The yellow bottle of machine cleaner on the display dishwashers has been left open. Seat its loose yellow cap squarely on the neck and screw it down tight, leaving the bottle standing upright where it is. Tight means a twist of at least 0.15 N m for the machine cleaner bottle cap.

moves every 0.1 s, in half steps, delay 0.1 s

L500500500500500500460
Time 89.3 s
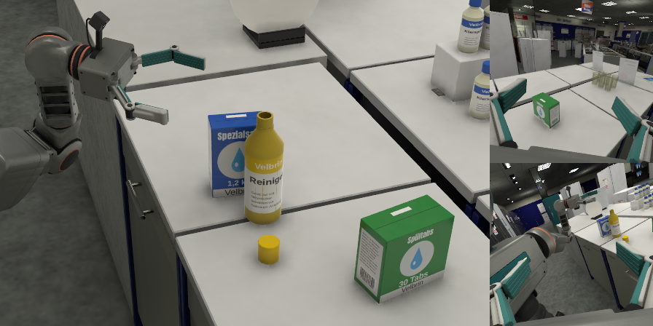C533 R427673415501507600599515498144e366727341 L477662553593507465465516408144e401730615

L503516495498498507460
L508540485495494520460
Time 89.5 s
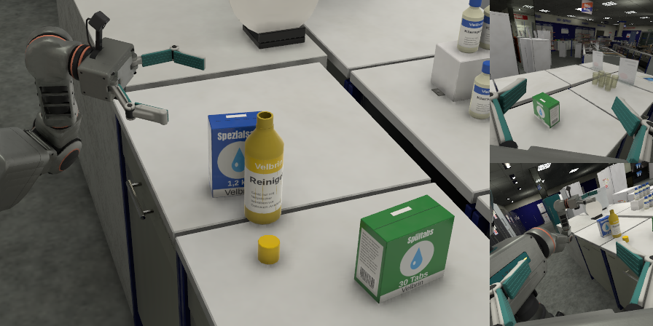C533 R427673415501507600599515498144e366727341 L477662553594507465465516408144e401730615

L518578481490488538500
L530616480486480556460
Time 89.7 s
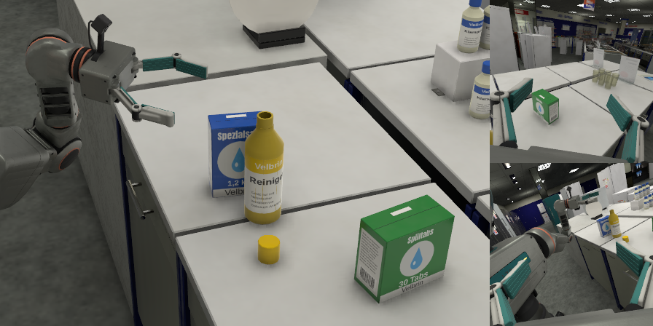C533 R427673415501507600599515498144e366727341 L478665552594511466465513407117e401730615

L542644489483470567474
L549658499482462571500
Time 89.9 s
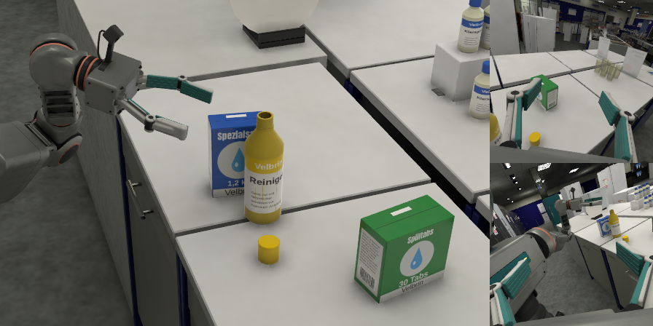C533 R427673415501507600599515498144e366727341 L481675550592524471469504405101e401727617

L555662512484456571500
L556662522485450568500
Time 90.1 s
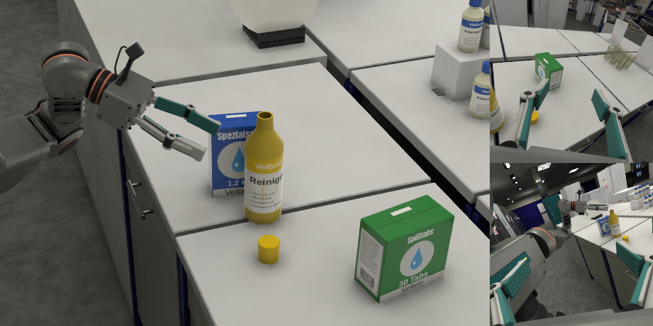C533 R427673415501507600599515498144e366727341 L485687550589541478479494402079e402722618

L558660532489446565500
L560658538492442562500
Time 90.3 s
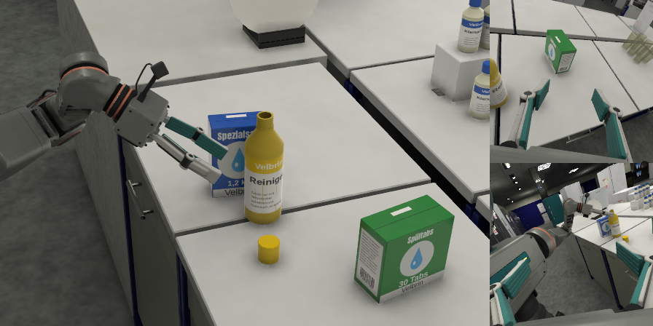C533 R427673415501507600599515498144e366727341 L489700551582556488493488401079e404716619

L561654543497438557500
L563652547501434551500
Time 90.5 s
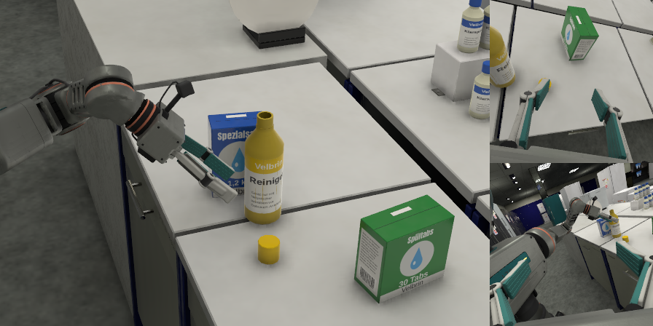C533 R427673415501507600599515498144e366727341 L494712554572569498511486402079e407710619

L561644548506434546500
L556632547509436539500
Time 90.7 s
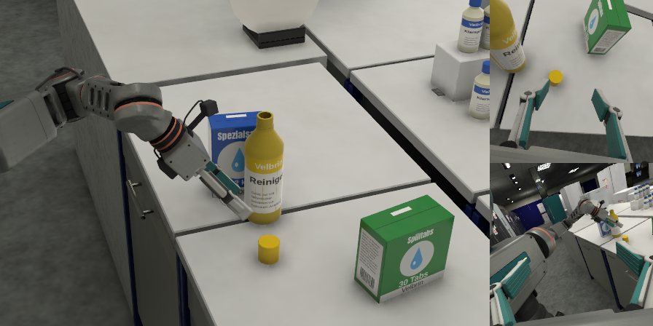C533 R427673415501507600599515498144e366727341 L499725558560579510530489405079e412701617

L548610541508450529500e571416450
L537586531505468517500e548458464
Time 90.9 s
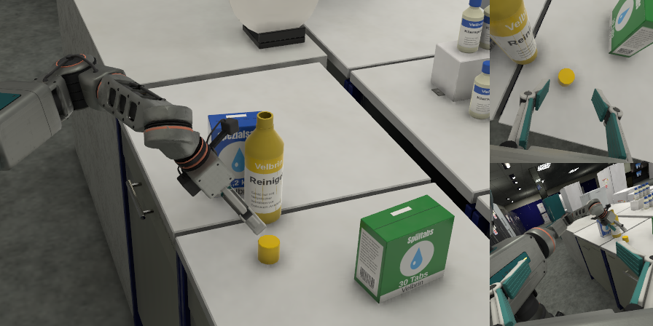C533 R427673415501507600599515498144e366727341 L504735562548585522547496412079e418691614

L526558520
hold
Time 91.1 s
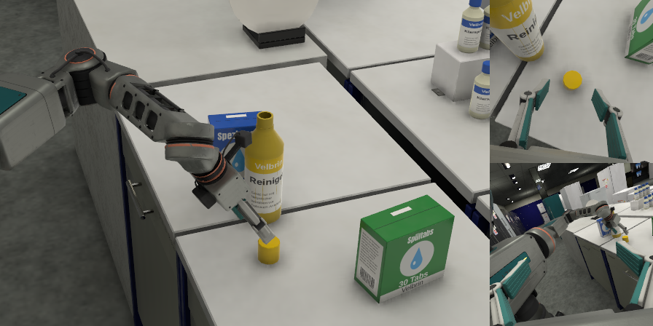C533 R427673415501507600599515498144e366727341 L507742564542586528555500417079e423686610

hold
hold
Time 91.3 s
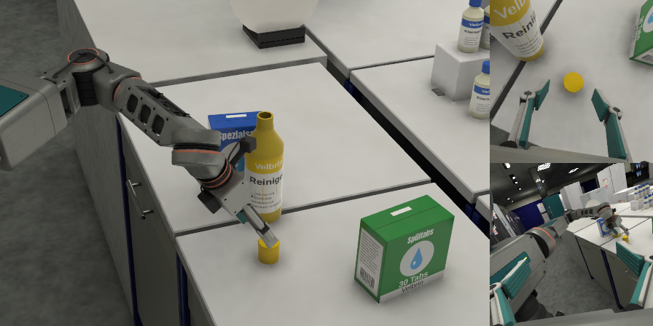C533 R427673415501507600599515498144e366727341 L508744565541587528556500417079e424686609

hold
hold
L507512502
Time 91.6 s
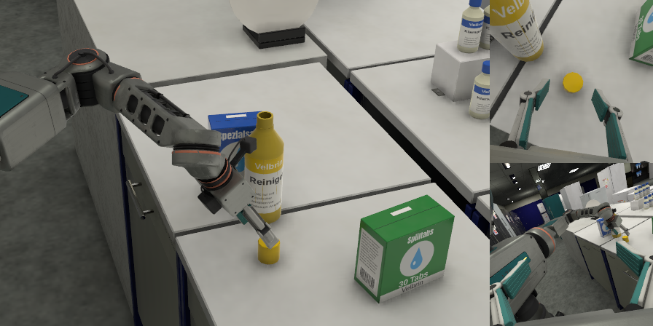C533 R427673415501507600599515498144e366727341 L508744565541587528556500417079e424686609

L514526505500498500500
L523546508
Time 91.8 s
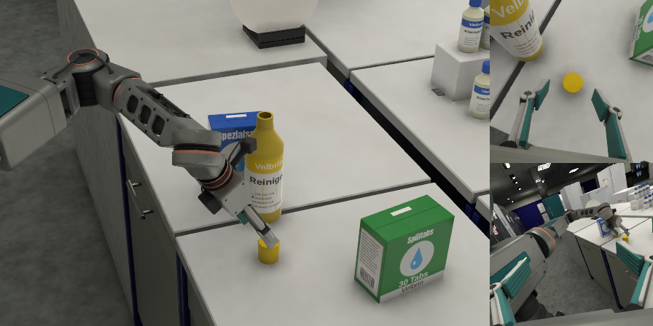C533 R427673415501507600599515498144e366727341 L509745565541587528556500417079e424686609

L528558513
L529560515501498498500
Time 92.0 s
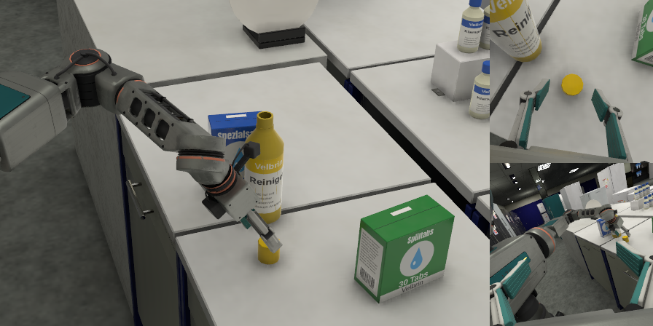C533 R427673415501507600599515498144e366727341 L510749566541587528557500418079e425686608

L528556517e510494491
L523546515
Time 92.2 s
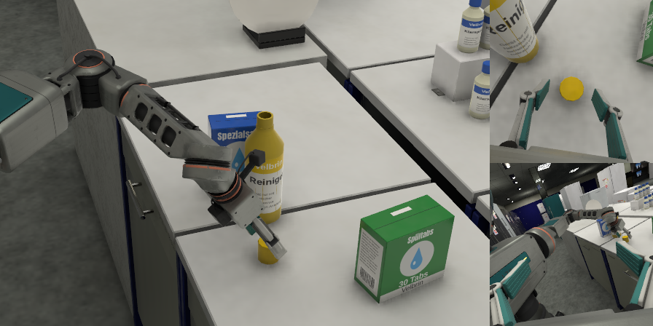C533 R427673415501507600599515498144e366727341 L513754567541587529557500418079e426686607

L518536512
L510522508
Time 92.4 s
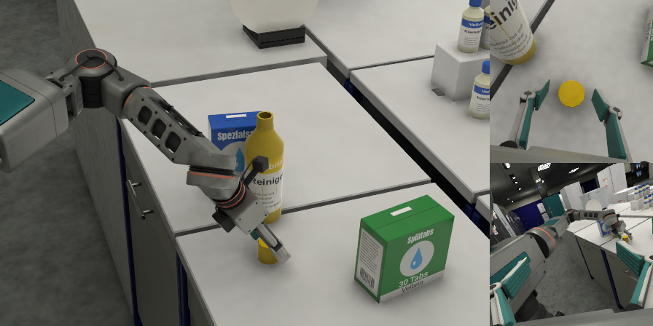C533 R427673415501507600599515498144e366727341 L515757568541586529557500418079e427685606

hold
hold
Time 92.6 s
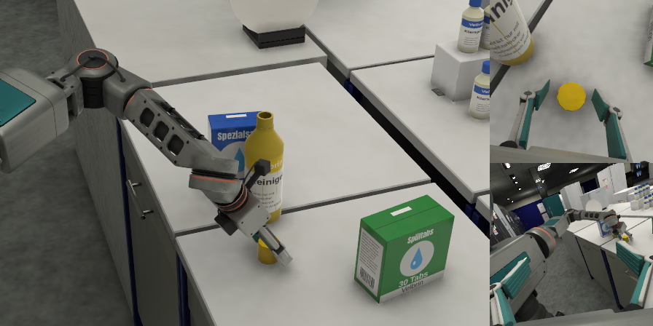C533 R427673415501507600599515498144e366727341 L515759569542586529557500418079e428685606

hold
hold
L500500500500500500460
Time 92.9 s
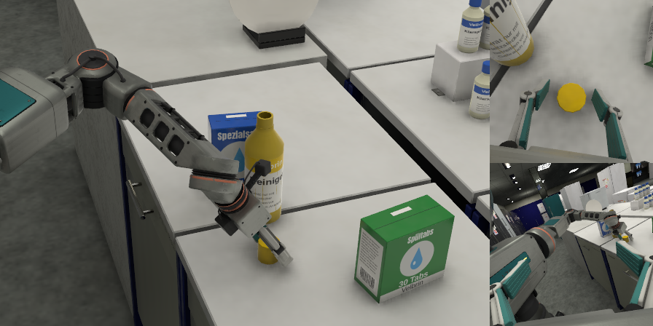C533 R427673415501507600599515498144e366727341 L516760569542586529557500418079e428685606

L500500500500500500460
L500500500500500500460
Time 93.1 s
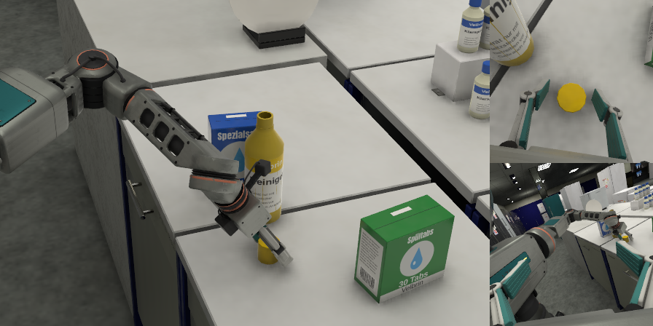C533 R427673415501507600599515498144e366727341 L516760569542586529557500418079e428685606

L500500500500500500460
L500500500500500500460
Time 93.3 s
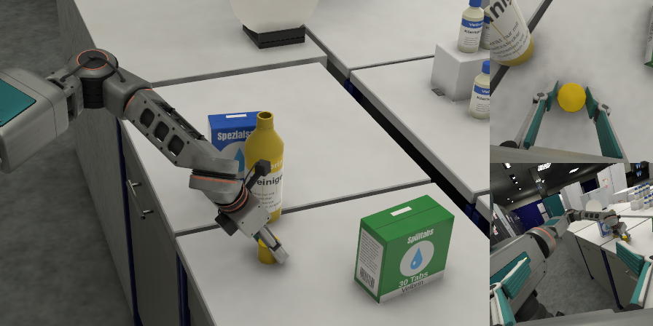C533 R427673415501507600599515498144e366727341 L516760569542586529557500418042e428685606

L500500500500500500490
L500488500500500500490
L500470500500500500490
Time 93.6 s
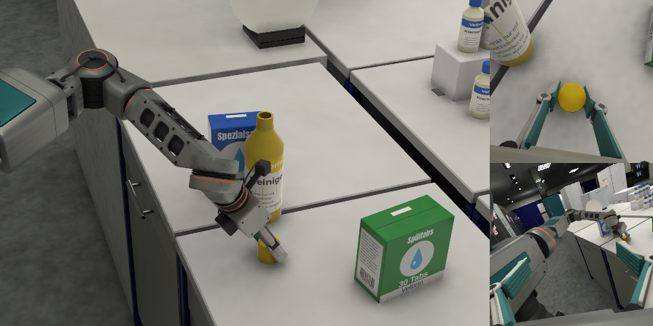C533 R427673415501507600599515498144e366727341 L516760569542586529557500418042e428685606

L500438500500492500500
L500408500500478500500
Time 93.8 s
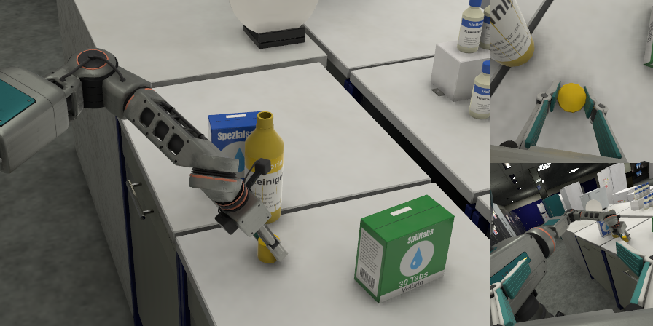C533 R427673415501507600599515498144e366727341 L516758569542586529557500418042e428685606

L500378500500460500500
L499356502501444502500
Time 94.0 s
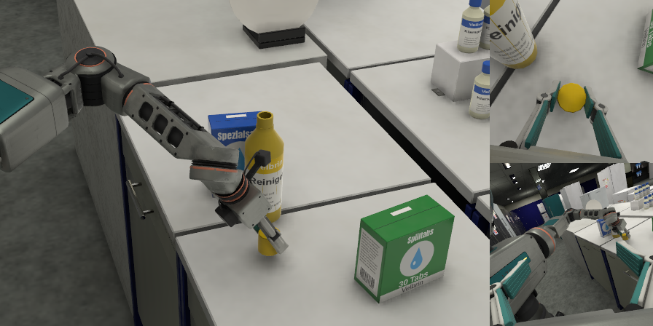C533 R427673415501507600599515498144e366727341 L516752569541586530560499420042e428683606

L497340505501434502500
L494332510501428502500
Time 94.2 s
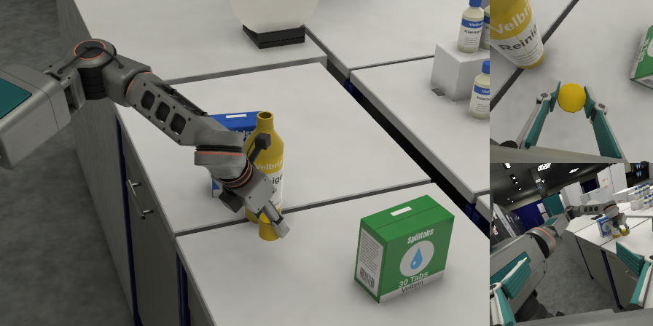C533 R427673415501507600599515498144e366727341 L516742569537586535570499428042e430678603

L495332518501426502500e526394420
L493332529500426500500
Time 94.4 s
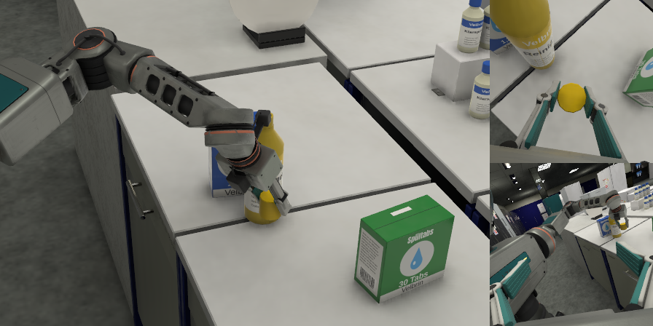C533 R427673415501507600599515498144e366727341 L516732570531586539579499439042e432669598

L494338545500426500500
L493346566500426500500
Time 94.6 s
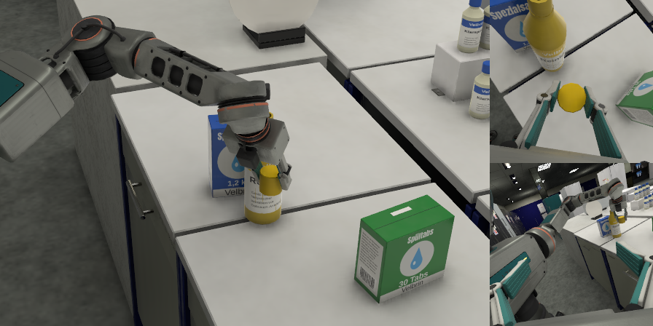C533 R427673415501507600599515498144e366727341 L515716572520587546592500460042e434661592

L491368583500430500500
L490398594502438499500
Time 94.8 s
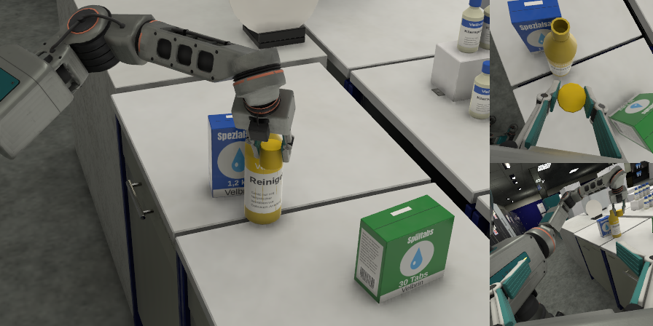C533 R427673415501507600599515498144e366727341 L515703576510587548598500479042e434654585

L492434591502450499500
L493462583502466499500
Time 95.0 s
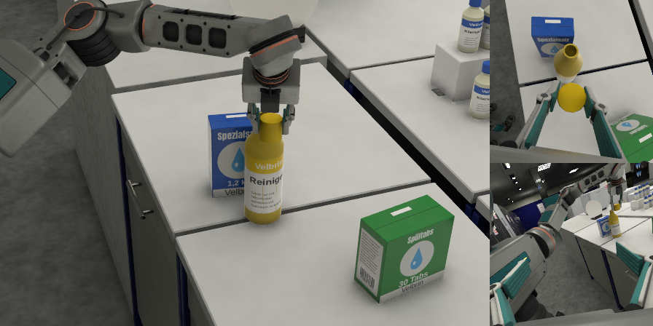C533 R427673415501507600599515498144e366727341 L514694584501587549600500497042e435649580

L495482559502480499500
L497492536
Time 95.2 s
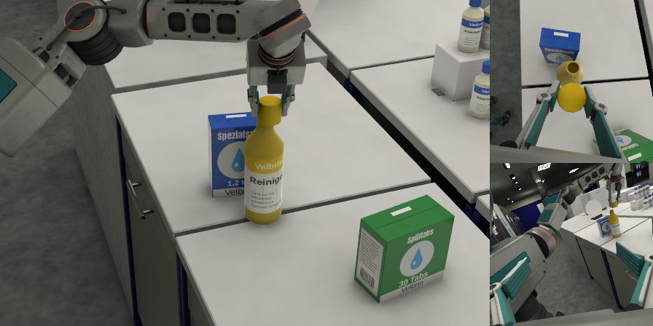C533 R427673415501507600599515498144e366727341 L513690591496587549600500509042e435647577

hold
hold
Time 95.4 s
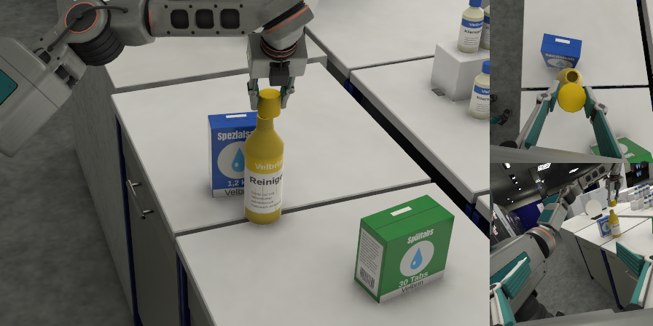C533 R427673415501507600599515498144e366727341 L513689594494587549599500513042e436647577

hold
hold
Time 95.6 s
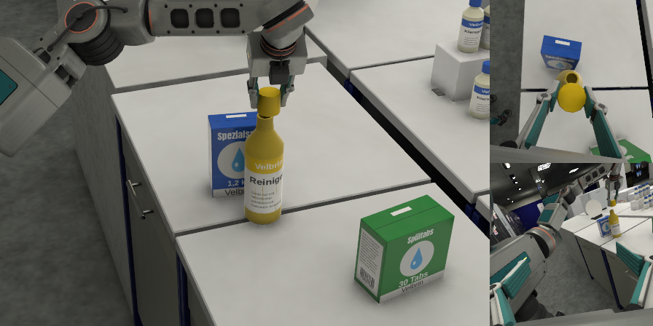C533 R427673415501507600599515498144e366727341 L513689595494587549599500513042e435647577

L499504513
L497506526e498512517
L495510543
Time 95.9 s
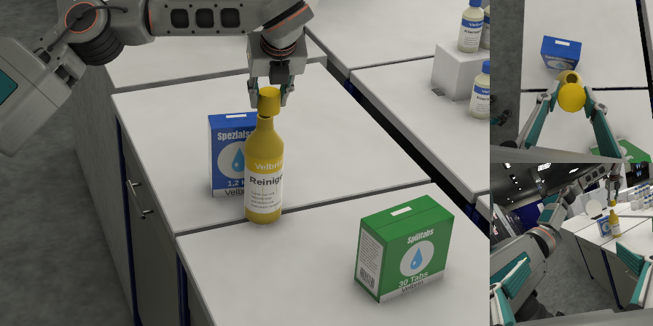C533 R427673415501507600599515498144e366727341 L513689595494587549599500513042e435647577

L491514552
L493522550
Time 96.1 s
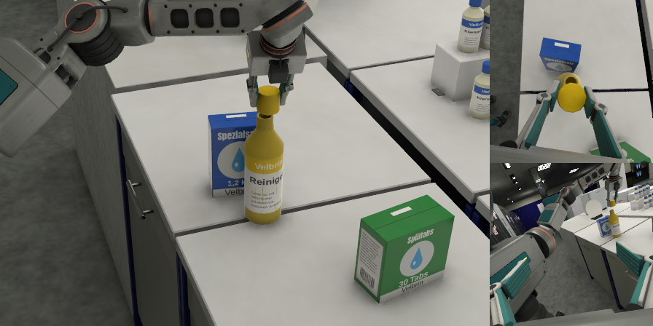C533 R427673415501507600599515498144e366727341 L513689597494587549599500513042e435649579

L493526541
L497528528502498501500
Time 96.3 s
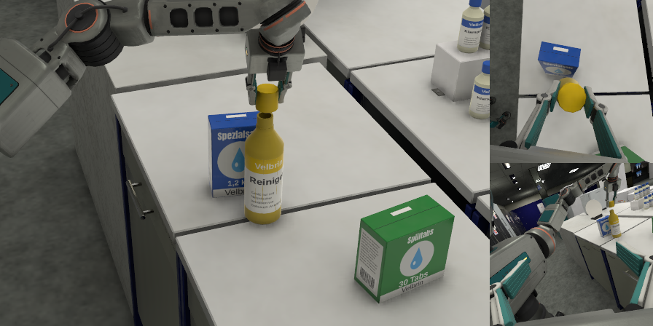C533 R427673415501507600599515498144e366727341 L512691602494587549599500513042e434650582

L498528515
L500526506
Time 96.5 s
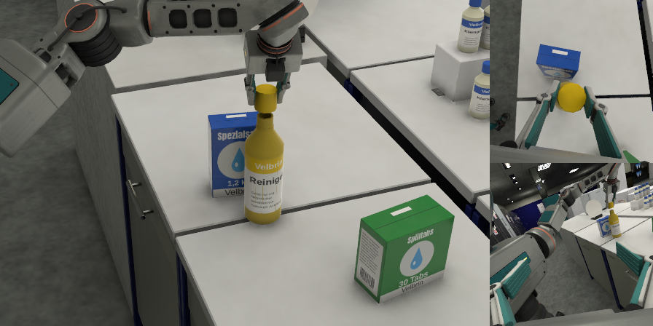C533 R427673415501507600599515498144e366727341 L512693605494587549599500513042e434651584

L500524500500500500500
L500524500
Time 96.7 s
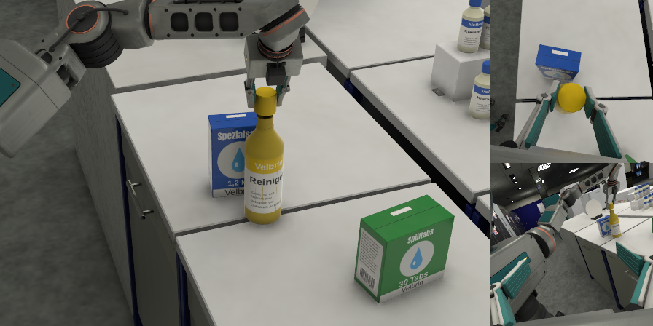C533 R427673415501507600599515498144e366727341 L512696606493586550599500514042e434652585

L500526500
L500530500
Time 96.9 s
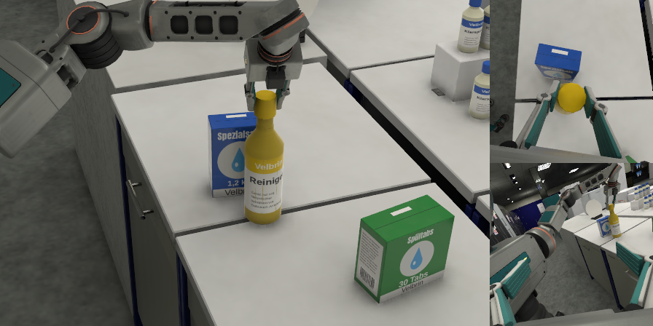C533 R427673415501507600599515498144e366727341 L512697606493586550599500514042e434653585

L500532500
L501524502
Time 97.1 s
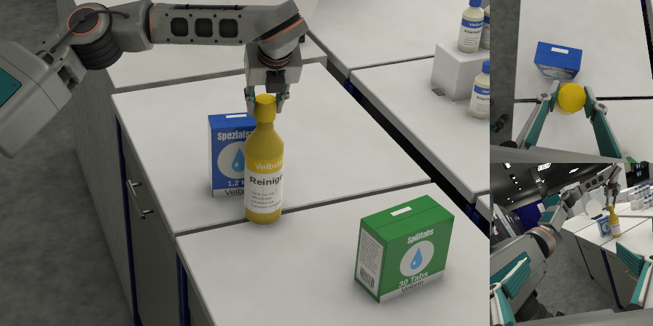C533 R427673415501507600599515498144e366727341 L512700606493586550599500514042e434654586

hold
hold
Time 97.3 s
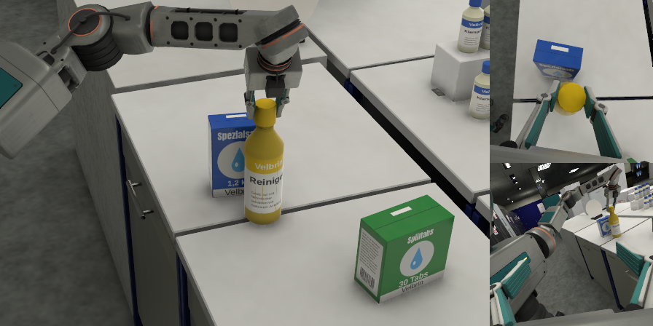C533 R427673415501507600599515498144e366727341 L512702606493586550599500514042e434655587

L498504501498500501500
hold
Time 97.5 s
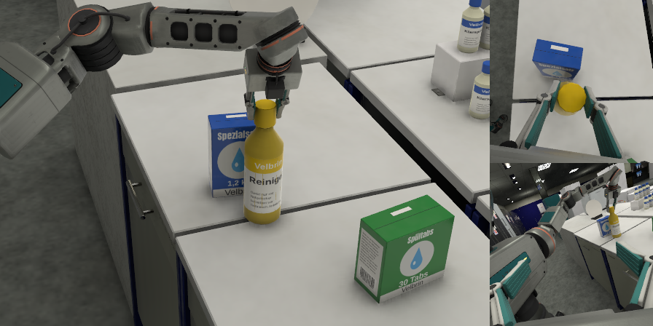C533 R427673415501507600599515498144e366727341 L512702606494586550599499514042e434655587

hold
L501512502498518501500
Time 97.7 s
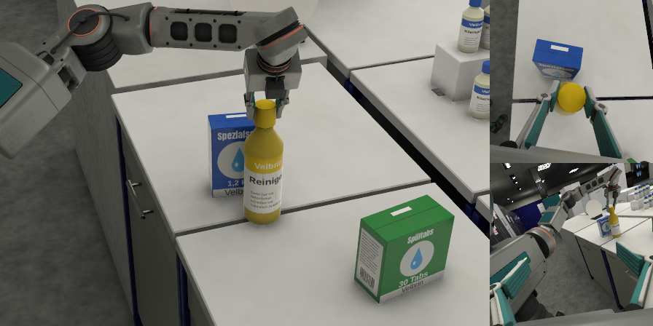C533 R427673415501507600599515498144e366727341 L512702606494586550599499514042e433655588

L503518503496538501500
L503518505496568501500e447534579
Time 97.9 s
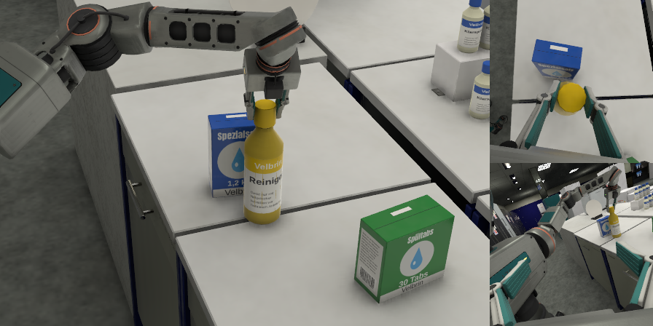C533 R427673415501507600599515498144e366727341 L512702606496586550600499510042e433655588

L506518507497590503500e432552595
L507518504497604503500e424572603
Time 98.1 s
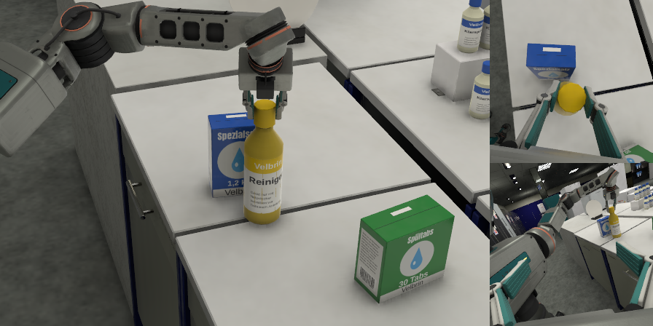C533 R426673415501507600599515498144e366727341 L512702606502586550600499498042e430656593

L507518504499610502500
L507520502499614502500
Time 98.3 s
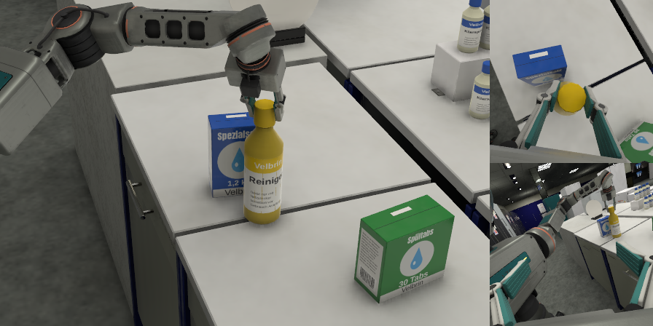C533 R426673415501507600599515498144e366727341 L512702606519587546593499464042e424661601

L506520500501614502500
L508520498501612504500e473646553
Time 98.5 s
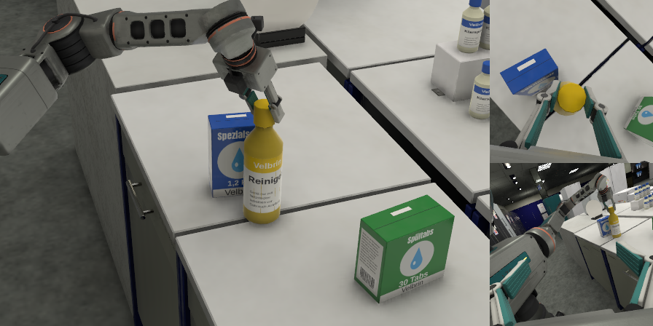C533 R426673415501507600599515498144e366727341 L513702606532587538578499437042e418668609

L511520493503610503500
Re500500500 L511520493503610503500e517654508
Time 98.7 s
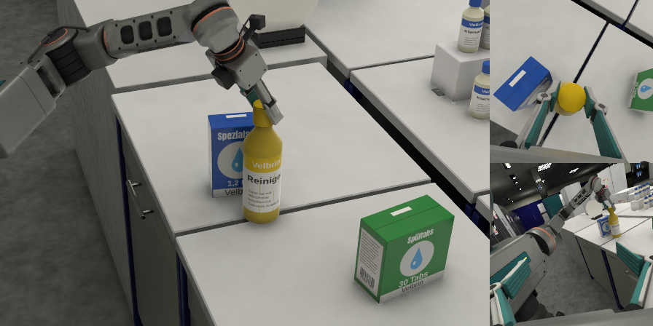C533 R426673415501507600599515498144e366727341 L513702606542587527556499417042e414678614

L508520492502612501500
L507520494501614502500
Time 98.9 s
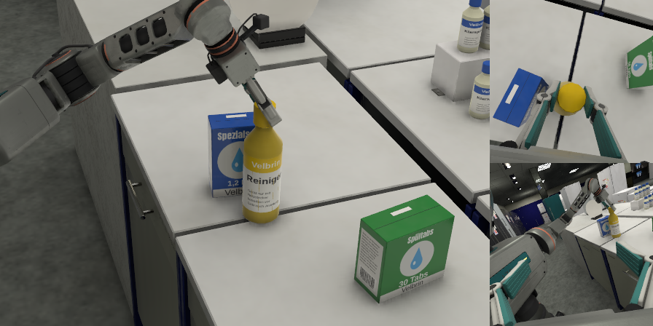C533 R426673415501507600599515498144e366727341 L513702605548587514529500404042e415691616

L505520495501614502500
L505520495501610502500
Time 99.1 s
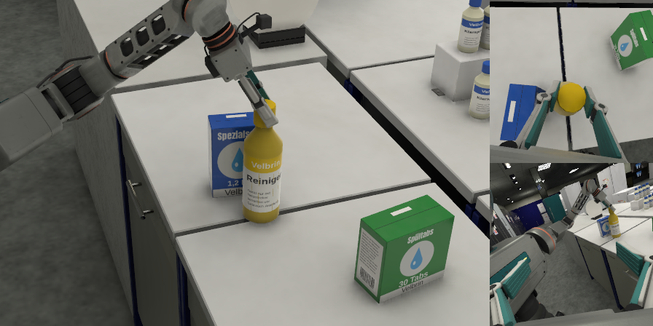C533 R426673415501507600599515498144e366727341 L513702605550587503506500400042e416698615

L505522495502608501500
L503522497502602501500
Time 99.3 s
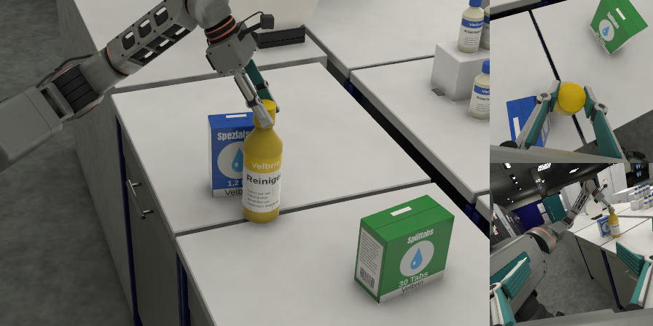C533 R426673415501507600599515498144e366727341 L513702604548587488476500403042e416698615

L503522497500594500500
L504518499500574500500
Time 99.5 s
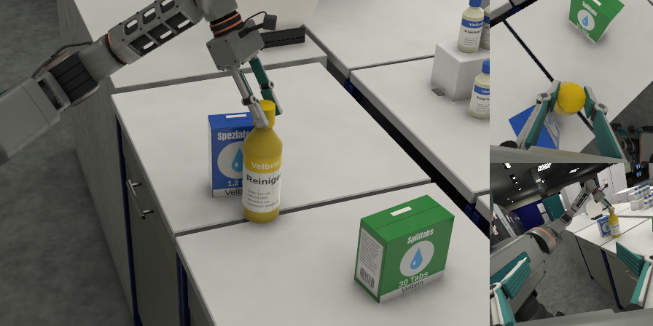C533 R426673415501507600599515498144e366727341 L513702604540587472444500417042e415691616

L508510498499546498500
L508508500
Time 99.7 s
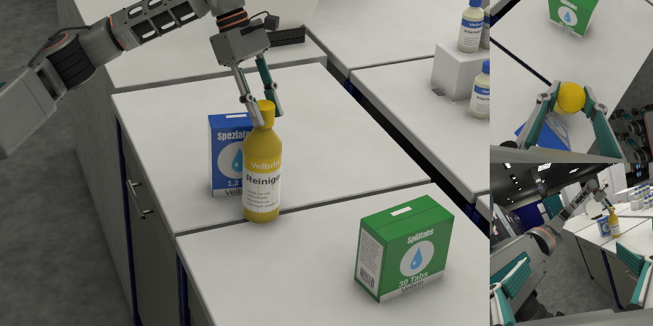C533 R426673415501507600599515498144e366727341 L513702604534587464428500430042e414681615

hold
L504508501
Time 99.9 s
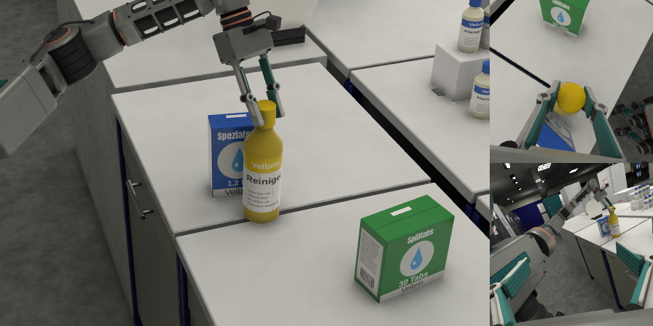C533 R427673415501507600599515498144e366727341 L513702603532587462425499434042e415677613

hold
hold
L504508501499500498521
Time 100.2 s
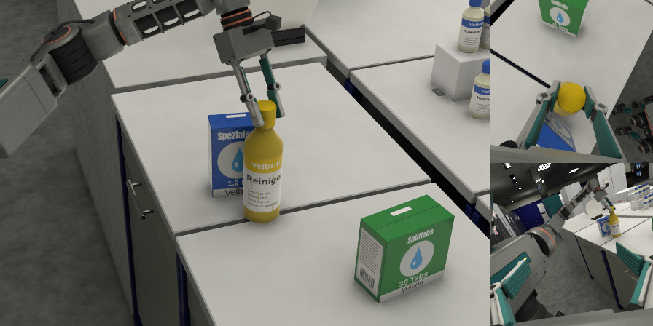C533 R426673415501507600599515498144e366727341 L513702603532587462424500435042e415676613

hold
hold
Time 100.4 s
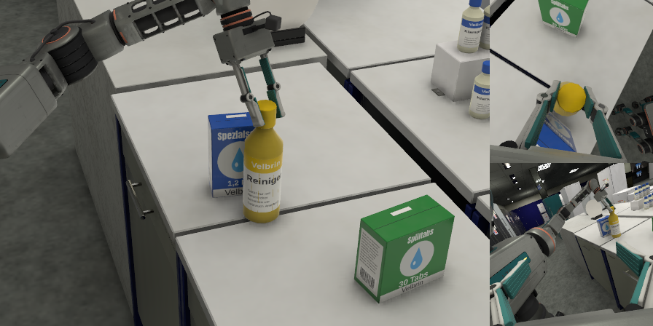C533 R426673415501507600599515498144e366727341 L513703603532587462424500435045e415676613

hold
hold
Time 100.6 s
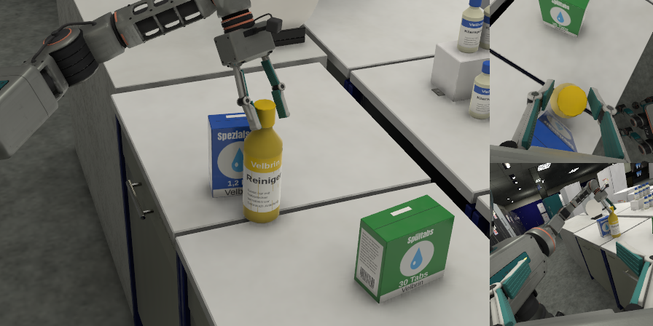C533 R427673415501507600599515498144e366727341 L514704603532587462424500435063e415678613

hold
L501500502500492500500
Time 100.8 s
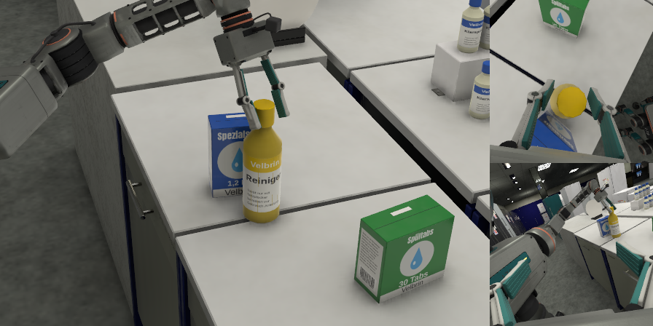C533 R427673415501507600599515498144e366727341 L513703603533587462424500435063e415678613

L501496502500480500500
L499494502500460500500
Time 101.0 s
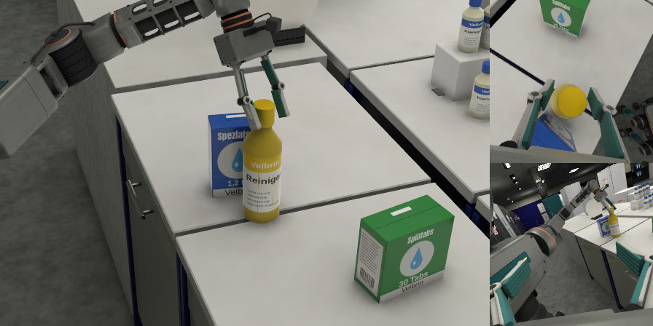C533 R427673415501507600599515498144e366727341 L514703604533587463425500433063e415678614

L501496502500440500500
L502498501500422500500
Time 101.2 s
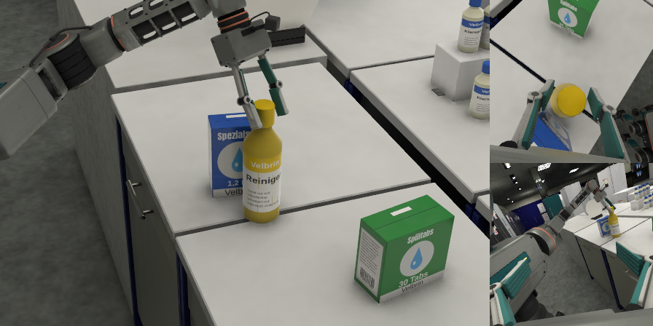C533 R427673415501507600599515498144e366727341 L513703604537587466433500426063e414681615

L504498501500406500500e527612491
L505496503500392500500
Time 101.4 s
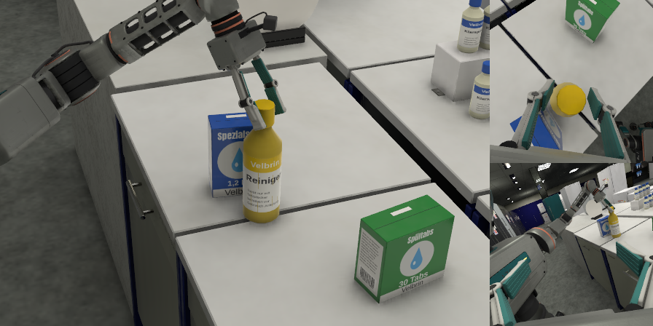C533 R427673415501507600599515498144e366727341 L513703604543587475450500413063e415690616

L500496506500388500500
L498498507502388499500
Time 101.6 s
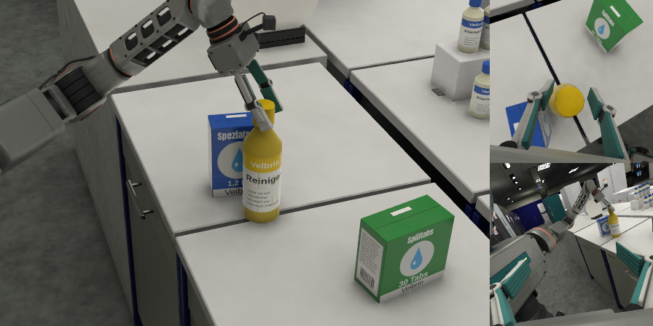C533 R427673415501507600599515498144e366727341 L514703604547587485470500405063e417699615

L498498507502394499500
L498500507500400500500
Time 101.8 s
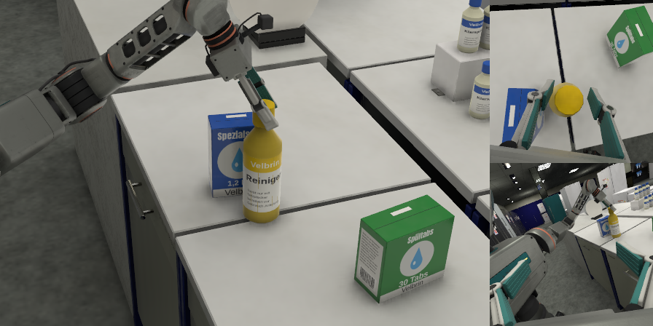C533 R427673415501507600599515498144e366727341 L514702605550587504508500400063e417699614

L496500507499404498500e467348501
L495502505498402499500e483330476
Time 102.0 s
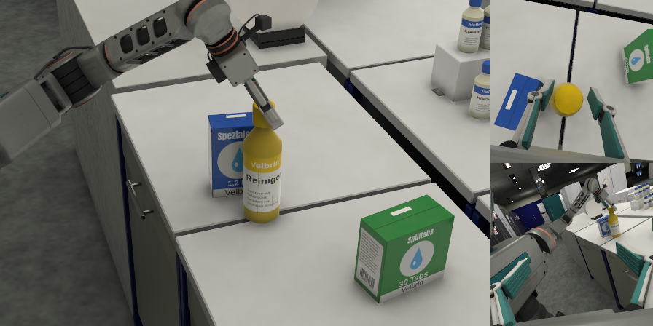C533 R427673415501507600599515498144e366727341 L514702605546587518534501406063e415691616

L497502503498392499500e509314440
L498502501498382499500
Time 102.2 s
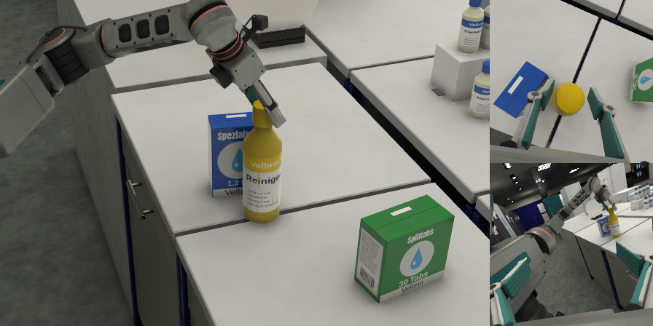C533 R426673415501507600599515498144e366727341 L513702606540587530558501419063e412678615

L497498497499374498500
L497498495499374498500
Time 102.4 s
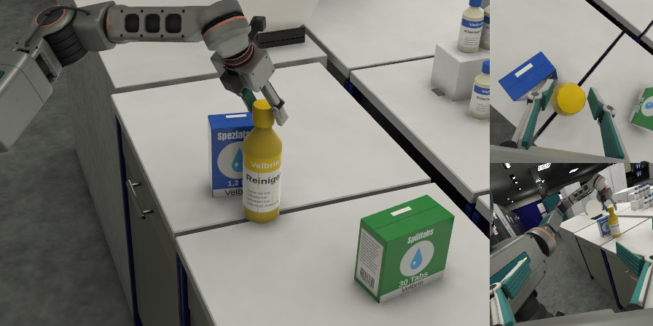C533 R427673415501507600599515498144e366727341 L513702607528587541581501442063e414664609

L497500495501384498500
L498502494501400498500
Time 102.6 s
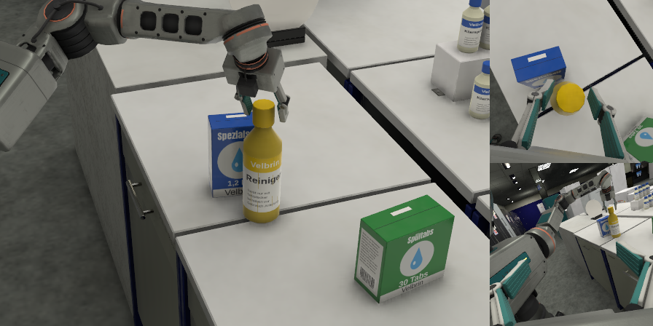C533 R427673415501507600599515498144e366727341 L512702607513587548596501473063e421655600

L498500494502422499500
L498500494500446500500
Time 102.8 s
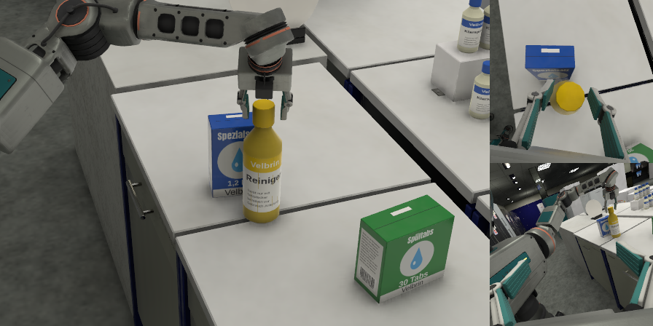C533 R427673415501507600599515498144e366727341 L512702606500586550600500500063e428652591

L499500496500470500500
L499500498
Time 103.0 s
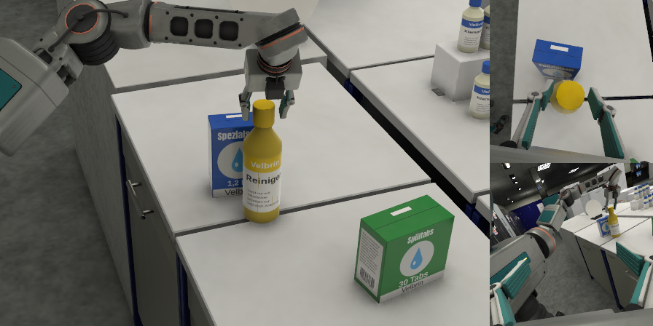C533 R427673415501507600599515498144e366727341 L512702606492586550599500515063e433651585

hold
hold
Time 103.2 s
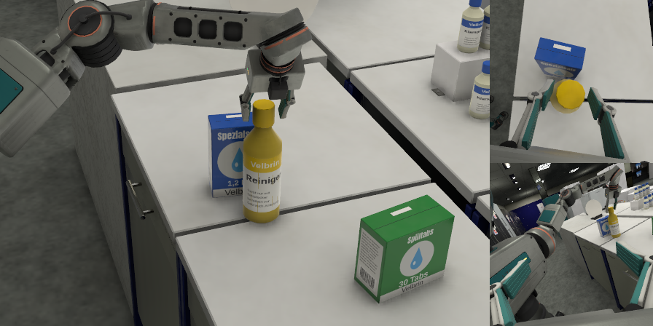C533 R427673415501507600599515498144e366727341 L512702606490586549598500519063e434651583

hold
L500500500500500500460
L500500500500500500460
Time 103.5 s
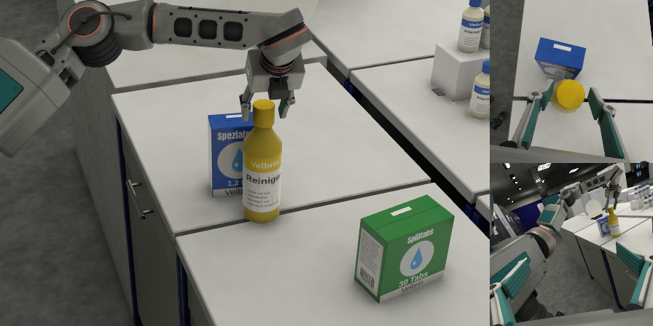C533 R427673415501507600599515498144e366727341 L512702606490586549598500519063e434651583

L500500500500500500460
L500500500500500500460
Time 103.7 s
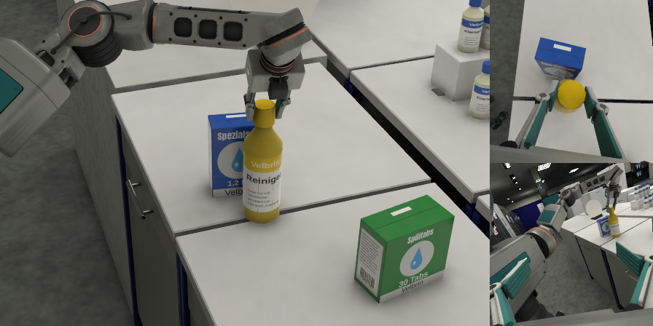C533 R427673415501507600599515498144e366727341 L512702606490586549598500519042e434651583

L500500500500500500490
L500500500500500500490
L499504502500508500490
L497514503498524499500
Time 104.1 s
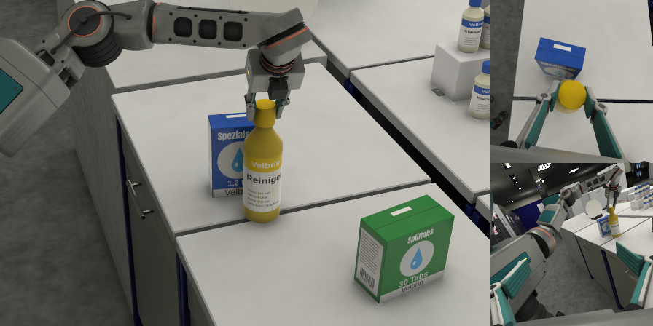C533 R427673415501507600599515498144e366727341 L512702606490586549598500519042e434651583

L495520505498546499500
L498522507496568501500
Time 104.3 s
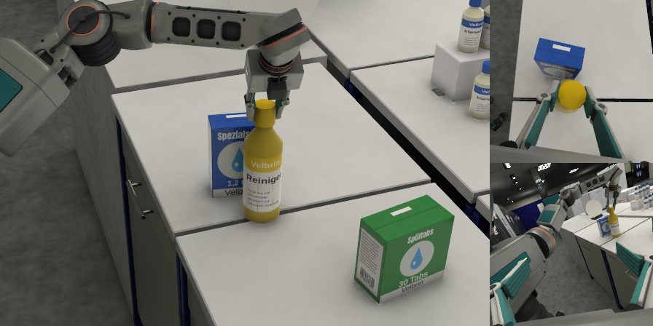C533 R427673415501507600599515498144e366727341 L512702606493586550599500515042e433651584

L500524506496584501500e425536599
L502526506497594503500e422552604
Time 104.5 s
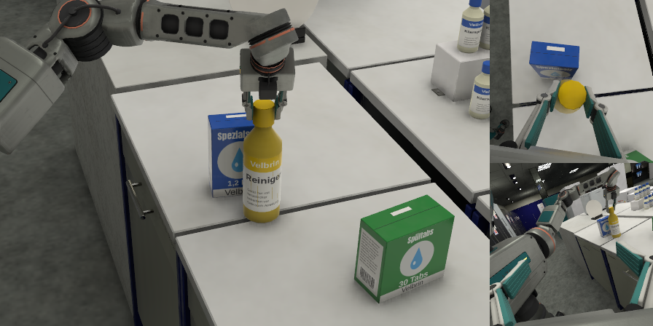C533 R426673415501507600599515498144e366727341 L511702606501587550600499499042e428651590

L502528506499598502500e424568601
L503530505499598502500e428582594
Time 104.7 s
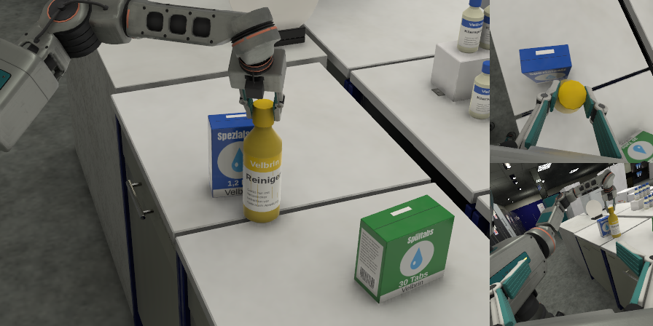C533 R426673414501507600599515498144e366727341 L511702606513587548597499475042e422654598

L503530503499598504500e436592584
L505532503499596504500e442586570
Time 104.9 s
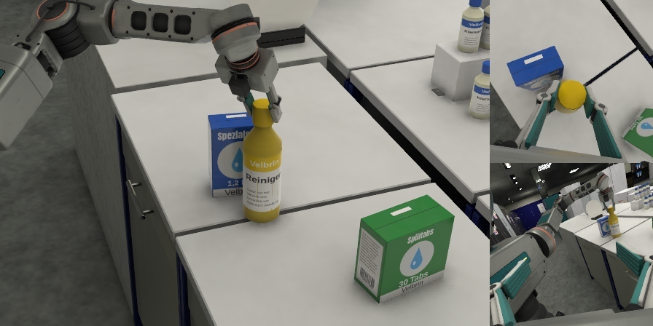C533 R426673415501507600599515498144e366727341 L511702606526587543587498450042e416659606

L506534500500596506500e447574556
L506534500502598506500e450560545
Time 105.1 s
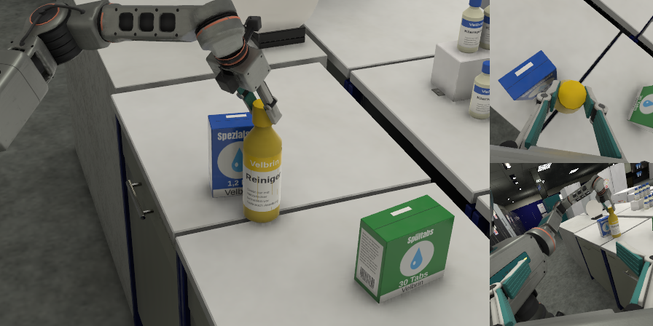C533 R426673414501507600599515498144e366727341 L511702606536586535571499429042e411665612

L506534498502596506500
L506534500502594506500
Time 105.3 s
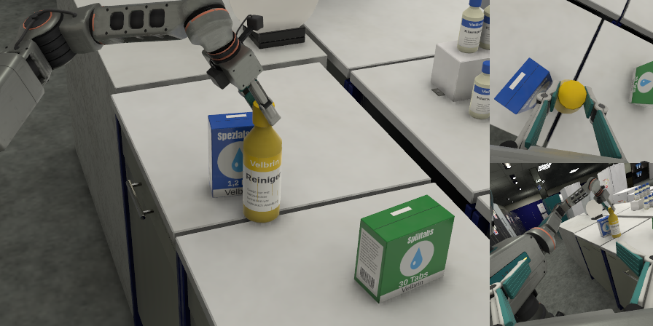C533 R426673414501507600599515498144e366727341 L512703606544586524550499414042e406670616

L505534503502584506500
L505534503501570504500
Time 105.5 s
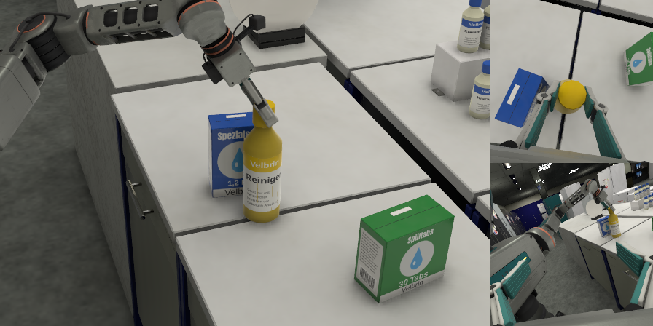C533 R426673414501507600599515498144e365727341 L512703606549586513526499404042e403672618

L505534503501558504500
L505534503502550506500
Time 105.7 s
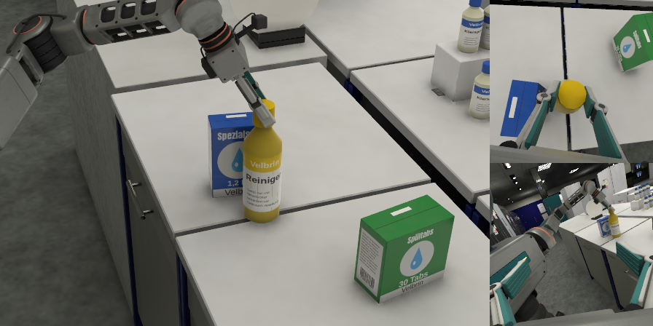C533 R426673414501507600599515498144e365727341 L512703606551586502506499400042e401674619

L505534503502546506500
L504534501503544505500
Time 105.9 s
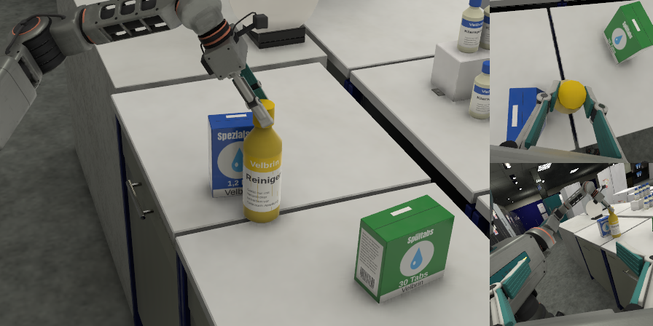C533 R426673414501507600599515498144e365727341 L512703606551586495491499400042e400675620

L504534501503544505500
L504534501503546505500
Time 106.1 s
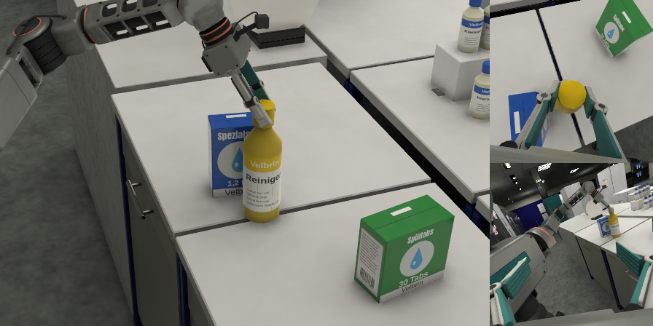C533 R426673414501507600599515498144e365727341 L512703606550586489480500402042e401675620

L504534501503546505500
L504534501502546506500e529520492
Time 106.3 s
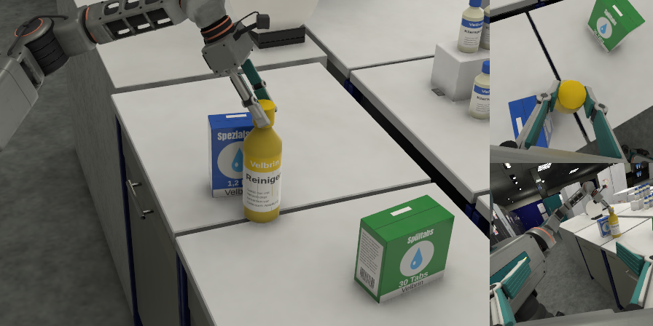C533 R426673414501507600599515498144e365727341 L512703606549586485471500404042e401675619

L504534501502546506500e535522491
L504534501502546506500
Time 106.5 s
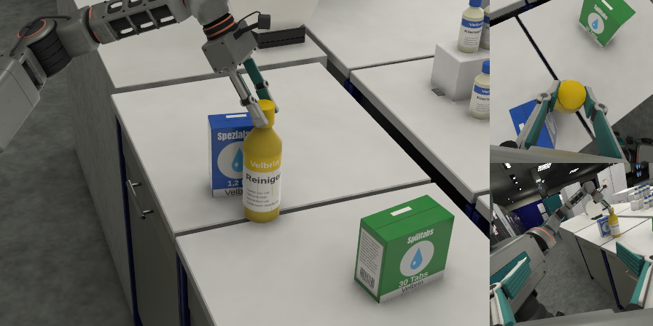C533 R426673414501507600599515498144e366727341 L512703605546586479457500410042e403676619

L504534501503546503500
L504534501503546503500
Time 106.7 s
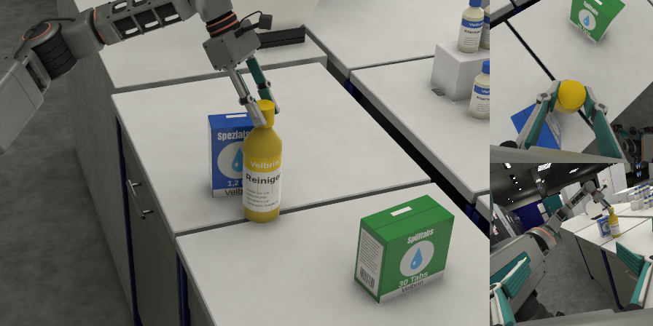C533 R426673414501507600599515498144e366727341 L512703605543586474447500415042e406677618

L504528501503540503500
L504516501501528504500
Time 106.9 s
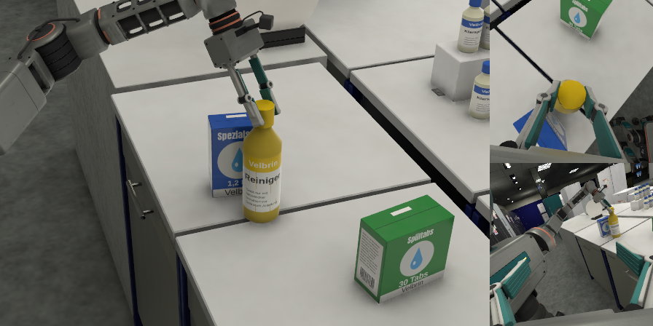C533 R426673415501507600599515498144e365727341 L511703605540586469437501422042e408677617

L504506499501516502500
hold
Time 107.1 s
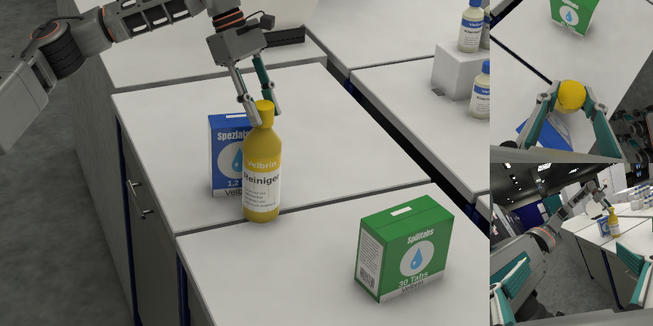C533 R426673415501507600599515498144e365727341 L511703605536587465430501429042e410675616

hold
hold
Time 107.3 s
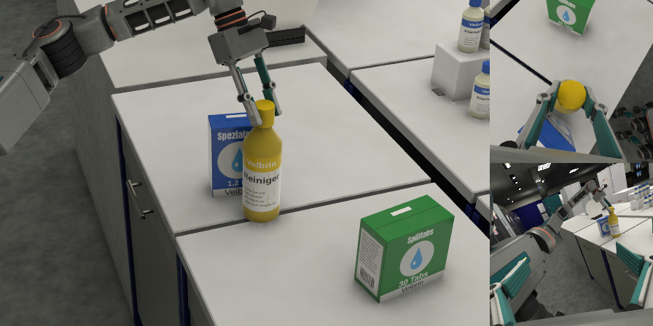C533 R427673415501507600599515498144e366727341 L512703605535587465428501430042e410674615

L502504499
hold
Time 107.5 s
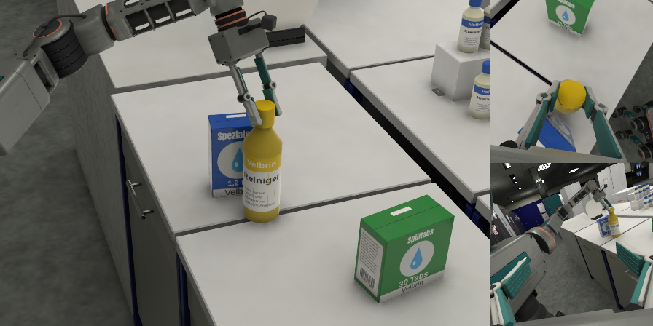C533 R427673415501507600599515498144e366727341 L512703605535587465428501431042e410674615

hold
hold
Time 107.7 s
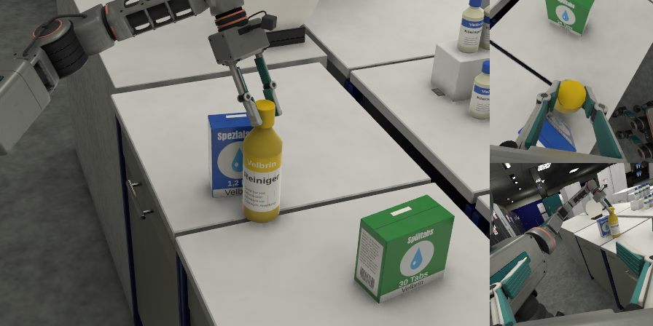C533 R427673415501507600599515498144e366726341 L512703605535587465428501431042e411674615

L502506499500500500537
hold
hold
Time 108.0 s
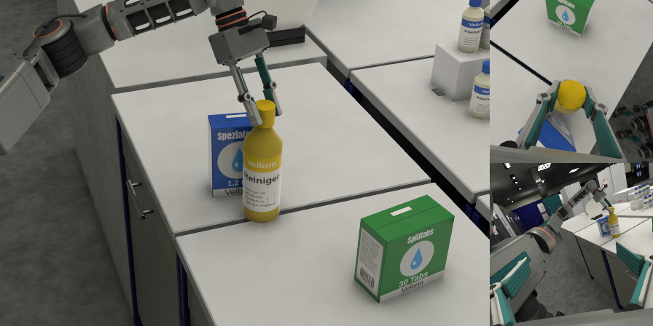C533 R427673415501507600599515498144e366726341 L512703605535587465428501431042e411674615

hold
hold
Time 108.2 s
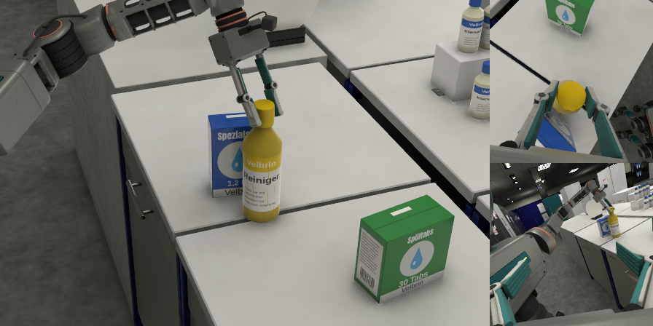C533 R427673415501507600599515498144e366726341 L512703605535587465428501431058e411674615

hold
L497492503498498501500
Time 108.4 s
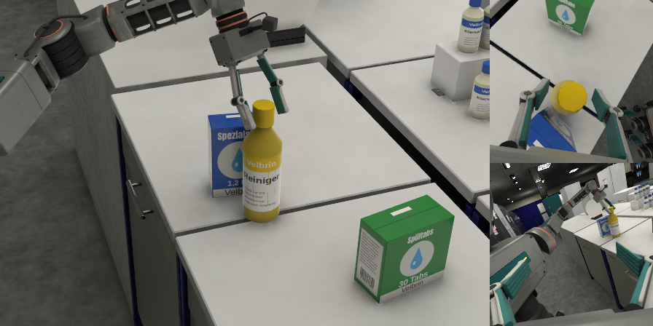C533 R427673415501507600599515498144e366727341 L512704605535587464428501431079e411674615

L491474511498490501500
L479450520500482500500
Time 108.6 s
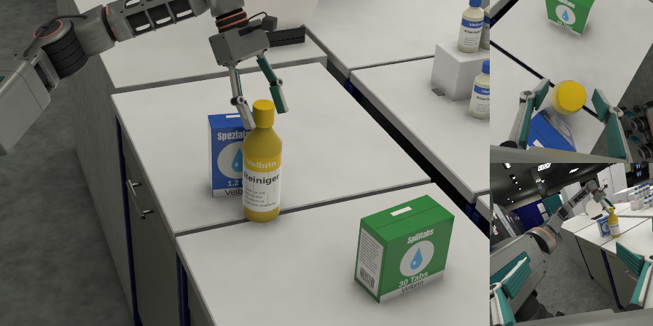C533 R427673415501507600599515498144e366726341 L512703605535587464428501431079e411674615

L464424528500472500500
L449414526500466500500
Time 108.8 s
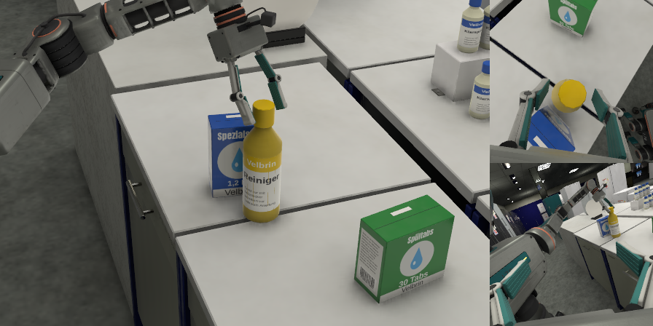C533 R427673415501507600599515498144e366727341 L511700606536587465430500428079e409673615

L434422516500464500500e427472520
L421438501500466500500e411478524
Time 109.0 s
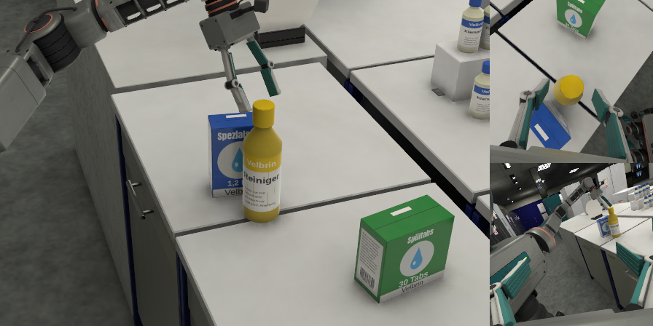C533 R427673415501507600599515498144e366726341 L508694609539586469437500422079e406671616

L407452486500464500500e397486526
L396462474500464500500e391494525
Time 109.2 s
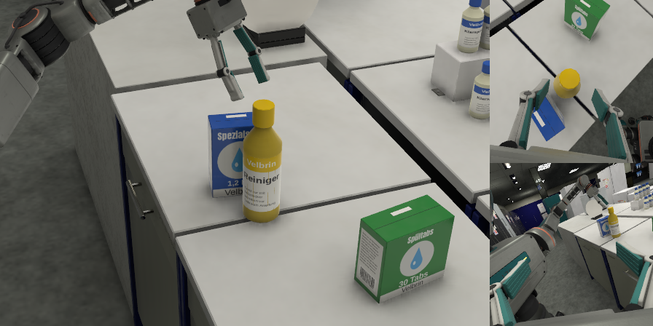C533 R427673415501507600599515498144e366727341 L502688609542586473445501417079e399669618

L403474472499466502500
L419482476499474502500
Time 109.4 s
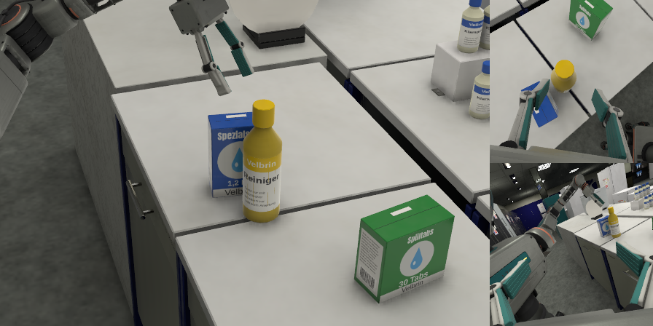C533 R427673415501507600599515498144e366727341 L494684608545586477454501411079e390668620

L448492483499482502500
L473496491
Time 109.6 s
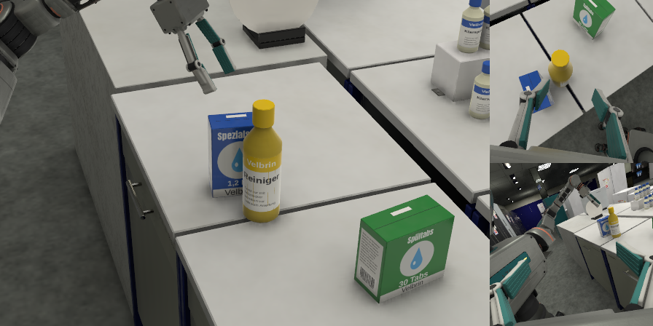C533 R426673415501507600599515498144e366726341 L487682606547586481462501408079e383668622

hold
hold
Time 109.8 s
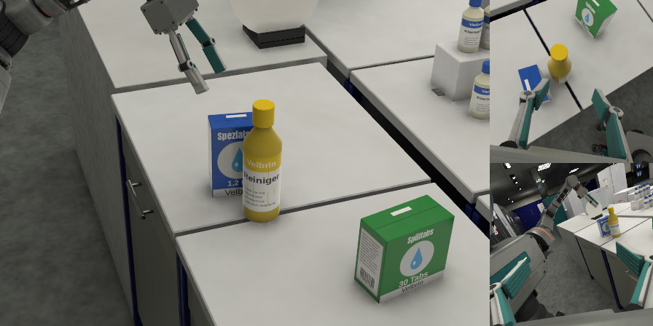C533 R427673415501507600599515498144e366727341 L484682605548586483465501406079e380668622

hold
hold
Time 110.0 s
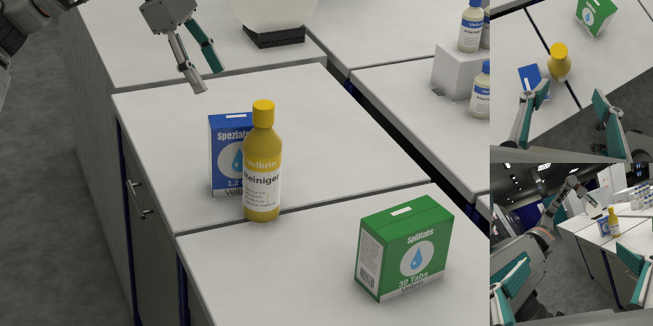C533 R427673415501507600599515498144e366727341 L483682605548586483465500406079e380668622

hold
hold
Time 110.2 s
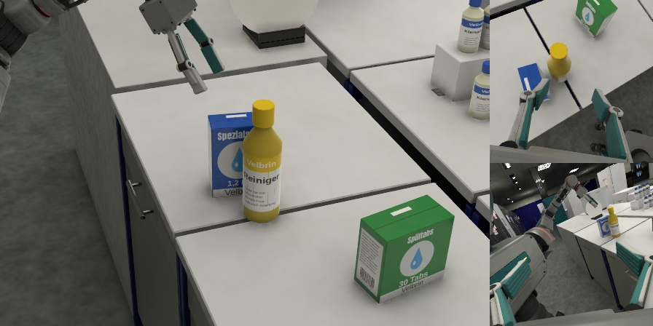C533 R427673415501507600599515498144e366727341 L483682605547586483465500406079e380668622

hold
hold
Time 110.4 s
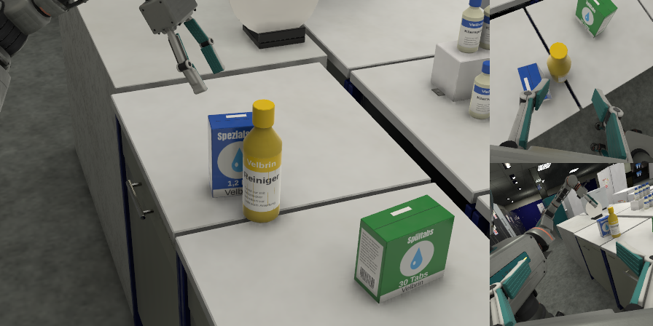C533 R427673415501507600599515498144e366727341 L483682605547586483465500406079e380668622

hold
hold
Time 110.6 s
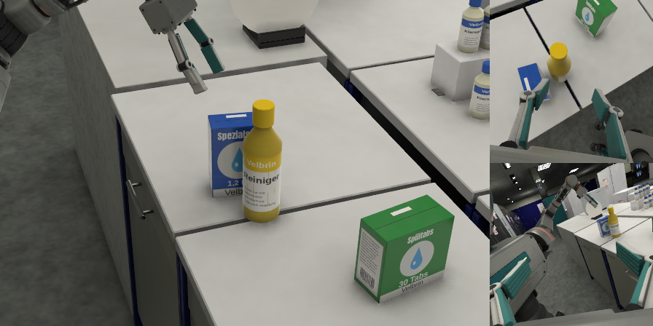C533 R427673415501507600599515498144e366727341 L483682605547586483465500406079e380668622

done
